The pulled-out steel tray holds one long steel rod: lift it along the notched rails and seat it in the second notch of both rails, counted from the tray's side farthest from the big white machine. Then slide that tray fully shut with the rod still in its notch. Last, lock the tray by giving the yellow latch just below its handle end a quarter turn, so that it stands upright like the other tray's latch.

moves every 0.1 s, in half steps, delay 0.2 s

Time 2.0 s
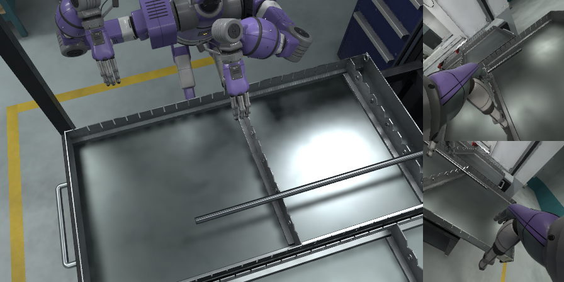C561 R414732446500600500528500404096t515488623i521606624m504606625r487607622e369744488 L510739414500600500472500596096t515512623i521394624m504394625r487393622e563730464

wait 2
R500500498
R499502496500502498500
R501504492501502496500
R500506488501504494500
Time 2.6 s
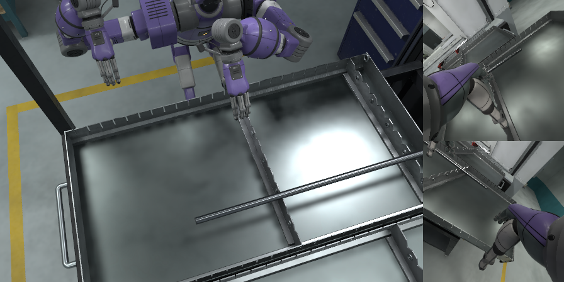C561 R414732446500600500528500404096t515488623i521606624m504606625r487607622e369745488 L510739414500600500472500596096t515512623i521394624m504394625r487393622e563730464

R500506486499504494500
R502508484499504492500e501512494 Le500500502
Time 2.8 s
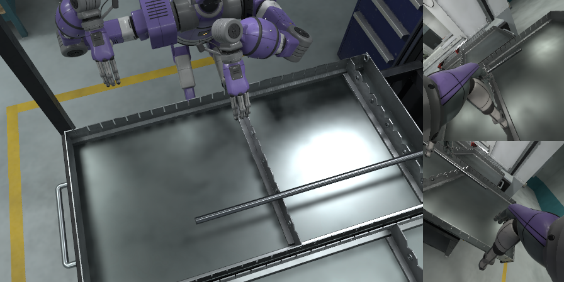C561 R415733445502600501527500404096t515488623i521606624m504606625r487607622e369745488 L510739414500600500472500596096t515512623i521394624m504394625r487393622e563730464

R501510480501506492500e505514491
R503512475501506490500e503516494
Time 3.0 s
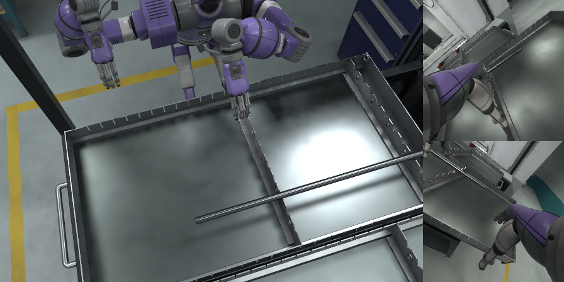C561 R415734443505600500525499403096t515488623i521606624m504606625r487607622e369746488 L510739414500600500472500596096t515512623i521394624m504394625r487393622e563730464

R505512473500506488500e505516491
R506516469502506488500e503522492
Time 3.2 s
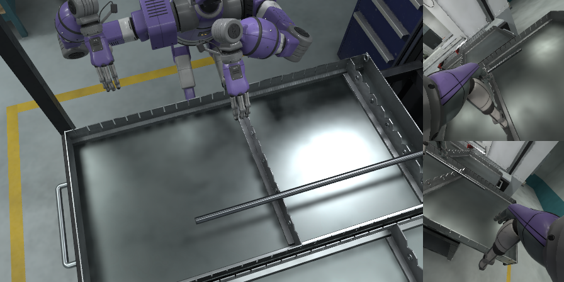C561 R415734441508600501523499403096t515488623i521606624m504606625r487607622e369748487 L510739414500600500472500596096t515512623i521394624m504394625r487393622e563729464

R507516465500508488500e503518494
R509520462500508488500e505520491
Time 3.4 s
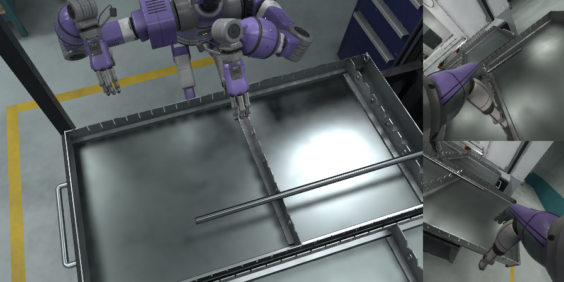C561 R416736438513599501521498402096t515488623i521606624m504606625r487607622e370750486 L510739414500600500472500596096t515512623i521394624m504394625r487393622e563729464

R513520462500506486500e510524483
R517522457502506486500e511524478
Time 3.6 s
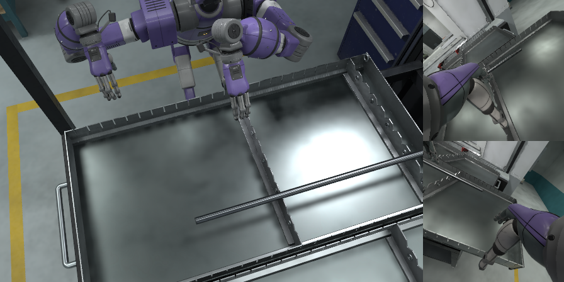C561 R417738434517599501517498402096t515488623i521606624m504606625r487607622e370752485 L510739414500600500472500596096t515512623i521394624m504394625r487393622e563729464

R522522453502506486500e511522478
R526522454500504488500e513520476
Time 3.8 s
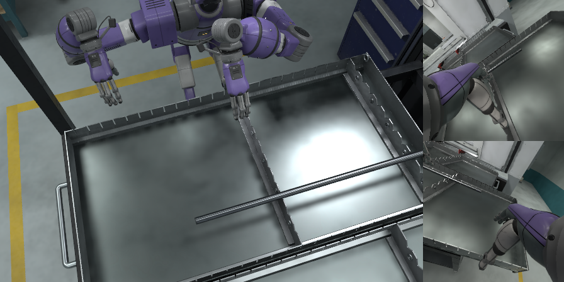C561 R418740429523597501515497401096t515488623i521606624m504606625r487607622e371754483 L510739414500600500472500596096t515512623i521394624m504394625r487393622e563729464

R532522451500504488500e513522476
R536522451500504488500e516520472
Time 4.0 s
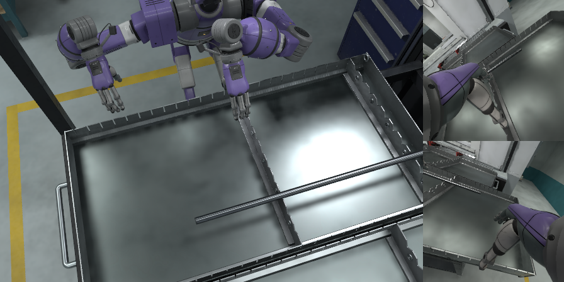C561 R421743424527596502513498401096t515488623i521606624m504606625r487607622e373756480 L510739414500600500472500596096t515512623i521394624m504394625r487393622e563729464

R542522450498502488500e520520467
R546522452499502490500e522518465
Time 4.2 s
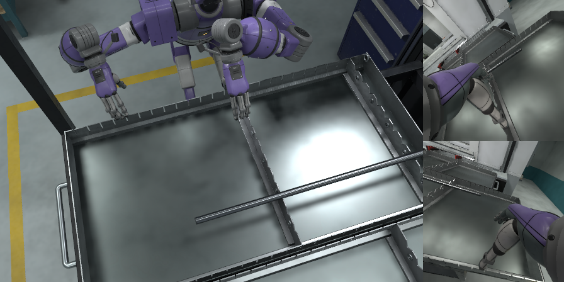C561 R425745419532595502512498401096t515488623i521606624m504606625r487607622e374758477 L510739414500600500472500596096t515512623i521394624m504394625r487393622e563729464

R552522451499500492500e523512463
R558518450497500494500e525506460
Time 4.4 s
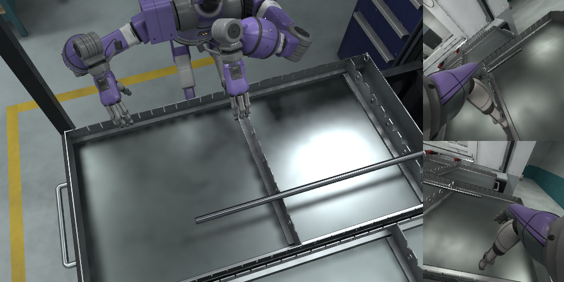C561 R431748412536593501511497401096t515488623i521606624m504606625r487607622e376759473 L510739414500600500472500596096t515512623i521394624m504394625r487393622e563729464

R562516453496498497500
R567516455496498497500e529500460
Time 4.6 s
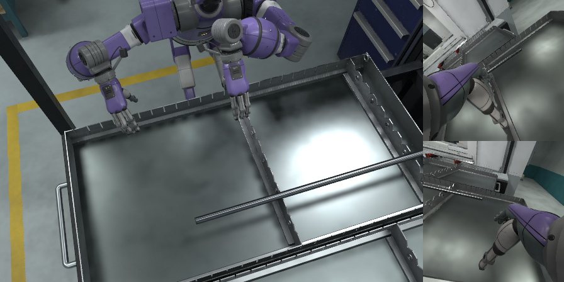C561 R435750408538593501511497401096t515488623i521606624m504606625r487607622e379760469 L510739414500600500472500596096t515512623i521394624m504394625r487393622e563729464

R567514459494498499500e527494462
R568512463494498501500e527488462
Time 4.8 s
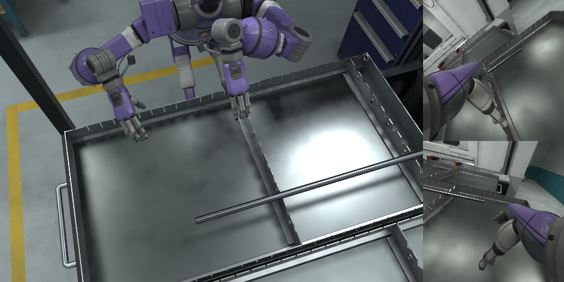C561 R444752401539592500512495401096t515488623i521606624m504606625r487607622e382760464 L510739414500600500472500596096t515512623i521394624m504394625r487393622e563729464

R568510465492496503500e526484464
R568508467490496503500e526478466
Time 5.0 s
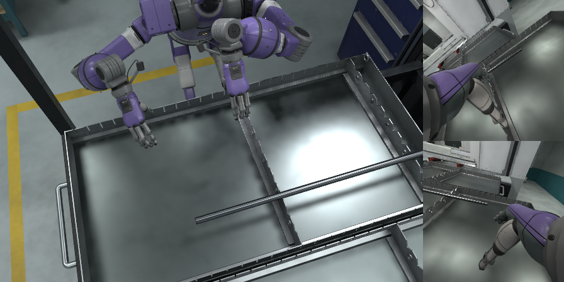C561 R449753398538592499513494401096t515488623i521606624m504606625r487607622e385758460 L510739414500600500472500596096t515512623i521394624m504394625r487393622e563729464

R565506471491496505500e526476468
R559506472489496508500e526472470
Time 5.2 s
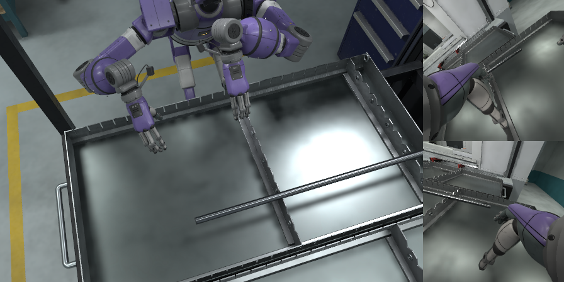C561 R457754394537593497515491401096t515488623i521606624m504606625r487607622e388756456 L510739414500600500472500596096t515512623i521394624m504394625r487393622e563729464

R555506475487496510500e523470475
R549504477487498510500e521468477
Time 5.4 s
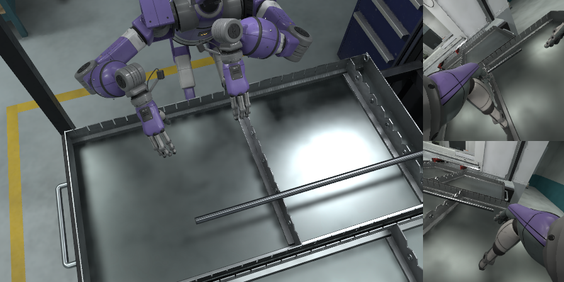C561 R464754391534594495516488402096t515488623i521606624m504606625r487607622e391753452 L510739414500600500472500596096t515512623i521394624m504394625r487393622e563729464

R545504478487498510500e521466479
R540504481487498510500e518466483
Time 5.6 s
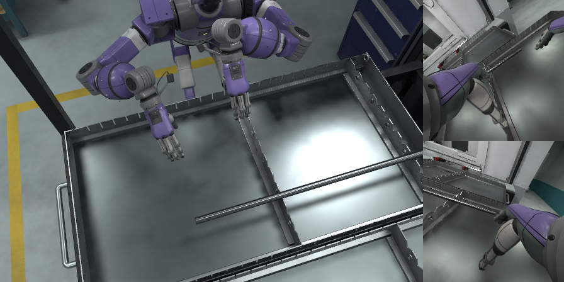C561 R469755388530595491518485403096t515488623i521606624m504606625r487607622e394749450 L510739414500600500472500596096t515512623i521394624m504394625r487393622e563729464

R534502481487498510500e518462485
R528500482487498512500e515468488
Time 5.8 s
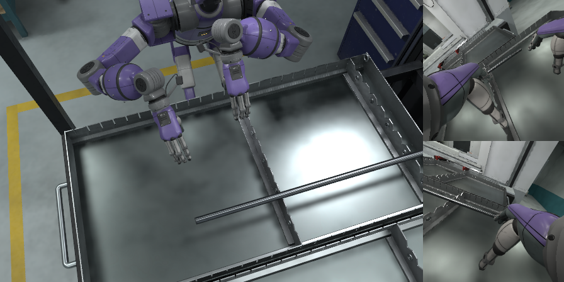C561 R475756385526596486520480404096t515488623i521606624m504606625r487607622e396746448 L510739414500600500472500596096t515512623i521394624m504394625r487393622e563729464

R522500483487498512500e515468490
R518500483489498510500e513472492
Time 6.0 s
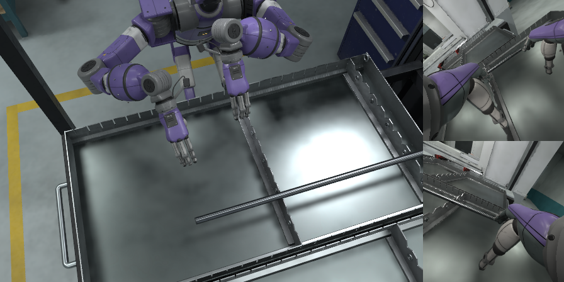C561 R478756382522596482522477405096t515488623i521606624m504606625r487607622e398742446 L510739414500600500472500596096t515512623i521394624m504394625r487393622e563729464

R512498486489500510500e511472494
R510498487489500510500e508474497
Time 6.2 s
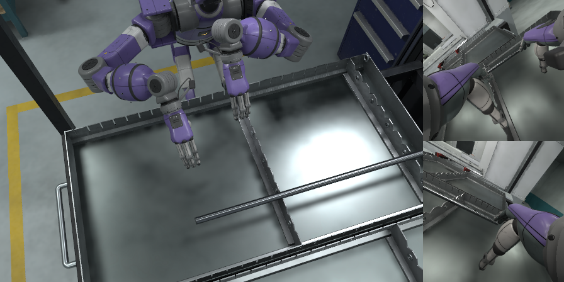C561 R479756380518596478523474406096t515488623i521606624m504606625r487607622e399739445 L510739414500600500472500596096t515512623i521394624m504394625r487393622e563729464

R509498489491500507500e510474497
R505498489493500507500e504480499
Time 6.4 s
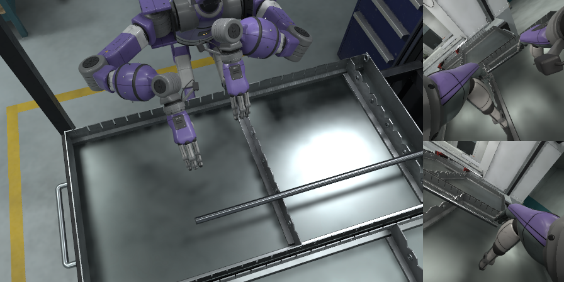C561 R480756379514595474525471407096t515488623i521606624m504606625r487607622e400736445 L510739414500600500472500596096t515512623i521394624m504394625r487393622e563729464

R501498490495500507500e504482499
R501498492495500505500e504486499
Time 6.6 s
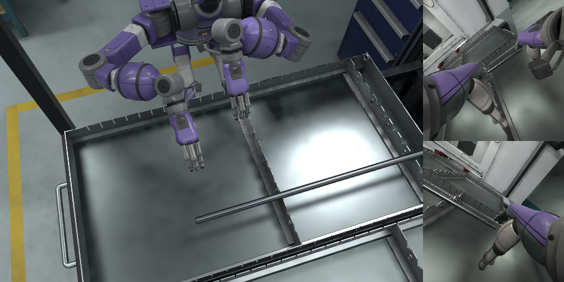C561 R481755378512595471525469408096t515488623i521606624m504606625r487607622e401733445 L510739414500600500472500596096t515512623i521394624m504394625r487393622e563729464

R501500496e502490500
R502500498498500502500
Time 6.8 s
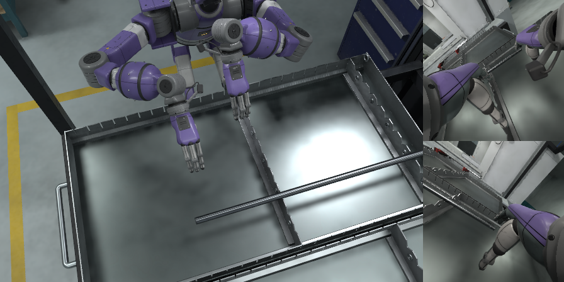C561 R481755377510595470526469409096t515488623i521606624m504606625r487607622e402732445 L510739414500600500472500596096t515512623i521394624m504394625r487393622e563729464

hold
hold
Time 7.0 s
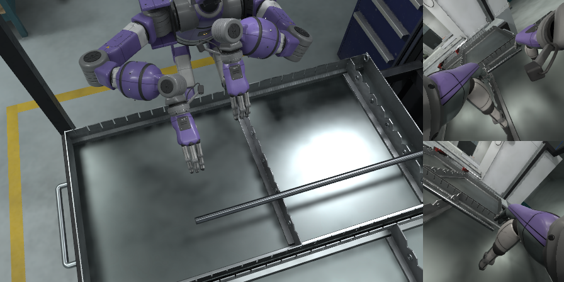C561 R481755376509595469526468409096t515488623i521606624m504606625r487607622e402731445 L510739414500600500472500596096t515512623i521394624m504394625r487393622e563729464

R511504492t500501500i500499500m500499500r500499500 L525508491498500500500t500499500i500501500m500501500r500501500e526496511
R522506487t500506501i500494501m500493500r500493500 L552514481496500499500t500494501i500506501m500507500r500507500e554490525
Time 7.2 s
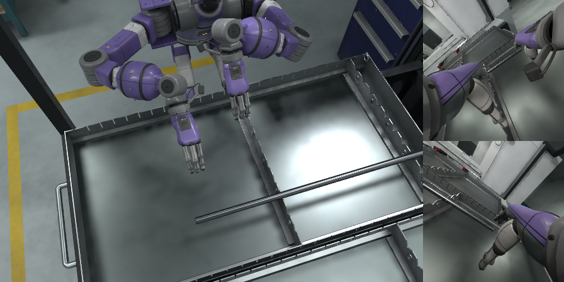C561 R481755376509595469526468409096t515488623i521606624m504606625r487607622e402731444 L510739414500600500472500596096t515512623i521394624m504394625r487393622e563729464

R530510482t500511501i500489501m500488500r500488500 L575522474494500499500t500489501i500511501m500512500r500512500e570484537
R532510482t500515501i500486501m500488500r500488500 L587524468494500497500t500485501i500514501m500512500r500512500e572488543
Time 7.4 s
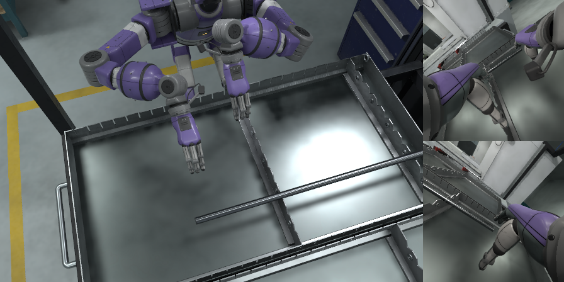C561 R482756375509595469526468409096t515489623i521605625m504606625r487606622e404731443 L513740413500600499472501596096t515511623i521395624m504394625r487394622e568728466

R538512479t500513500i500488500m500488500r500488500 L594526465492500497500t500487500i500512500m500512500r500512500e566506540
R543514474t500512500i500489500m500488500r500488500 L594528465492500499500t500488500i500511500m500512500r500512500
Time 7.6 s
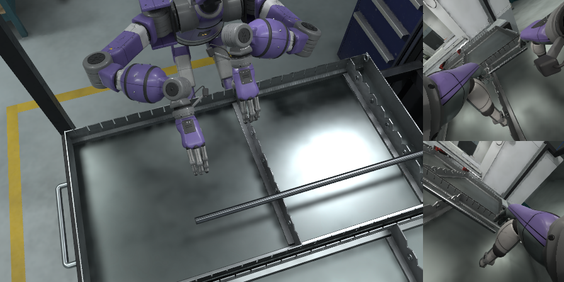C561 R486757373509595469526468409086t515496624i521597625m504598625r488598622e408731441 L522743409501600496472504596086t515504624i521403625m504403625r488402622e576727471

R545514472t500513500i500489500m500488500r500488500 L596530465492500499500t500487500i500511500m500512500r500512500
R545516472t500507500i500489500m500488500r500488500 L596528465492500497500t500493500i500511500m500512500r500512500
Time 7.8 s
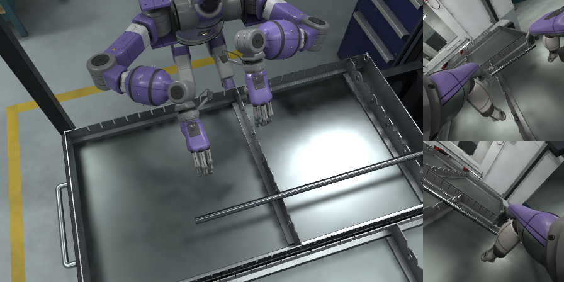C561 R490758371509595469526468409070t515505624i521589625m504591625r488591622e412731439 L532746405502600493472507596070t515495624i521411625m504409625r488409622e582729474

R545514474500500500500t500505500i500495500m500495500r500495500 L594526465492500497500t500495500i500505500m500505500r500505500
R547514472t500503500i500496500m500495500r500495500 L596528465492500497500t500497500i500504500m500505500r500505500
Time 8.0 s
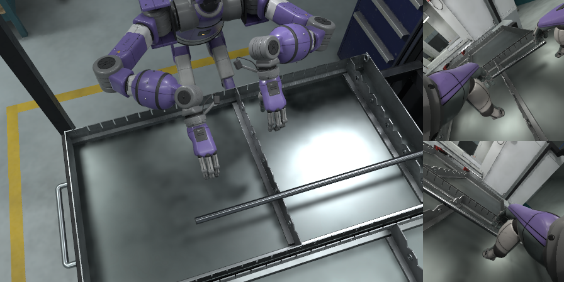C561 R496760367509595469526468409053t515513624i521580626m504581625r488581622e417732437 L545750400503599490473510596053t515487624i521420626m504419625r488419622e588733478

R547514472t500503500r500498500 L596530465492500497500t500497500
R547514472t500499500i500499500m500499500e551498489 L596530465492500497500t500501500i500501500m500501500
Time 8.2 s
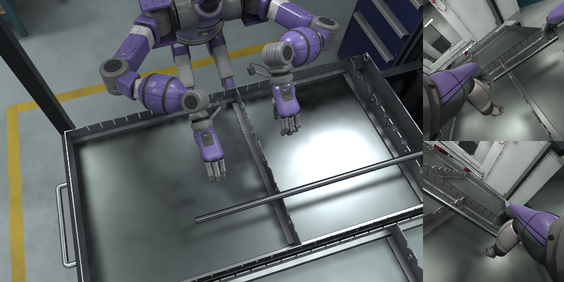C561 R501762363509595470526469409049t515514624i521578626m504579625r488579622e423733435 L556752396504599487473514595049t515486624i521422626m504421625r488421622e591736481

R547514472t500506499i500495499m500498499e557500488 L598528465490500497500t500494499i500505499m500502499
R545512474t500502500i500499500m500499500 L596528465490498497500t500498500i500501500m500501500
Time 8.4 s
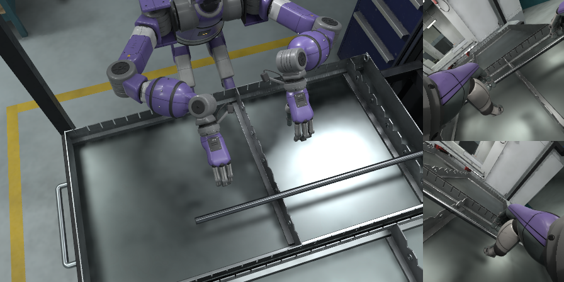C561 R505763361509595470526469409046t515516624i521577626m504577625r488577622e429733433 L564755393505599485473516595046t515484624i521423626m504423625r488423622e594739483

R543514474500500500500t500505500i500497500m500498500 L594528465492498497500t500495500i500503500m500502500
R541514474t500499500i500502500m500500501 L592528466492500497500t500501500i500498500m500500501
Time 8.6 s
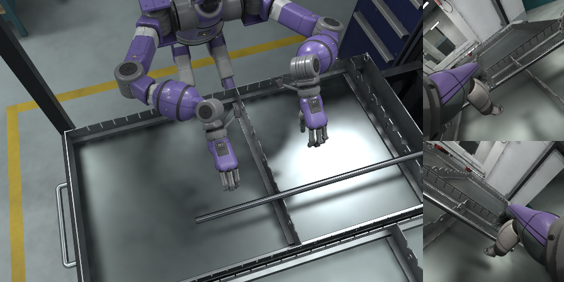C561 R510765358509595470526469409043t515517624i521575625m504576625r488577622e435733432 L575758389506598481473519594044t515483624i521425625m504424625r488423622e596742486

R543514474t500499500 L598528465492500497500
R539512477i500502500m500501500 L596528465492500499500i500498500m500499500
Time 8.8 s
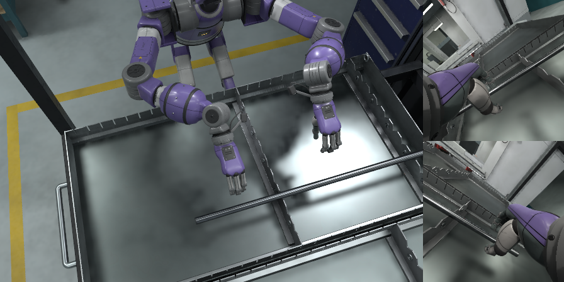C561 R515766355509595470526469409041t515519624i521574625m504575625r488577622e441734432 L585761385507598479473522594041t515481624i521426625m504425625r488423622e597744486

R534510481 L588528466492500499500
R526508484 L581524469492500497500
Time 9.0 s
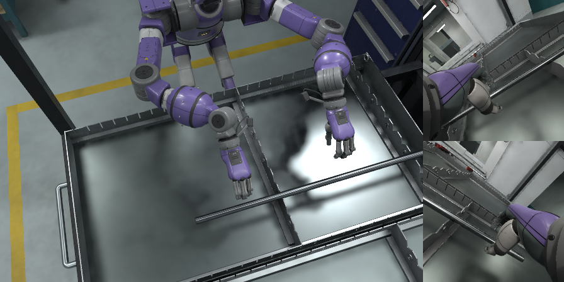C561 R520768352509595470526469409043t515518624i521576625m504576626r488577622e447735431 L598765380507597476473525593044t515482624i521424625m504424626r488423622e597745486

R520506487 L563518475492500497500
R519506489 L546514482
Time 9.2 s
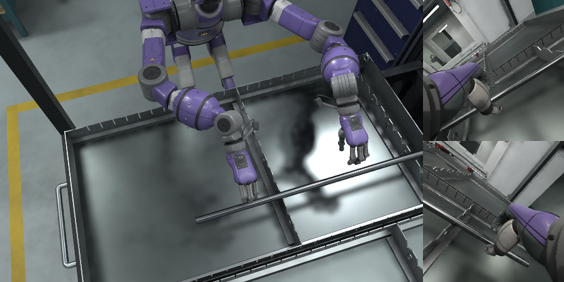C561 R523768350508595470526469409043t515518624i521576625m504576625r488577622e452736432 L605767377507596474473527592044t515483624i521424625m504424625r488423622e595746484

R511504492500500500500 L523508489
R504500497
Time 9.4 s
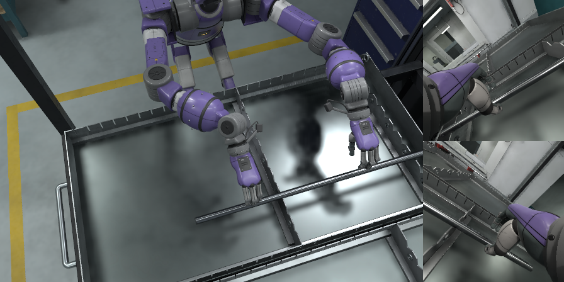C561 R525769349509595470526469409044t515518624i521576625m504576625r488577622e455737432 L612769375508595471474530592044t515483624i521424625m504424625r488423622e594747483

hold
hold
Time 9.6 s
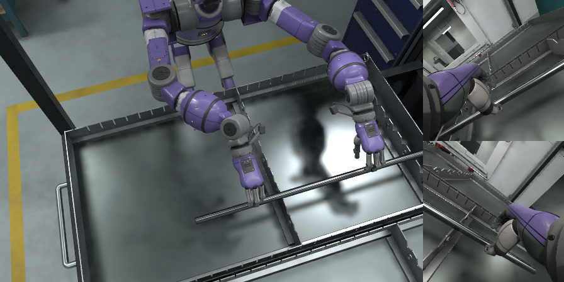C561 R526770348508595470526469409044t515518624i521576625m504576625r488577622e456737432 L613770374508595471474530592044t515483624i521424625m504424625r488423622e593747482

R503520496 L503520496
R505540489 L505538489
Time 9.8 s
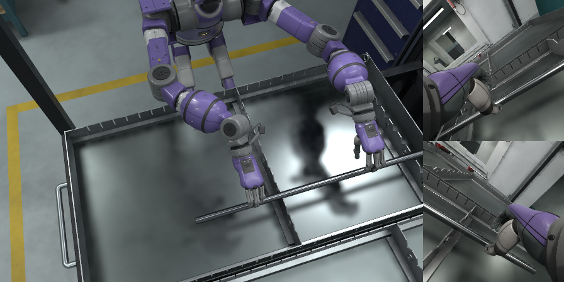C561 R526769348508595470526469409044t515518624i521576625m504576625r488577622e456737432 L613769374508595471474530592044t515483624i521424625m504424625r488423622e593747482

R504548487 L504546487
R504540487t500502500i500497500m500497500r500497500 L502542488t500497500i500503500m500503500r500503500e489510493
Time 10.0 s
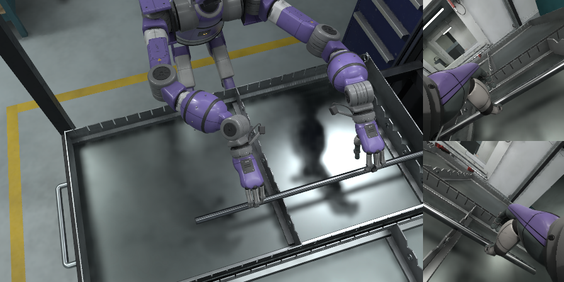C561 R526774347508595470526469409044t515518624i521576625m504576625r488577622e457739432 L614773373508595471474530592044t515483624i521424625m504424625r488423622e592748481

R503536490t500505500i500495500m500495500r500495500 L503536490t500495500i500505500m500505500r500505500
R503530492m500495500r500495500 L503528490m500505500r500505500
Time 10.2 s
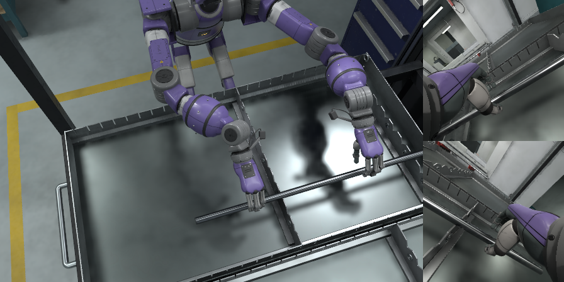C561 R526778346508595470526469409043t515518624i521576625m504576625r488576622e459741432 L614778371508595471474530592043t515482624i521424625m504424625r488424622e591750480

R501520494t500504500i500495500m500495500r500495500 L501520494t500496500i500505500m500505500r500505500
Rt500503500i500495500m500495500r500495500 Lt500497500i500505500m500505500r500505500
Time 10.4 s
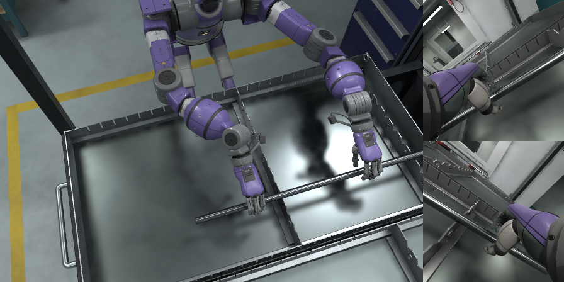C561 R527781345509595470526469409037t515520624i521573625m504573625r488573622e460743433 L614781371508595471474530592038t515480624i521427625m504427625r488427622e590750479

Rt500503500i500495500m500495500r500495500 Lt500497500i500505500m500505500r500505500
R500500500t500503500i500495500m500495500r500495500 L500500500t500497500i500505500m500505500r500505500
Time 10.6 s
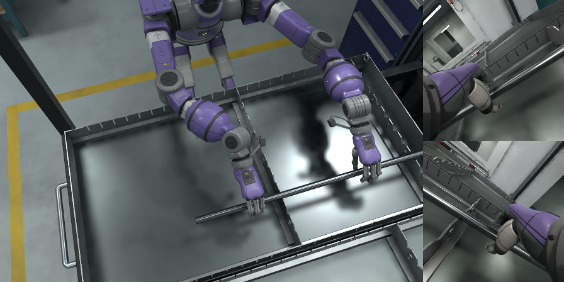C561 R527782345509595470526469409033t515523624i521570625m504570625r488571622e461744433 L614782370508595471474530592033t515478624i521430625m504430625r488430622e590751479

Rt500504500i500495500m500495500r500495500 Lt500497500i500505500m500505500r500505500
Rt500504500i500495500m500495500r500495500 Lt500497500i500505500m500505500r500505500
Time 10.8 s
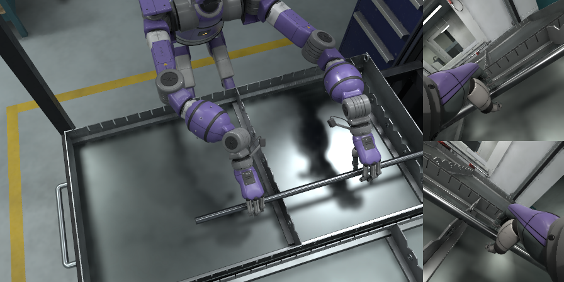C561 R527782345509595470526469409028t515524624i521567625m504567625r488567622e461744433 L614782370508595471474530592028t515476624i521433625m504433625r488433622e590751479

Rt500504500i500495500m500495500r500495500 Lt500496500i500505500m500505500r500505500
Rt500504500i500495500m500495500r500495500 Li500505500m500505500r500505500
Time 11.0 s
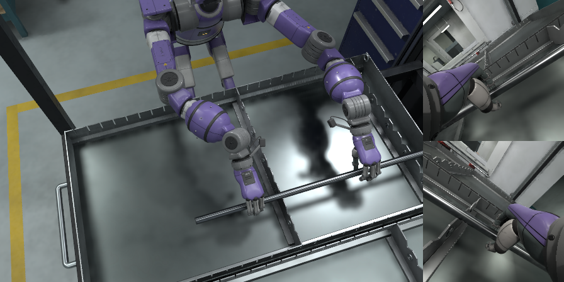C561 R527782345509595470526469409023t515526624i521564625m504564625r488564622e461744433 L614782370508595471474530592024t516474624i521436625m504436625r488436622e590751479

Rt500504500i500495500m500495500r500495500 Lt499496500i500505500m500505500r500505500
Rt500504500i500495500m500495500r500494500 L500502500t499496500i500505500m500505500r500503500
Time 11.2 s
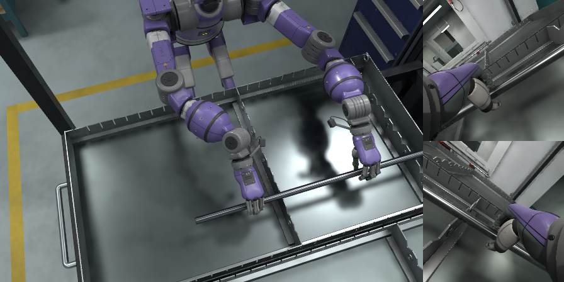C561 R527782345509595470526469409017t515529624i521561625m504561625r488561622e461744433 L614782370508595471474530592019t516472624i521439625m504439625r488439622e590751479

R500502500t499504500i500495500m500495500r500500499 Lt500496500i500505500m500505500r500500499
Rt499504500i500499500m500494500 Lt500496500i500501500m500505500
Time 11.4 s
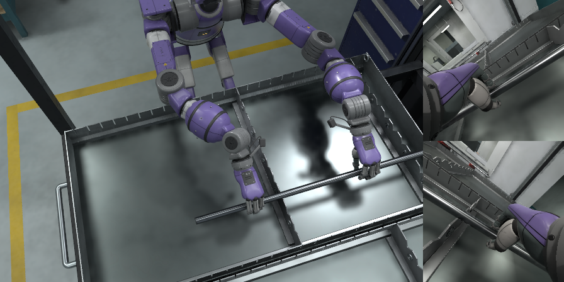C561 R527782345509595470526469409011t516532624i521558626m504557626r487559622e461744433 L614783370508595471474530592012t515469624i521442626m504443626r487441622e589751479

R500500500t500505500m500494500r500501499 L500500500t500496500m500505499
Rt501506498i500494498m500498499r500499500 Lt500496500m500501499
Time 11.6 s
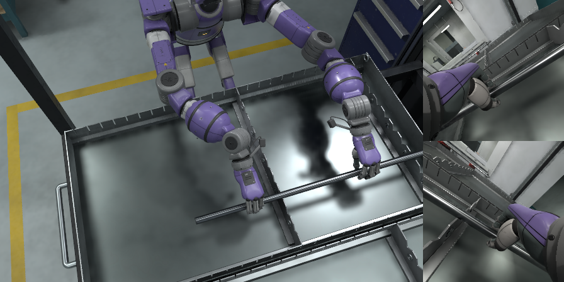C561 R527783344509595470526469409008t515533624i521557626m504555626r487559622e461744433 L614783370508595471474530592009t515468624i521443626m504445626r487441622e589751479

Rt502521492i499485494m500495496r500498499 Lt500499500i500503499m500501499r500499500
Rt504534483i498478490m501491494r501496498 Lt501486495i499511496m500505497r500501500
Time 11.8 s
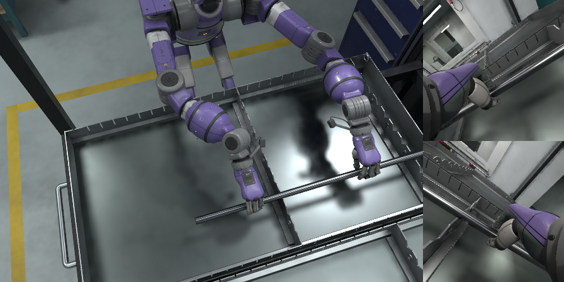C561 R527783344508595470526469409006t515534625i521557626m504553626r487560621e461744433 L614783370508595471474530592007t515466624i521442626m504447626r487440621e589751479

Rt505537481i498477489m501490494r501495498 Lt503472487i499519492m501510495r500503499
Rt505535481 Lt505463480i498523489m501512494r501505498
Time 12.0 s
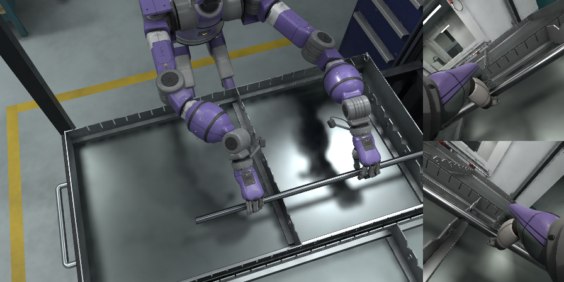C561 R527783344508595470526469409002t515536624i521555625m504552625r487559621e461744433 L614783370508595471474530592006t515466625i521443626m504446625r487440621e589751479

Rt504533482r500497499 L500494500
L498490500t504468483
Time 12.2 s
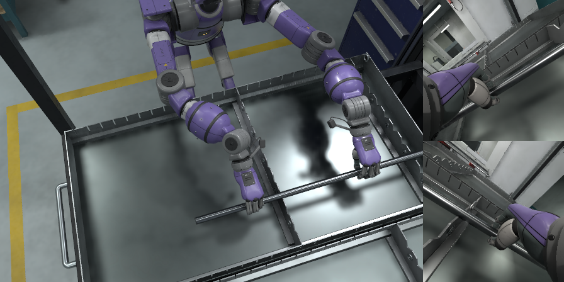C561 R527784344508595470526469409000t516538623i522553625m505550624r488557620e461744433 L615783370508595471474530592000t515462623i522446625m505449624r487442621e589751479

Rr500497499 L498488500i497520490
L498488500498500498500
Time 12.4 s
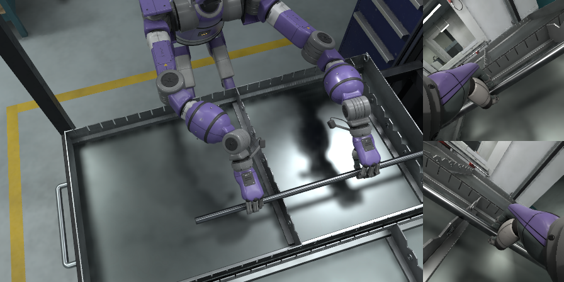C561 R527784344508595470526469409000t515539622i521553624m505550624r488557620e461745433 L615784370508595471473530592000t516460622i522447624m505451624r488443620e589751479

hold
hold
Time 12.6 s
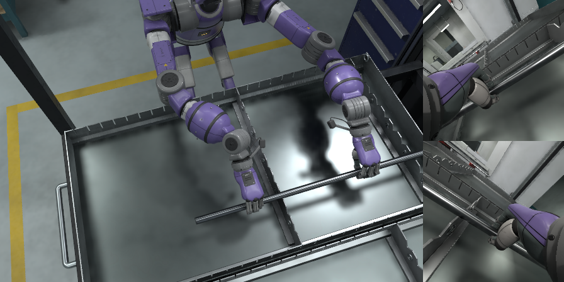C561 R527784344508595470526469409000t515539622i521553624m505550623r488557620e461745433 L615784370508595471473530592000t516461622i522447624m505451624r488443620e590751479

R500472502 L498470502
R501454504e496470501 L499452504
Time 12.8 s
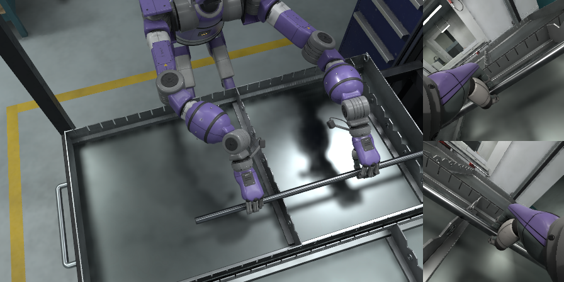C561 R527784344508595470526469409000t515539622i521553624m505550623r488556620e461745433 L615784370509595471474531591000t515461622i521447624m505451624r488443620e590752479

R497440508 L497438508
R492436519 L492432519500500500500
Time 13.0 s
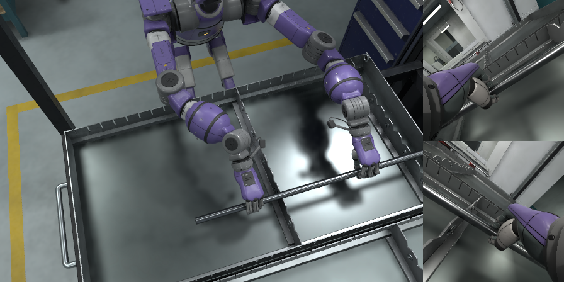C561 R527782344509595471526469409000t515539622i521553624m505550623r488557620e461742433 L615782370509595471474530591000t515461622i521447624m505451624r488443620e590750480

R489448536502500500500 L488444534502500502500
R483466553504500501500 L483462553504500501500
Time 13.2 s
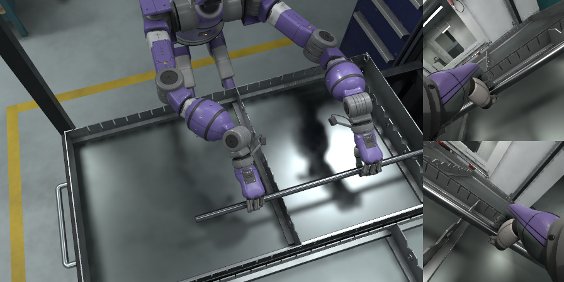C561 R527775346509595470526469409000t515539622i521553625m505550623r488557620e459739433 L614775371509595471473531591000t515461622i521447624m505451624r488443620e592748481

R478482574506500503500 L478482574506500501500e551504568
R473488588506500503500t505532483i498478489m500494497r500496499 L472486591506500501500e557500579
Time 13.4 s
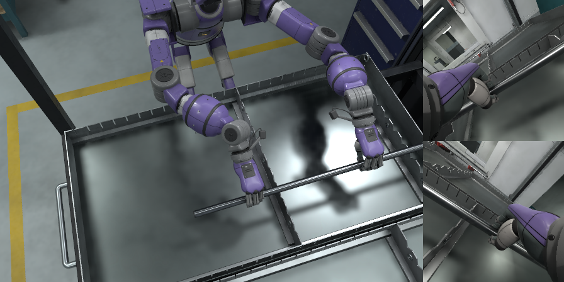C561 R526772349509595471526470408000t515539622i521553625m505550623r488557620e453737432 L613772375508596472473529592000t515461622i521447624m505451624r488443620e596748485

R471490599506498503500 L469490601508500503500m500507496r500503499e552500584
R468492605508498503500e436486504 L467488603508500503500e543500581
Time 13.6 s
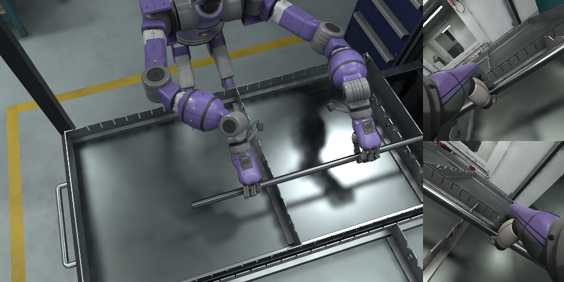C561 R523771360507596473526472408000t515539622i521553624m505550624r488557621e445736431 L610771385508596474473527592000t515461622i521447624m505451624r488443620e602748494

R468490607510500503500t506532483r501495498e442484506 L468490605508500503500e535498582
R470492605510500503500e453486508 L468490605508500503500e531492581
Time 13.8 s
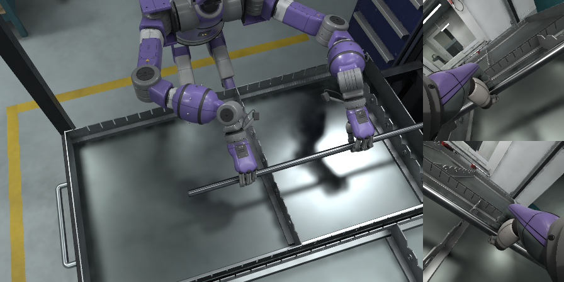C561 R519772371507597476527475407000t515539622i521553624m505550624r487556621e437735432 L607771396507597477473524593000t515461622i521447624m505451624r488443620e607749503

R470494605510500503500e457486508 L470490605510500503500e524490577
R467494603510500503500e463486511 L469490601511502505500e520488576
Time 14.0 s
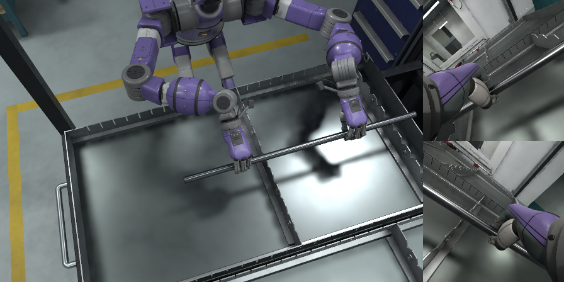C561 R516771382506598479527478406000t515539622i521553624m505550624r488556621e432733433 L604771408507598479472522594000t515461622i521447624m505451624r488443620e611748512

R468490605508500503500e467488506 L468490605511502505500e514486577
R468492605509500505500e475486509 L468490605510500503500e513486579
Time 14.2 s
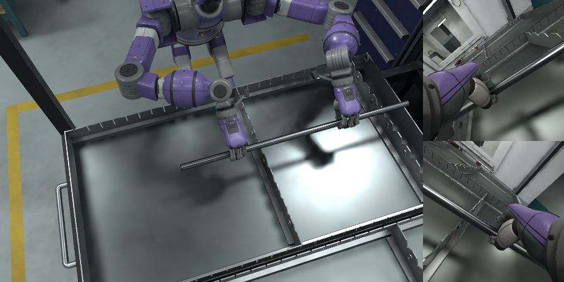C561 R514772390506598482528481406000t515539622i521553624m505550624r488556621e427732434 L601771416506598482473519594000t515461622i521447624m505451624r488443620e613747520

R471494601509500505500e481486507 L469490601508500503500e506482574
R471494599510500503500e483488506 L470492597508500503500
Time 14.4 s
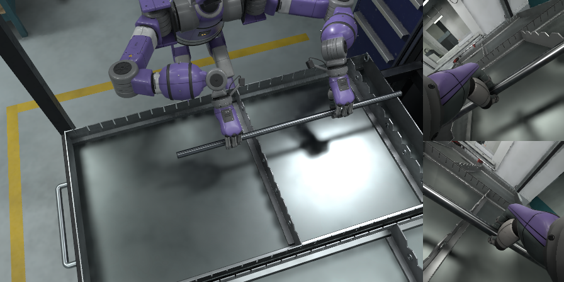C561 R510772404505599485528484405000t515539622i521553624m505550624r488555621e424731435 L597771430504599485473515595000t515461622i521447624m505451624r488443620e615746529

R475498586508502503500e490490503 L473496586508500503500
R479504567506502503500e498492502 L479502567508500501500
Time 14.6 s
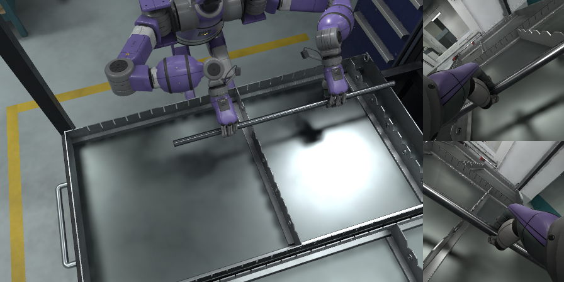C561 R506772415504599488528487405000t515539622i521553624m505550624r488555621e422731435 L594771441503599488472512595000t515461622i521447624m505451624r488443620e615744538

R486518548e502502500 L486516546
R494530527502500502500e499514496 L492528527
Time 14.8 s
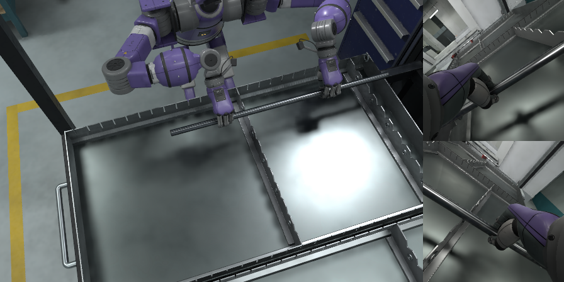C561 R504773423503599490528490404000t515539622i521553624m505550624r488555621e421730436 L592772448503599490472510596000t515461622i521447624m505451624r488443620e615743544

R498536514e503518496 L496532515502500502500t506469483m500507497r500504498
R499528506e506514497 L499526504
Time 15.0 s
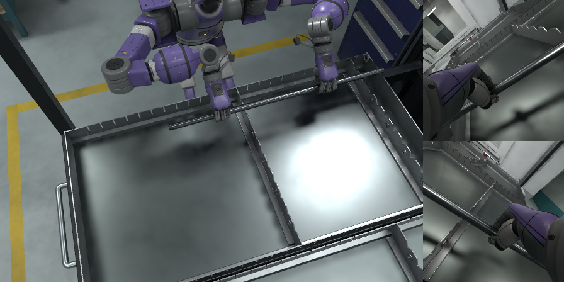C561 R503777426503600491528490404000t515539622i521553624m505550624r488555621e421732435 L591776452503600491472509596000t515461622i521447624m505451624r488443620e614743547

R499522504e504514497 L498520502
R498516502e500510498 L498512502
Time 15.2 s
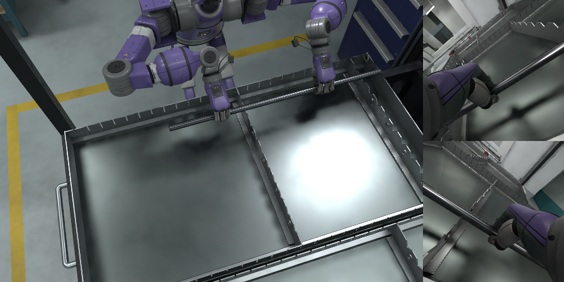C561 R503780426503600491528491404000t515539622i521553624m505550624r488555621e421734435 L591779452502600492472509596000t515461622i521447624m505451624r488443620e614743548

R500510500e504504499 L500506502
R500510502e500506498 L498506502
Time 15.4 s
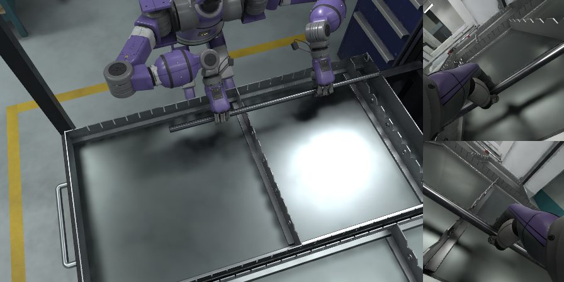C561 R503783427503600491528491404000t515539622i521553624m505550624r488555621e421735435 L591782452502600492472508596000t515460622i521447624m505451624r488443620e614743549

Re500504498 L498502502
Rt506531484m500496498r500495498
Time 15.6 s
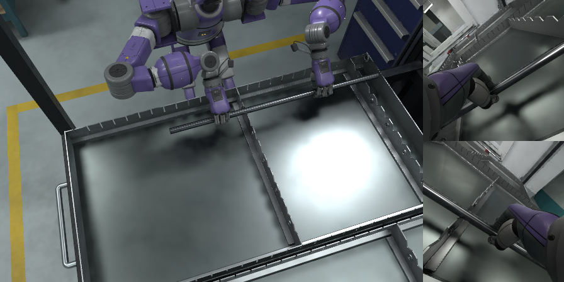C561 R503784427503600491528491404000t515539622i521553624m505549623r488555620e421736435 L591784452502600492472509596000t515460622i521447624m505451624r488444620e614743549

R500500498 L500498498
hold
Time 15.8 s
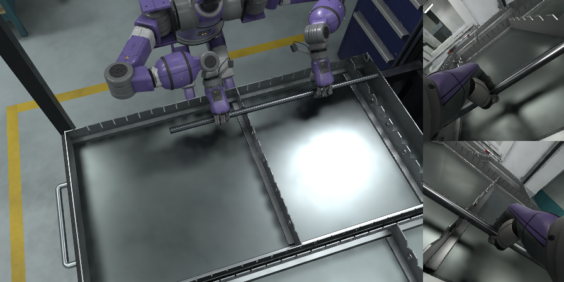C561 R503784427503600491528490404000t515539622i521552624m505548623r488554620e421736435 L591784452502600491472509596000t515460622i521447624m505452624r488444620e614743549

R500494500500500500500 L500492500500500500500
hold
hold
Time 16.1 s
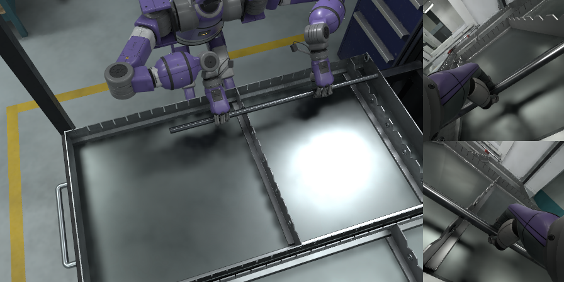C561 R503784427503600491528490404000t515539622i521552624m505548623r488554620e421736435 L591784452502600491472509596000t515460622i521447624m505452624r488444620e614743549

hold
R500494500 L500492502
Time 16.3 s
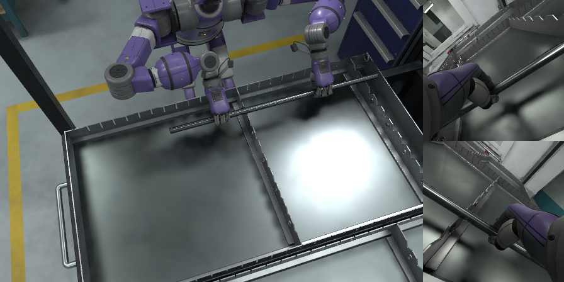C561 R503784427503600491528490404000t515539622i521552624m505548623r488554620e421736435 L591784452502600491472509596000t515460622i521447624m505452624r488444620e614743549

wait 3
Rt505530486i499481491m500497499 Lt505471486i499518492m500505497
R500500500t502515494i499490496m500499499r500498499 L498500500t502485494i499509496m500502498r500502499
Rt500499500i500499500m500500499r500501500 Lt500500499i500501500m500501500r500499500
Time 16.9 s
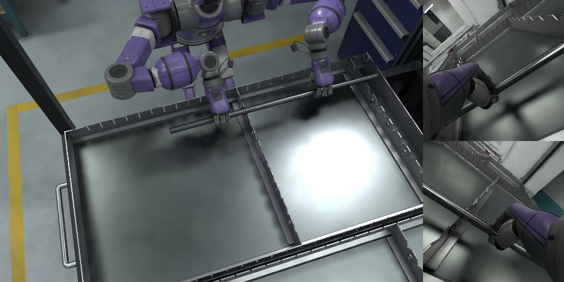C561 R503784427503600491528490404000t515539622i520552624m505548624r488554620e421736435 L591784452502600491472509596000t515460622i520447624m505452624r488444620e614743549

Ri501501500m500501500 Lt500501500i501499500m500499500
Rt500499500i501501500m500502500r500502500 Lt500502500i501499500m500498500r500498500
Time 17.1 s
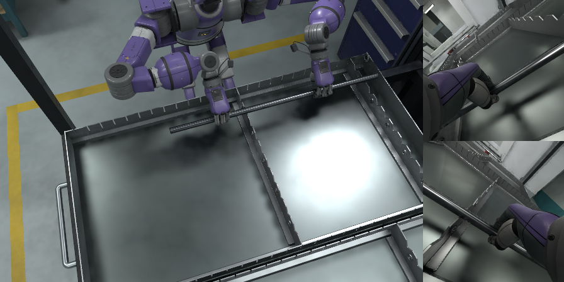C561 R503784427503599490528490405000t515538622i520553624m505549623r487554620e421736435 L591784452502600491472509596000t515461622i520446624m505451624r487444620e614743549

R498500502t500499499i500502499m500503500r500502500 Li500498500m500497500r500498500
Rt500498500i500503500m500504500r500504500 Lt501502500i500497500m500496500r500496500
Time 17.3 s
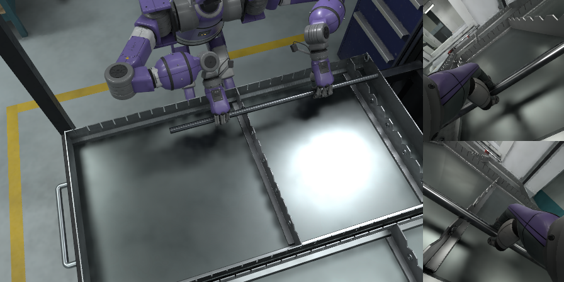C561 R503784427503600491528490404000t515537623i521554625m505550623r487555620e421736435 L591784452502600491472509596001t515463623i521445625m505450624r488443620e614743549

Rt500489501i500511500m500514501r500510501 Lt500511501i500490500m500486500r500490501
Rt500484502i500517501m500515501r500514501 Lt500518502i500484501m500480501r500488501
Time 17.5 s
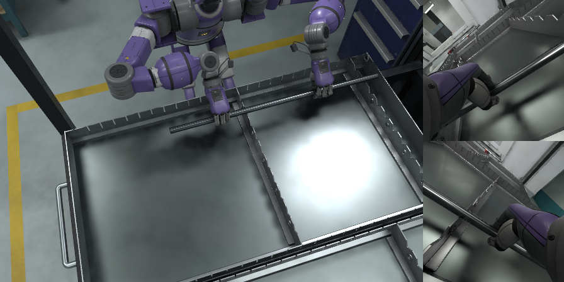C561 R503784427503600491528490404003t515536622i521556624m505552623r487557620e421736435 L591784452502600491472509596003t515463622i521443625m505448624r488441620e614743549

Rm499516502r500514501 Lt500515502m499482501r500487502
Rt500493501m499511501 Lt500507501r500492501
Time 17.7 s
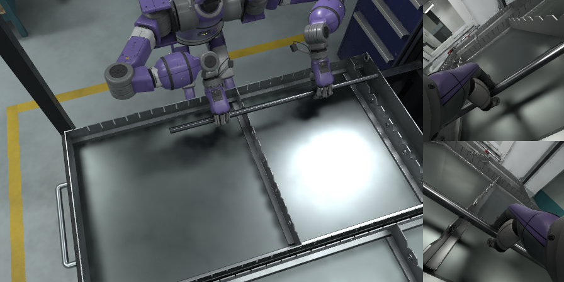C561 R503784427503600491528490404026t515525624i521568625m505564624r487567621e421736435 L590784452502600491472509596028t515475624i521432625m505434625r488431621e614743549

Rm499507501 Lr500497501
hold
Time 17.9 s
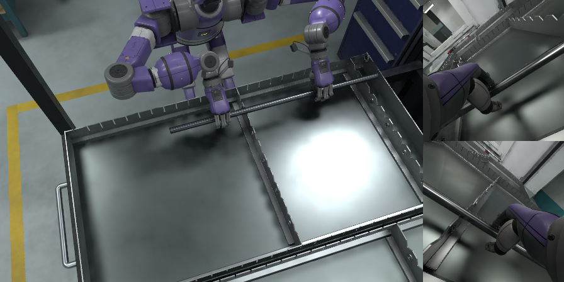C561 R503784427503600491528490404035t515521624i521572625m504569625r487572621e422736435 L590784452502600491472509596037t515480624i521428626m505428625r488427622e614743549

hold
Lr500501500
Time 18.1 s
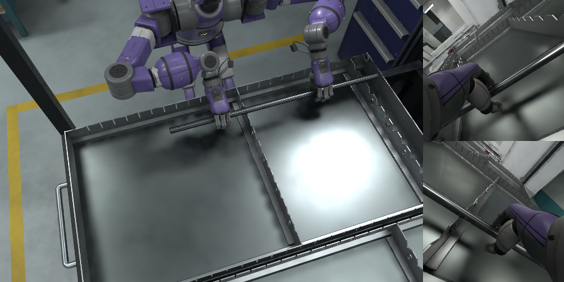C561 R503784427503600491528490404037t515521624i521573625m504573625r487573621e422736435 L590784452502600491472509596037t515479624i521427626m504427625r488426622e614743549

R501484496502502500500t500497500i500504500m500504500r500503500 L500488500t500503500i500496500m500497500r500497500
R501462492502506500500t499500500i500500501m500501500r500500501 L502470498t499500500i501500500m500499500r500500499
R487446481501512496500t500497500i500503500m500502500r500503500 L501446496t500505500i500495500m500495500r500495500
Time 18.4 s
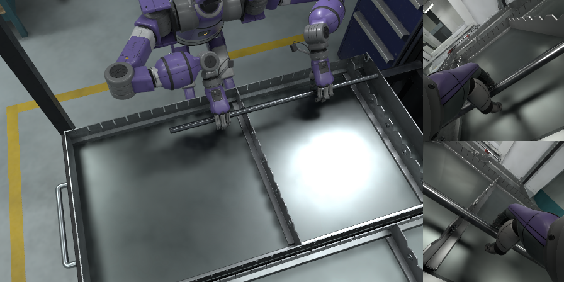C561 R503784427503600491528491404037t515521624i521573625m504573625r487573621e422736435 L590784453502600492472509596037t515479624i521427626m504427625r488427622e614743549

R464442469501520492500t500499500i501500500r500501500 L501426496t500501500i500500499m500499500r500499500
R436454458501526490500i500501500e435486525 L501416494t500506500i500495500m500495500r500494500
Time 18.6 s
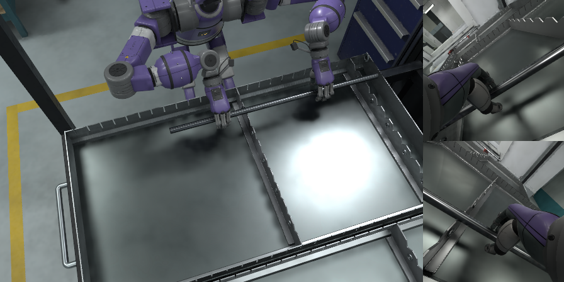C561 R503779426503600492525491404040t515520624i521574626m504575625r487575622e421733435 L591780452502600492472509596040t515480624i521426626m504426625r488426621e614743548

R417474453503528490500i500499500m500499500r500499500e418500533 L503410490t500504500i500495500m500495500r500495500
R406486448503528490500t500501500m500499500r500499500e413508542 L502414488t500506500r500495500e504492455
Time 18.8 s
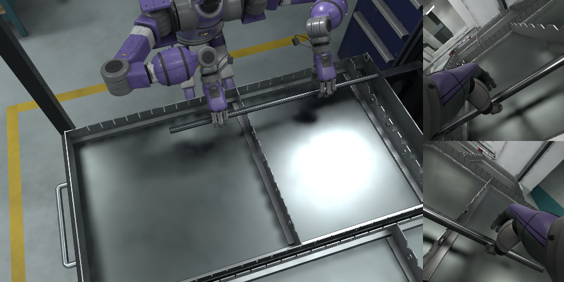C561 R498773422506599492516491402041t515519624i521575625m504575625r487576622e414732438 L591771452502600491472509596044t515482624i521424625m504424625r487423622e614742545

R406490448503528490500e419512545 L503424490i500496500m500496500r500497500e500486456
R409490450501528490500r500499500e428512548 L503438492t500504500i500496500m500497500r500497500e501486464
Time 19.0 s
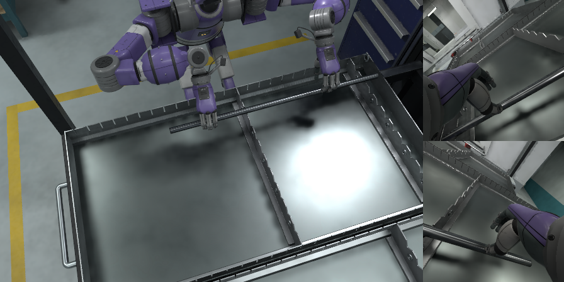C561 R488771417509599492505492401041t515519624i521575625m504575625r487575622e405733443 L591762450502600491472509596050t515485624i521420625m504420625r487419622e615742540

R407492452501528490500m500499500e434514549 L503456494t500509500i500491500m500492500r500492500e500490468
R407490450501528490500t500504500i500498500r500499500e440512548 L501472494t500513500i500487500m500487500r500487500e499492480
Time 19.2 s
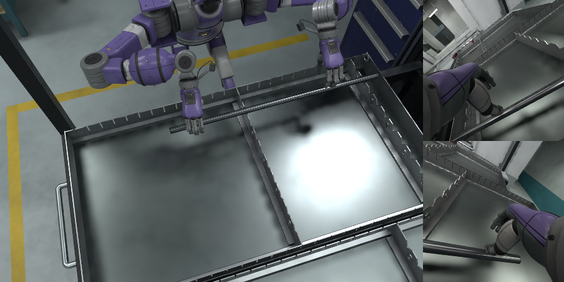C561 R478770411513599492494492400040t515519624i521574625m504574625r487575622e397734448 L591754449502600491472509596055t515488624i521418625m504418625r487418622e615740537

R407490450503528490500t501508499i500496500m500498500r500499500e448512547 L500488498t500515500i500486500m500486500r500486500
R407490450503530490500t500503500i500499500m500499500r500499500e459510542 Lr500490500
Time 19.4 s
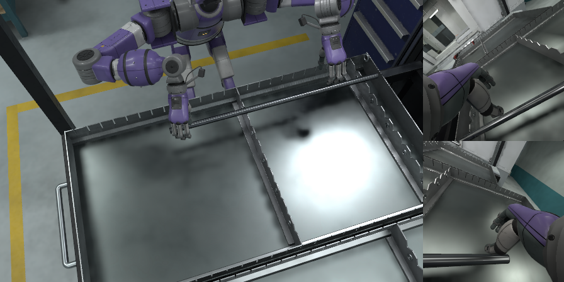C561 R468769406516598490484493402040t515519624i521574625m504574625r487574622e390735453 L592749449502600492472509596064t515492625i521413626m504414625r487413622e615740534

R405492450501530490500t500499500e463510541
R403494452501528490500i500501500e465510541
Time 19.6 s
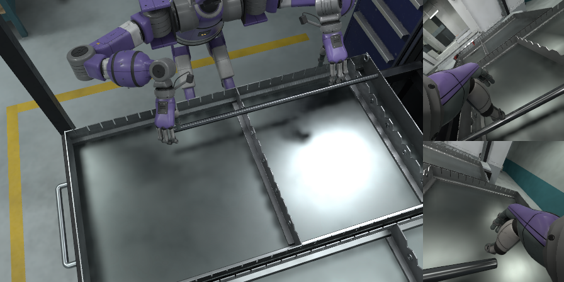C561 R456768399520598489470496405032t516525624i521571625m504573625r487574622e385737458 L592748449502600491472509596086t514504625i521402626m504403626r487403622e615739534

R401496457501526490500e469508538
R402498459501526490500
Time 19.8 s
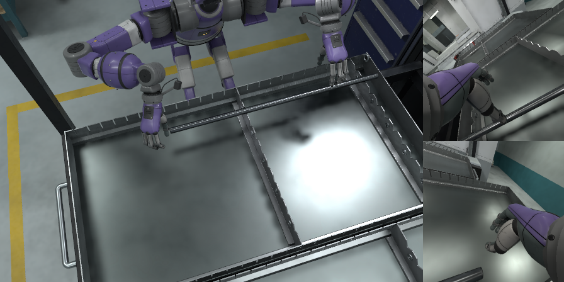C561 R445767394522597488460497408035t515522624i521573625m504573625r487573622e382738463 L592749449502600491472509596089t514505624i521401626m504402625r487401622e615739534

R402500459501526492500t500499500
R402500461501524492500
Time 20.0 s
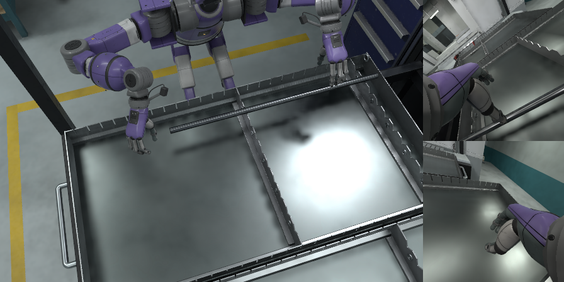C561 R435767390525596486452500412036t515522624i521573625m504573625r487573622e379739467 L592749449502600491472509596089t514505624i521401626m504402625r487401622e615739534

R404502462501524492500
R402500461501526492500
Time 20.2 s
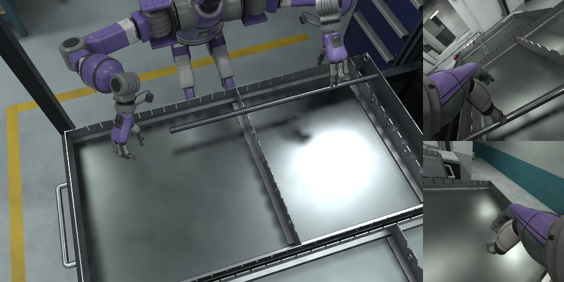C561 R424767385527595484444502417036t515521624i521573625m504573625r487573622e377739469 L592749449502600491472509596089t514505624i521401626m504402625r487401622e615739534

R402500459501524490500
R402502461501524492500
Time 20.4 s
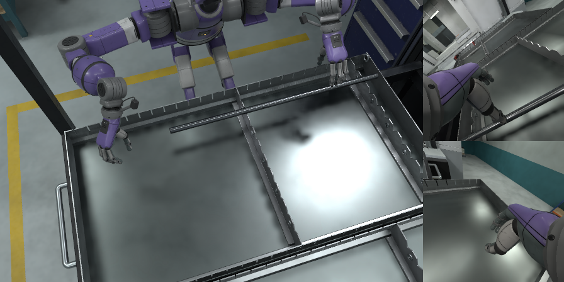C561 R416767382528594483438504421036t515521624i521573625m504573625r487573622e376740471 L592748449502600491472509596089t514505624i521401626m504402625r487401622e615739534

R402500461501526492500
R402500461501526492500
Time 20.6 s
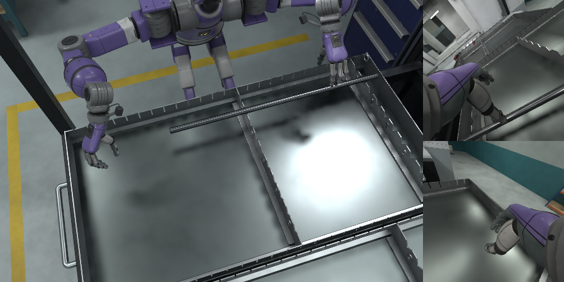C561 R403767377530593480430508429037t515521624i521573625m504573625r487573622e376740471 L592749449502600491472509596089t514505624i521401626m504402625r487401622e615739534

R404500460501524492500e510492483
R404500460501524492500e513490476
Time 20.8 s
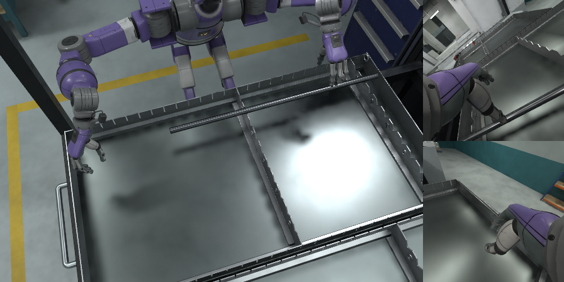C561 R394767373531593479425510434037t515521624i521573625m504573625r487573622e377740470 L592749449502600491472509596089t514505624i521401626m504402625r487401622e615739534

R402500459499526492500e522490467
R408500460499526492500e529490458
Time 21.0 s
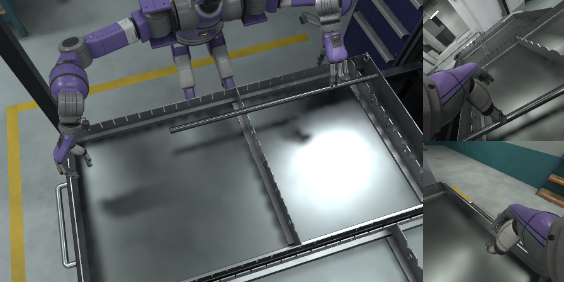C561 R384766369533591476420513441037t515521624i521573625m504573625r487573622e378739467 L592748449502600491472509596089t514505624i521401626m504402625r487401622e615739535

R412498461501524492500
R421510468501520494500
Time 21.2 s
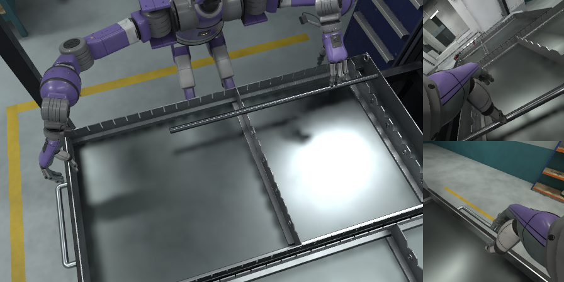C561 R371767364534590473415518451037t515521624i521573625m504573625r487573622e381738463 L592749449502600491472509596089t514505624i521401626m504402625r487401622e615739534

R436538476499518496500
R458564489500514498500
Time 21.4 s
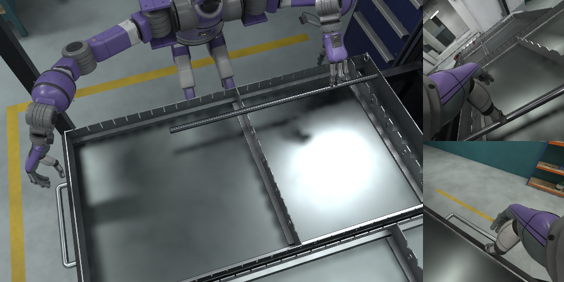C561 R362768361535589471412521458037t515521624i521573625m504573625r487573622e387736457 L592748449502600491472509596089t514505624i521401626m504402625r487401622e615739534

R484584504500508500500
R506588511
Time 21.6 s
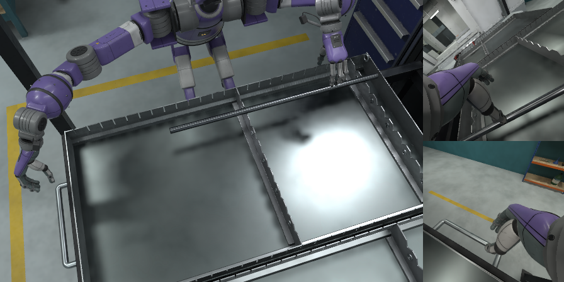C561 R357772360535589470410522462037t515521624i521573625m504573625r487573622e389738454 L592749449502600491472509596089t514505624i521401626m504402625r487401622e615739534

R511576511
R513562506
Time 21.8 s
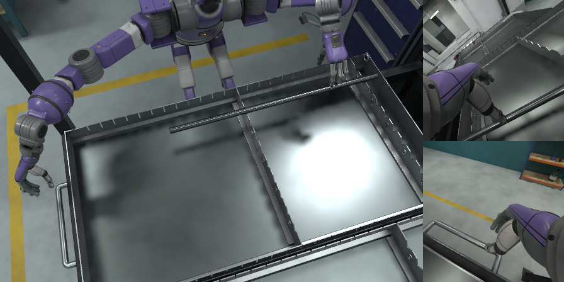C561 R357784361534589469410522463037t515521624i521573625m504573625r487573622e386743457 L592748449502600491472509596089t514505624i521401626m504402625r487401622e615739534

R514548498
R513542492t500504500i500496500m500496500r500495500
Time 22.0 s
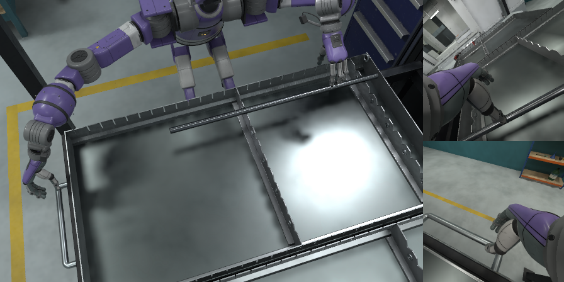C561 R358791361534589469409522463037t515521624i521573625m504573625r487573622e384745459 L592749449502600491472509596089t514505624i521401626m504402625r487401622e615739534

R515536488t500505500i500495500m500495500
R511528490t500505500i500495500m500495500r500495500
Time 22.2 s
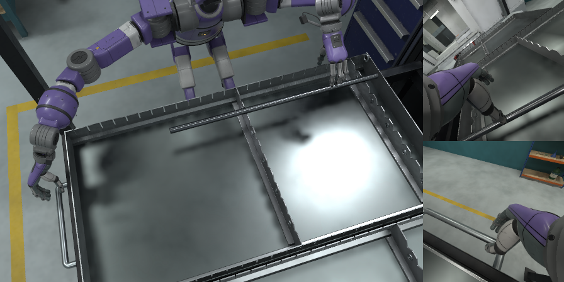C561 R359794361534589469410522463036t515521624i521572625m504573625r487573622e385747459 L592748449502600491472509596089t514505624i521401626m504402625r487401622e615739534

R507514495t500504500i500495500m500495500r500495500
Rt500504500i500495500m500495500r500495500
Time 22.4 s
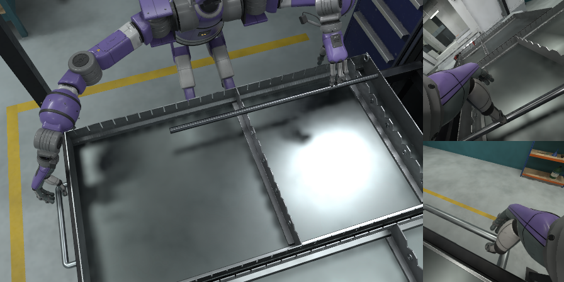C561 R361798360534589469410522463029t515525624i521569625m504569625r487569622e386748457 L592749449502600491472509596089t514505624i521401626m504402625r487401622e615739534

R500500500t500504500i500495500m500495500r500495500
Rt500504500i500500499m500495500r500495500
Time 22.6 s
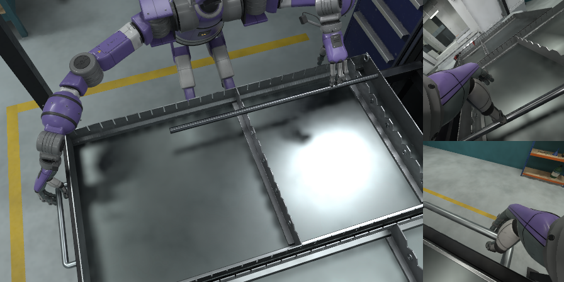C561 R361799359534589469410522463025t515527624i521566625m504566625r487566622e386748457 L592749449502600491472509596089t514505624i521401626m504402625r487401622e615739534

Rt500504500i500501500m500495500r500495500
R502500500t500504500m500495500r500495500
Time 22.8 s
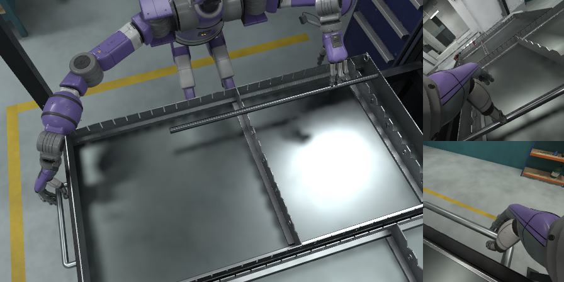C561 R361799359534589469409522463020t515529624i521565626m504563625r487563622e386748457 L592749449502600491472509596089t514505624i521401626m504402625r487401622e615739534

Rt500504500m500499500r500495500
R500502500t500504500r500495500
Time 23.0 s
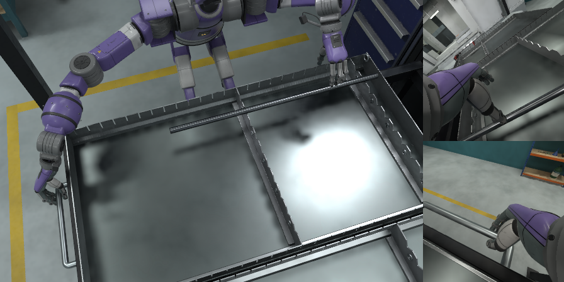C561 R361799359534589469410522463017t515532624i521567626m504560626r487560622e386748457 L592749449502600491472509596089t514505624i521401626m504402625r487401622e615739534

Rt500505500r500495500
Rt500508497i500494498m500495498r500500499
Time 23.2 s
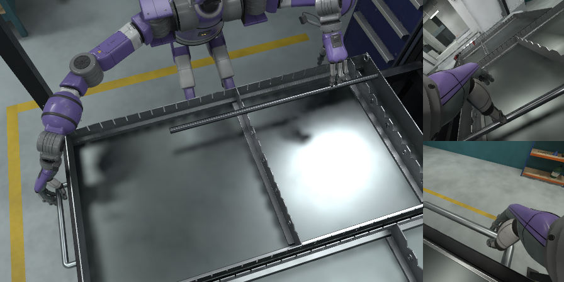C561 R361800359534589469410522463015t515534625i521567626m504560626r487557622e386748457 L592749449502600491472509596089t514505624i521401626m504402625r487401622e615739534

Rt501516494i500489497m500493498r500501500
Rt502518492i499488496m500492497
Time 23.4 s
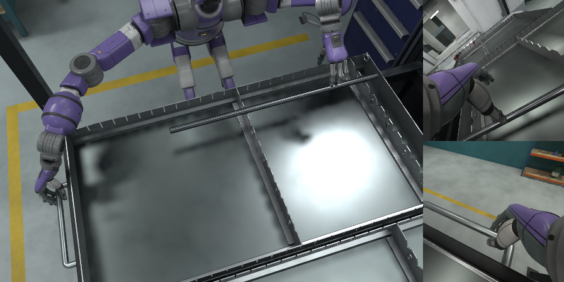C561 R361800359534589469410522463014t515535625i521567626m504561626r487555622e386748457 L592749449502600491472509596089t514505624i521401626m504402625r487401622e615739534

Rt502522491i499487496m501493497
Rt503525489i499485495m501493497
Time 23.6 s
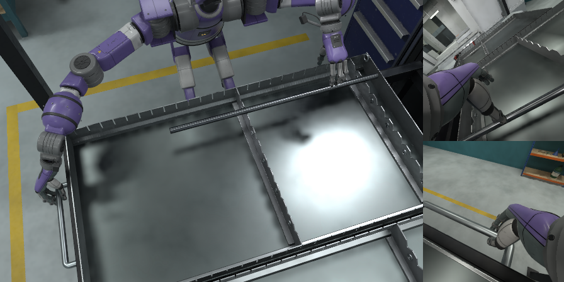C561 R361800359534589469410522463010t515536624i521564625m504558625r487556621e386749457 L592749449502600491472509596089t514505624i521401626m504402625r487401622e615739534

Rt504528487i500483494m501492496 L500502500
Rt504531484i500481493m500491495
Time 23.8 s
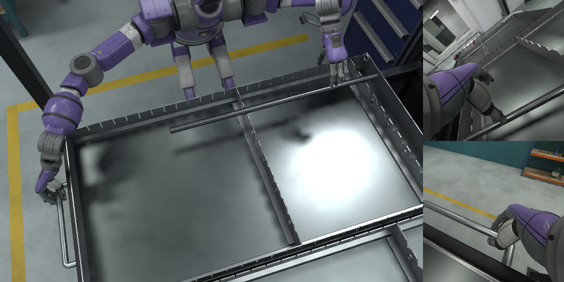C561 R362800359534589469410522463008t515537623i521564625m504557625r487556622e386749457 L592749449502600491472509596089t514505624i521401626m504402625r487401622e615739534

Rt505534482i499478492m500490495
hold
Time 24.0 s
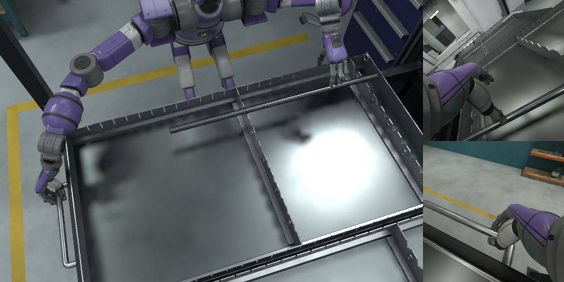C561 R362800359534589469410522463006t516538623i521564625m503556624r487556622e386749457 L592749448502600491472509596089t514505624i521401626m504402625r487401622e615740534

Ri499477491r500499500
R496494501
R506494503e493490507
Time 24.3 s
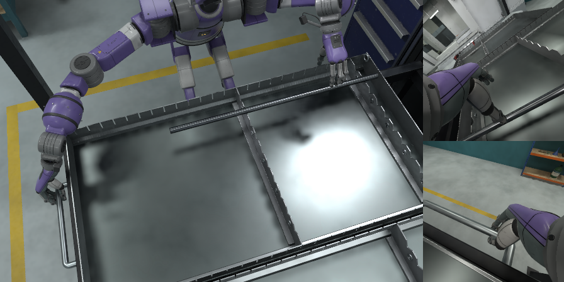C561 R362800359534589469410522463006t516539623i521563625m503555624r487556622e386749457 L592749448502600491472509596089t514505624i521401626m504402625r487401622e615740534

R521492505
R538490509t502532483i496475490m501492497r500499500
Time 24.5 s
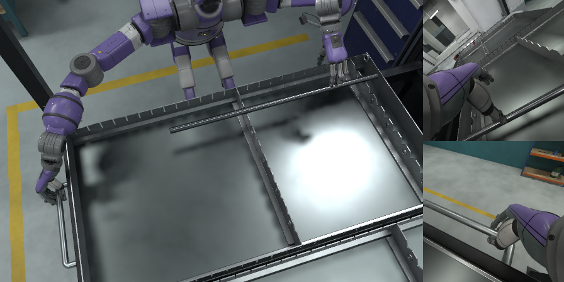C561 R362801360533589469409522464002t517542622i524565626m503554624r487555622e385748458 L591749448502600492472509596089t514505624i521401626m504402625r487401622e615740534

R554488515t501527486i495471488m501491496
R577486518t502523486i495471490r501494497 L504500503500500500500
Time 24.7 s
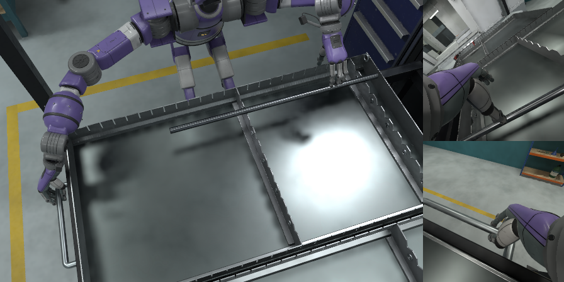C561 R364801361533589469409522465000t519549620i525569626m503554624r487555622e384747460 L591749448502600492472509596089t514505624i521401626m504402625r487401622e615740534

R598482521t502519488
R612482525
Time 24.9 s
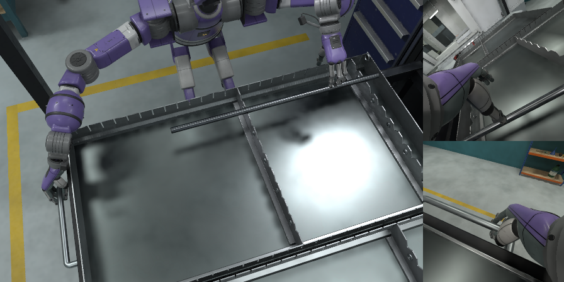C561 R371802363533589469409522465000t518553618i526571626m503556625r487556622e382747462 L591749448503600492472509596089t514505624i521401626m504402625r487401622e615740534

R617482527r501495498
R615482527
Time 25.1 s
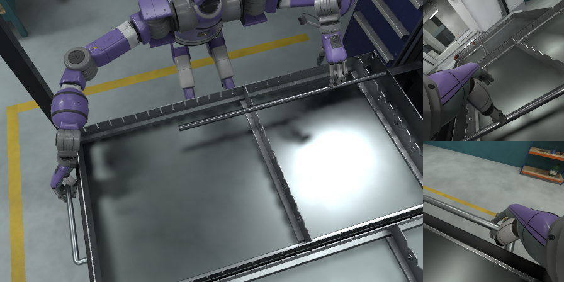C561 R378802365534589469409522465000t518553618i526570626m503555624r488555621e380747465 L591749448503600492472509596089t514505624i521401626m504402625r487401622e615739534

R610482526
R610482526e505492491
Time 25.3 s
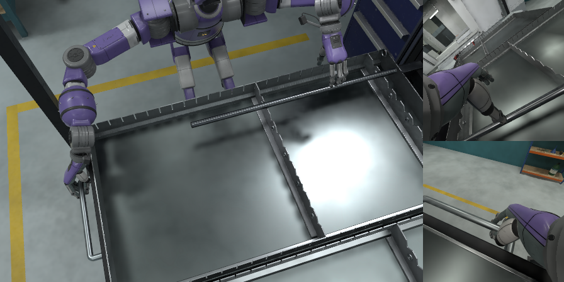C561 R391802369534589469409522465000t518552619i526570626m503555624r488554621e379747466 L591749448503600492472509596089t514505624i521401626m504402625r487401622e615739534

R611482528
R613482527
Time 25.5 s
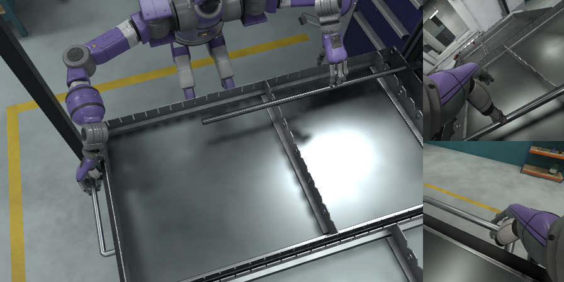C561 R398802371533589469409522465000t518552619i526570626m503555624r488555621e379747466 L591749448503600492472509596089t514505624i521401626m504402625r487401622e615740534

R613482527
R606482526
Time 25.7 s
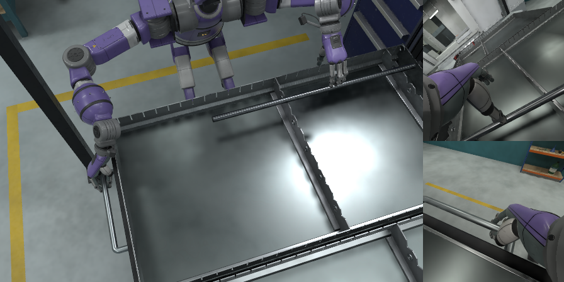C561 R407802374534589469409522465000t518552619i526570626m503555624r488555621e380747465 L591749448503600492472509596089t514505624i521401626m504402625r487401622e615740534

R598482523
R583482519
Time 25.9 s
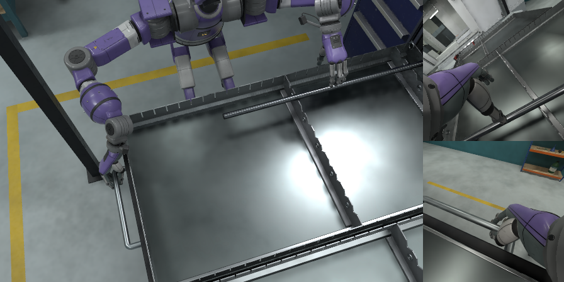C561 R419802377534589469409522465000t518552619i526569626m503555624r488554621e382747462 L591749448503600492472509596089t514505624i521401626m504402625r487401622e615740534

R571482515
R556482511
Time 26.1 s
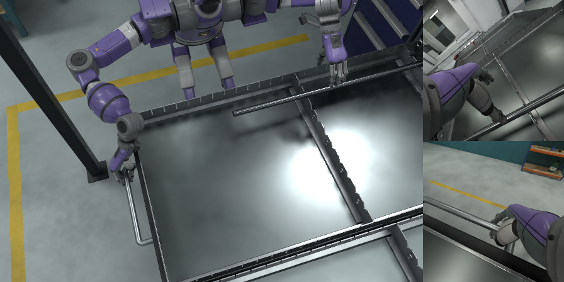C561 R425802378534589469409522465000t518552619i526569626m503554624r488554621e383748460 L591749448503600492472509596089t514505624i521401626m504402625r487401622e615740534

R545482508e514492484
R535482505
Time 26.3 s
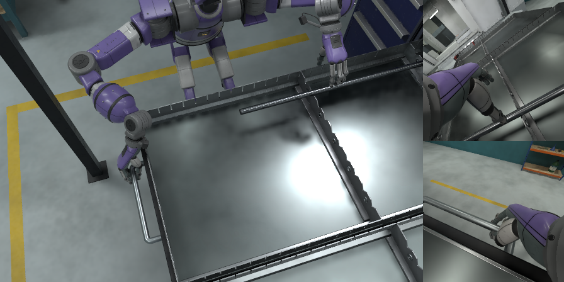C561 R429802380534589469409523465000t518551619i526569626m503554624r488553620e385748458 L591749448503600492472509596089t514505624i521401626m504402625r487401622e615740534

R529482502
R527482503
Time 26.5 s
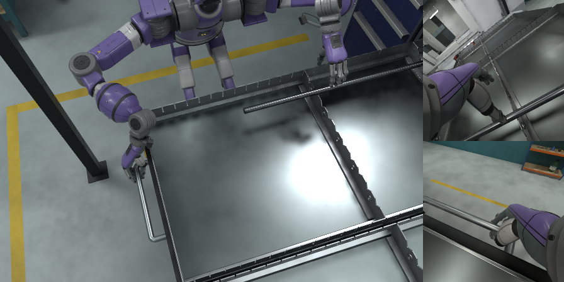C561 R432802380534589469409523465000t518551619i526569626m503554624r488553620e386747457 L591749448503600492472509596089t514505624i521401626m504402625r487401622e615739534

R529482502
R531482504
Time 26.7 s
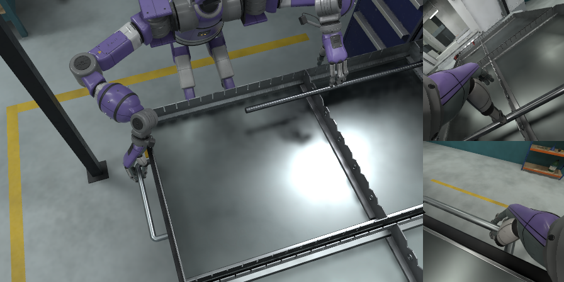C561 R433802381534589469409522465000t518552619i526569626m503554624r488553620e386748457 L591749448503600492472509596089t514505624i521401626m504402625r487401622e615739534

R533482504
R533482504
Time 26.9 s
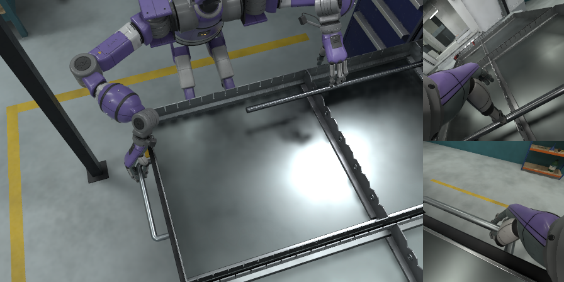C561 R434802381534589469409523465000t518552619i526569626m503554624r488553620e387748456 L591749448503600492472509596089t514505624i521401626m504402625r487401622e615739534

R531482504
hold
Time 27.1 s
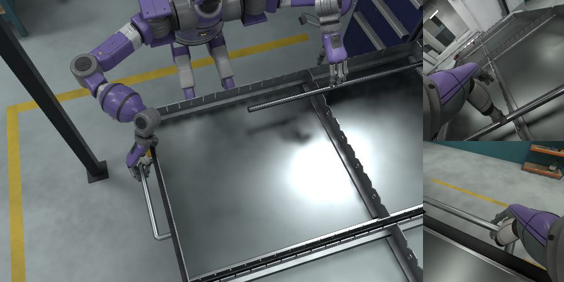C561 R436802382534589469409523465000t518552619i526569626m503554624r488553620e387748456 L591749448503600492472509596089t514505624i521401626m504402625r487401622e615739534

hold
R510482497t502517489i494475491m501492496
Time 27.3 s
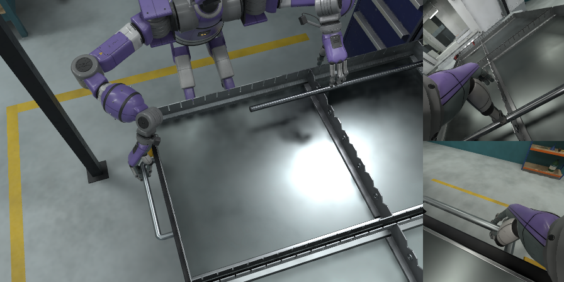C561 R437802382534589469409522465000t518552619i526569626m503554624r488553620e388748455 L591749448503600492472509596089t514505624i521401626m504402625r487401622e615739534

R503482496t501508496i497489498m501497499r500499500
R497482494t501500500i501500500m500501500r500501500
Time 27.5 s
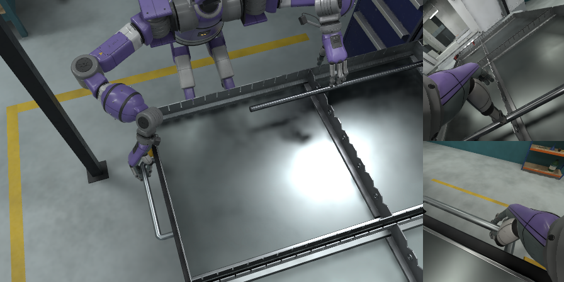C561 R436802382534589469409523465000t517551619i525568626m503554624r488553620e388748455 L591749448503600492472509596089t514505624i521401626m504402625r487401622e615739534

R491482493t501499500i502502500
R487484494i502502500m500502500r500502500
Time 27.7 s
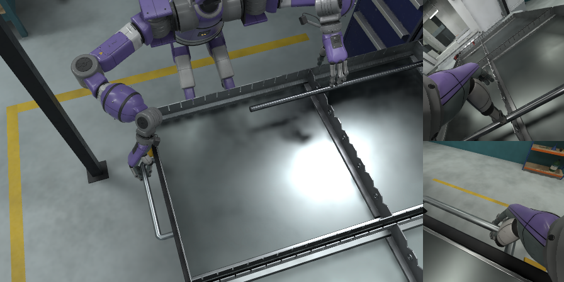C561 R436802381535589470410523464000t517549620i524569626m503555624r488554621e387748456 L592749448502600492472509596089t514505624i521401626m504402625r487401622e615739534

R487488494t502502499i501502500m500502500r500503500
R487490496t502500498i501504499m500504499r500506500
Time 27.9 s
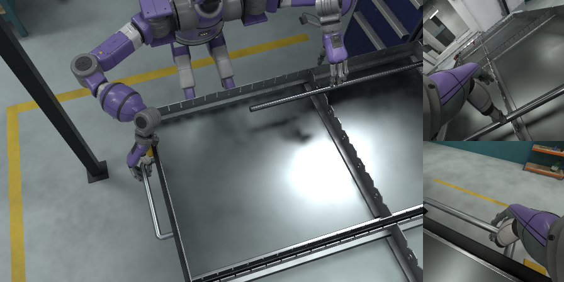C561 R435801381535589469410523463005t516544622i525571626m503557625r488555621e387748456 L592749448502600492472509596089t514505624i521401626m504402625r487401622e615739534

R488490498500500500500t501487500i499507499m500511499r500513501
R484478502503498494500t501480500i497507499m500517499
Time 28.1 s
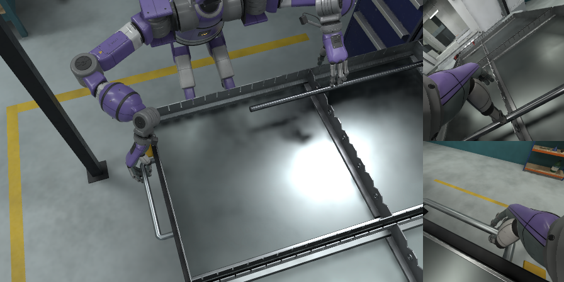C561 R434800381534589469410522463012t516539622i526573626m503559624r488559621e386748457 L592749448502600492472509596089t514505624i521401626m504402625r487401622e615739534

R481466507510496487500t500486501i496497500m501510500r500506501
R475466511516492482500t499487502i497500500m501507501r500506500
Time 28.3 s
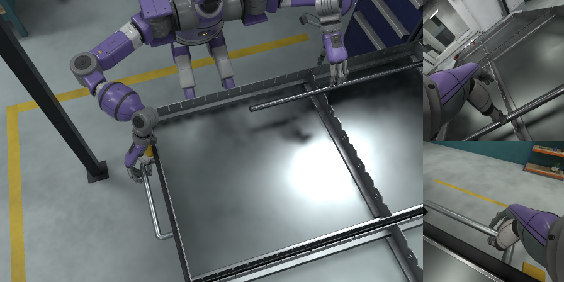C561 R433798381536588470410524463025t516532622i525577625m503567624r488566621e385747458 L592749448502600492472509596089t514505624i521401626m504402625r487401622e615739534

R469472512519490479500t499493502i498502500m501504501r500508500
R463484509521490475500i499503500m500503501
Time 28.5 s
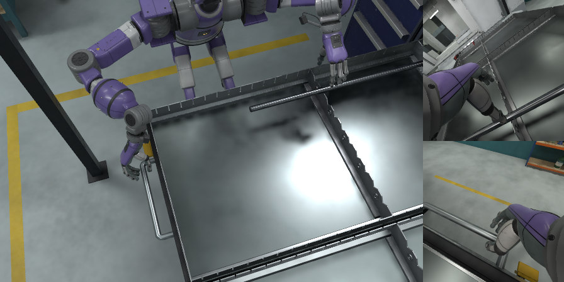C561 R431795382543587476413533462036t516523623i522575626m504572624r488568622e383746461 L592749449502600492472509596089t514505624i521401626m504402625r487401622e615739534

R460498505521488475500i499502500m500503501r500506500
R458504506521488475500t500498500m500502500
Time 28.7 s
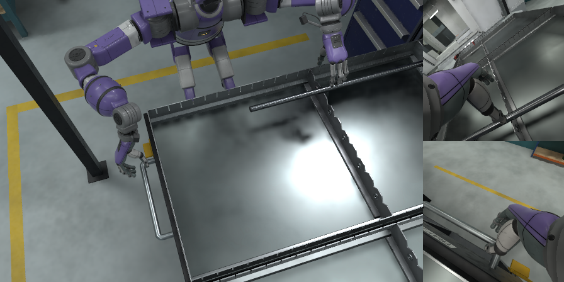C561 R427793384552584485418543462043t515519624i521578626m504575625r488574622e381745463 L592749449502600492472509596089t514505624i521401626m504402625r487401622e615739534

R459506508521490475500t500498500m500502500r500503500
R466514515521490475500t500497500m500502500 L500500500
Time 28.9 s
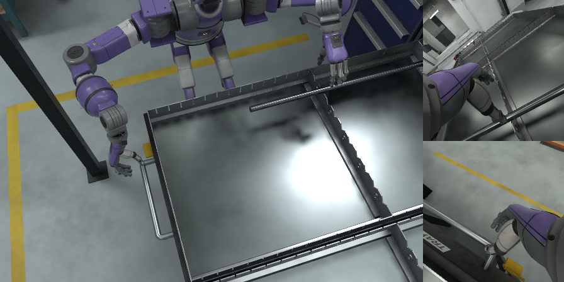C561 R422793385562578496426556463045t515518625i521578626m504577625r488577622e380745465 L592749449502600492472509596089t514505624i521401626m504402625r487401622e615739534

R473522522521490473500
R484532534521490473500
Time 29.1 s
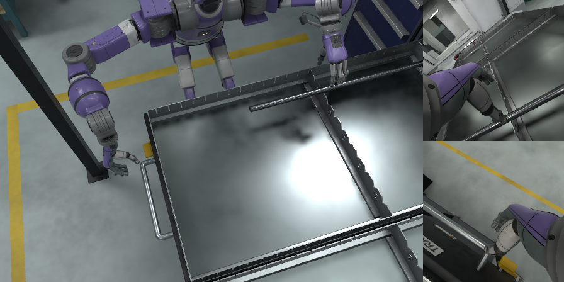C561 R420794386568574502432564464046t515517625i521578626m504577625r488578622e379745466 L592749449502600492472509596089t514505624i521401626m504402625r487401622e615739534

R492540545521488475500
R498544549521488475500
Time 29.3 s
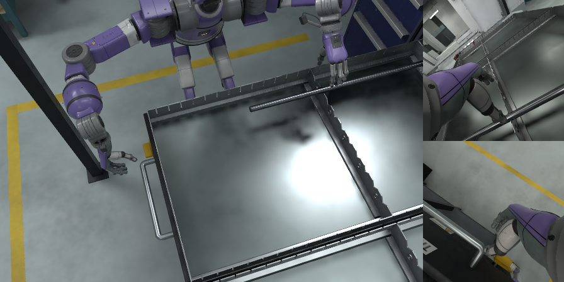C561 R418797390575566510440573467048t515515625i521578626m504578625r488578622e378746468 L592749449502600492472509596089t514505624i521401626m504402625r487401622e615739534

R498544549521490475500
R498546549521490475500
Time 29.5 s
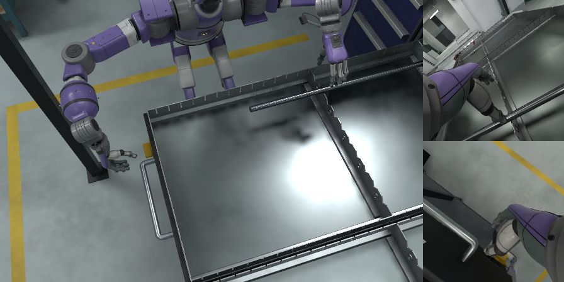C561 R418803397581555521452583472048t515515625i521578626m504578625r488578622e377747469 L592749449502600492472509596089t514505624i521401626m504402625r487401622e615739534

R498544549521490475500
R501546550521488475500
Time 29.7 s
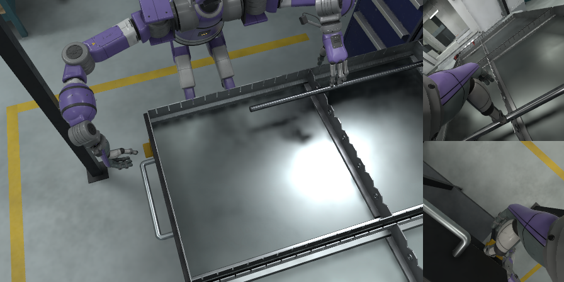C561 R418807403585545527461589476048t515515625i521578626m504578625r488578622e377748470 L592749449502600492472509596089t514505624i521401626m504402625r487401622e615739534

R501546550521488475500
R500544546519490475500e507514491
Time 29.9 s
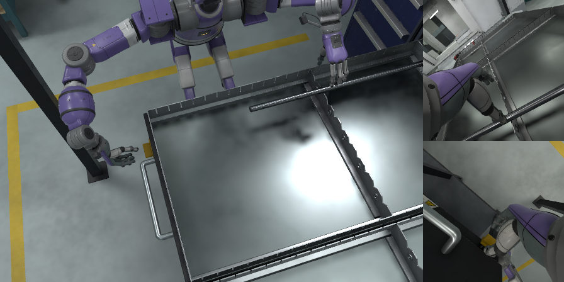C561 R419812409588534534470594482048t515515625i521578626m504578625r488578622e377750470 L592749449502600492472509596089t514505624i521401626m504402625r487401622e615739534

R500538542517492478500
R500528532514492484500
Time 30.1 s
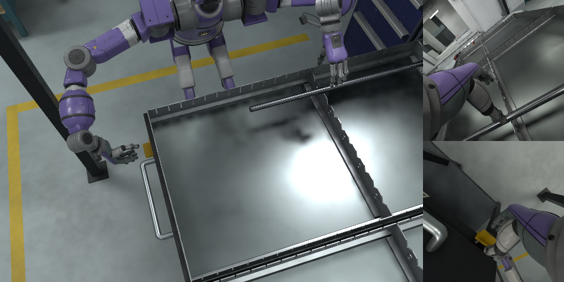C561 R419815413589526538478597487048t515515625i521578626m504578625r488578622e378752469 L592749449502600492472509596089t514505624i521401626m504402625r487401622e615739534

R499524526511494489500
R500512512505498495500
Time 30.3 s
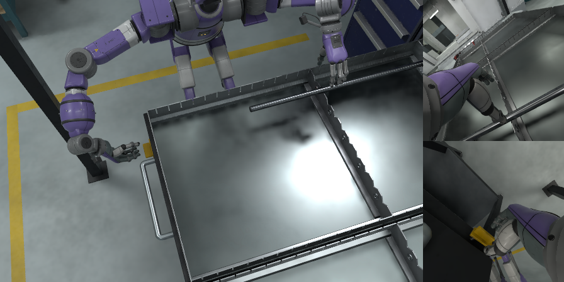C561 R419818417589517542485598491048t515515625i521578626m504578625r488578622e379754468 L592749449502600492472509596089t514505624i521401626m504402625r487401622e615739534

hold
hold
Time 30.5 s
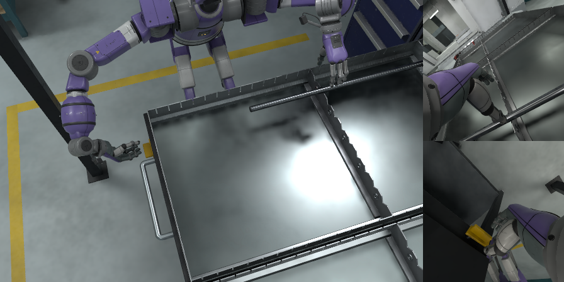C561 R419819419589514543487599493048t515515625i521578626m504578625r488578622e379755468 L592749449502600492472509596089t514505624i521401626m504402625r487401622e615739534

R517502506
R534502512
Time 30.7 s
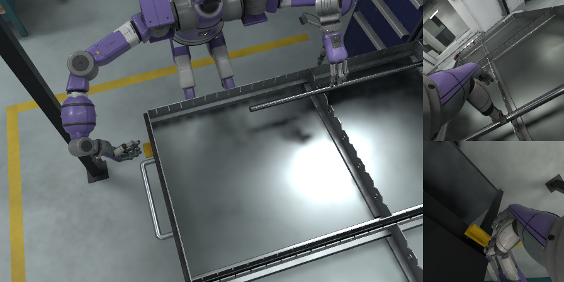C561 R419819419589514543487599494048t515515625i521578626m504578625r488578622e379755468 L592749449502600492472509596089t514505624i521401626m504402625r487401622e615739534

R534496514
R528490510
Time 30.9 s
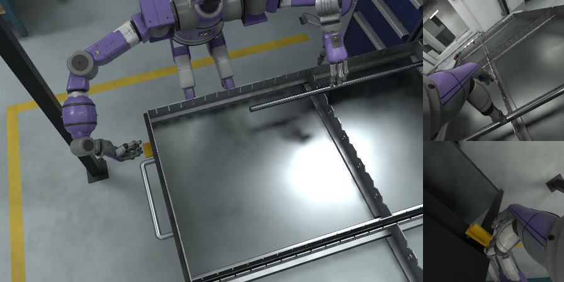C561 R423820420589514543487599494048t515515625i521578626m504578625r488578622e378754468 L592749449502600492472509596089t514505624i521401626m504402625r487401622e615739534

R515482506
R504476503
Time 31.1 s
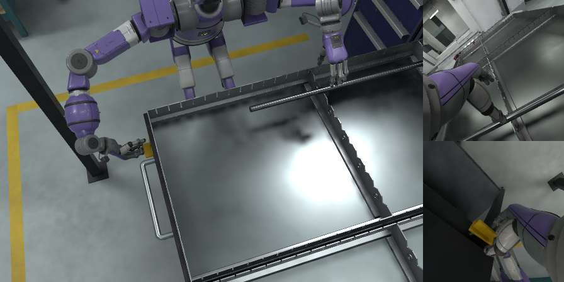C561 R425819421589515543487599493048t515515625i521578626m504578625r488578622e378754469 L592749449502600492472509596089t514505624i521401626m504402625r487401622e615739534

R500472502
R500470500
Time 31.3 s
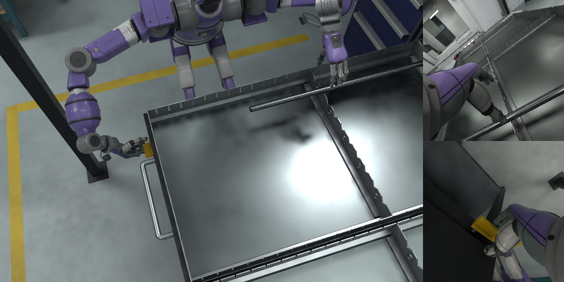C561 R426816421589515543487599493049t515515625i521579626m504579626r488578622e377753471 L592749449502600492472509596089t514505624i521401626m504402625r487401622e615739534

R501470494i500497500
R502470488i500495500
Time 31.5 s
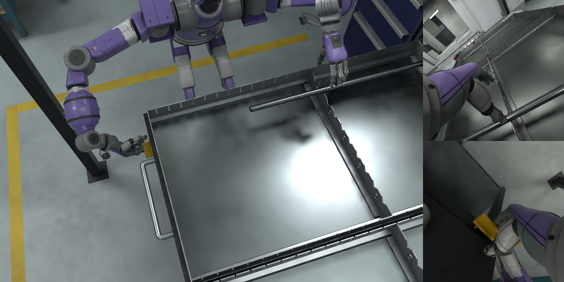C561 R426813421589515543487599494050t515515625i521582626m504579626r488578622e376752471 L592749448502600492472509596089t514505624i521401626m504402625r487401622e615739534

R504476485i501494500
R504484485i501493499
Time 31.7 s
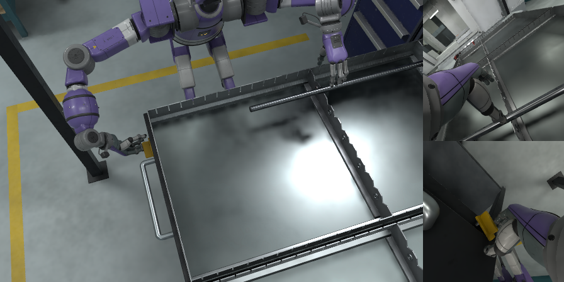C561 R426810420589515543487599494050t515515625i521582626m504579626r488578622e376751471 L592749449502600492472509596089t514505624i521401626m504402625r487401622e615739534

R504490487500498498500i501493499
R506490487
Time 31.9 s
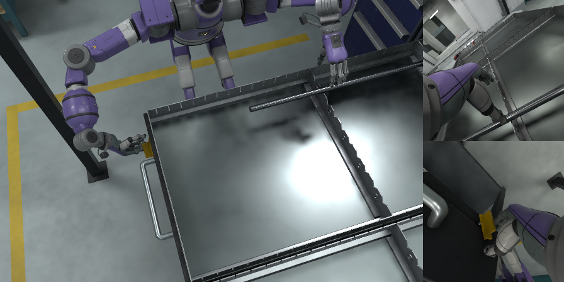C561 R427808419589515543487599494049t515515625i521580626m504578626r488578622e377751470 L592749449502600492472509596089t514505624i521401626m504402625r487401622e615739534

R506492487i501495500
R504494487
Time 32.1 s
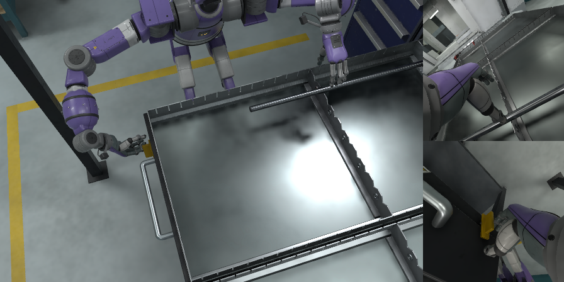C561 R427807417589514544487599494048t515515625i521578625m504578626r488578622e377751469 L592749449502600492472509596089t514505624i521401626m504402625r487401622e615739534

R505496491
hold
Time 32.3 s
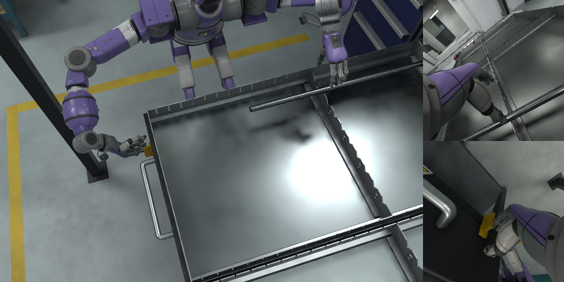C561 R427807416589514544487599494048t515515625i521577625m504578626r488578622e378752468 L592749449502600492472509596089t514505624i521401626m504402625r487401622e615739534

hold
R477496497t500498500i501500500m500502500r500502500
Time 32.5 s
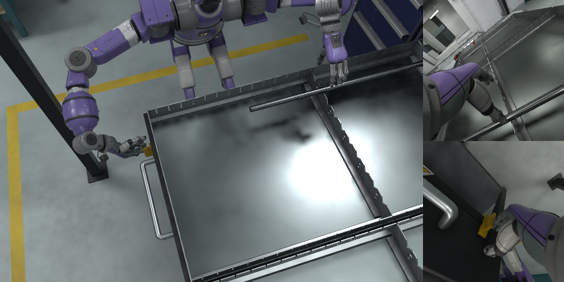C561 R427807416589514544487599494048t515515625i521577625m504578626r488578622e378752468 L592749449502600492472509596089t514505624i521401626m504402625r487401622e615739534

R450496490i501501500r500503500
R434500474t500492500i501509500m500508500r500508500
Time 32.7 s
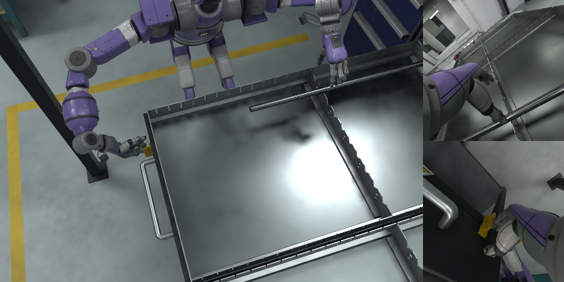C561 R426806416589514544487599494047t515515625i521576625m504579626r488579622e378752468 L592749449502600492472509596089t514505624i521401626m504402625r487401622e615739534

R436502456500500500500t500498500i500504500m500501500r500502500
R446500455t500494500i500508500m500506500r500506500
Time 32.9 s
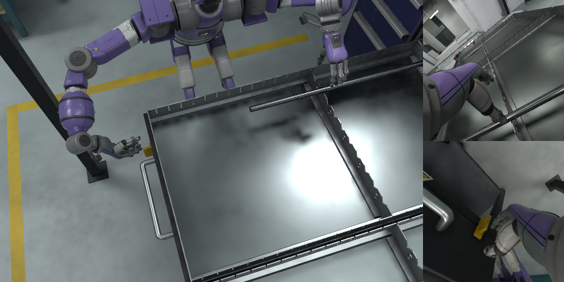C561 R417806412589514544488599494056t515511625i522581625m504583626r488583622e379753466 L592749449502600492472509596089t514505624i521401626m504402625r487401622e615739534

R462500469t500491500i499510500m500509500r500509500
R480500485t500488500i499514500m500513500r500513500
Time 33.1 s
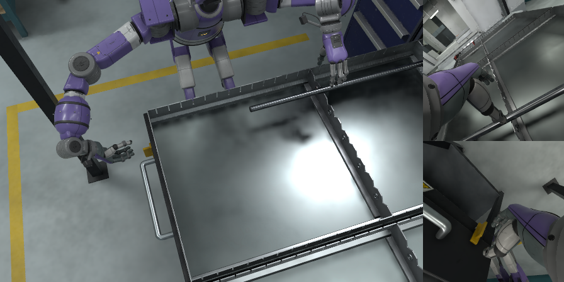C561 R411806408589514543488599494060t515509625i522584625m504584626r488585622e384755461 L592749448502600492472509596089t514505624i521401626m504402625r487401622e615739534

hold
hold
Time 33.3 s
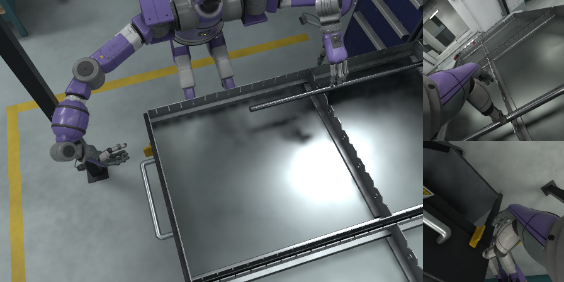C561 R409806406589514543488599494074t515503625i521591626m504591626r488592622e386756458 L592749449502600492472509596089t514505624i521401626m504402625r487401622e615739534

hold
Rt500499500
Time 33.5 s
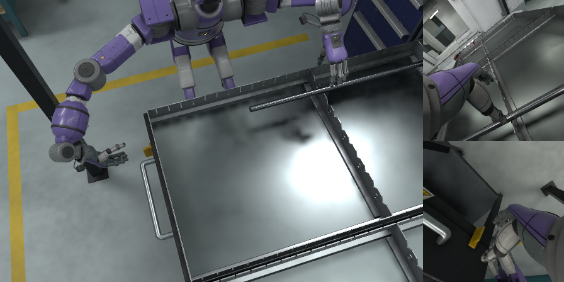C561 R409806406589514544487599494082t515498625i521596625m504596626r488596622e386756458 L592749449502600492472509596089t514505624i521401626m504402625r487401622e615739534

hold
hold
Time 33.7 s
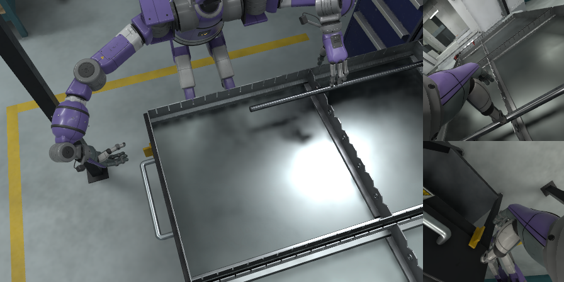C561 R409806406589514544487599494083t515498625i521596625m504596626r488597622e386756458 L592749449502600492472509596089t514505624i521401626m504402625r487401622e615739534

hold
hold
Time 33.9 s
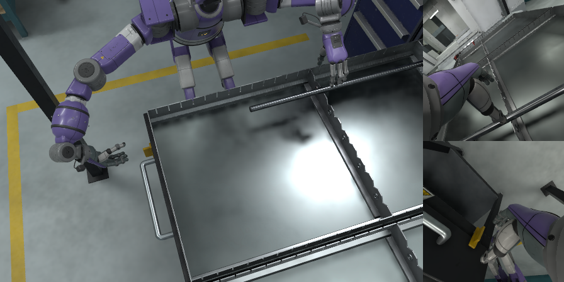C561 R409806406589514544487599494084t515497625i521596625m504596626r488597622e386756458 L592749449502600492472509596089t514505624i521401626m504402625r487401622e615739534

hold
hold
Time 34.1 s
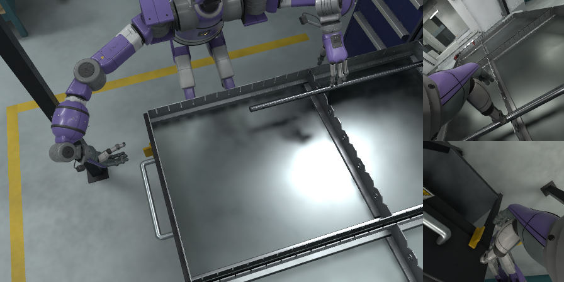C561 R409806406589514544487599494084t515497625i521596625m504596626r488597622e386756458 L592749449502600492472509596089t514505624i521401626m504402625r487401622e615739534

done
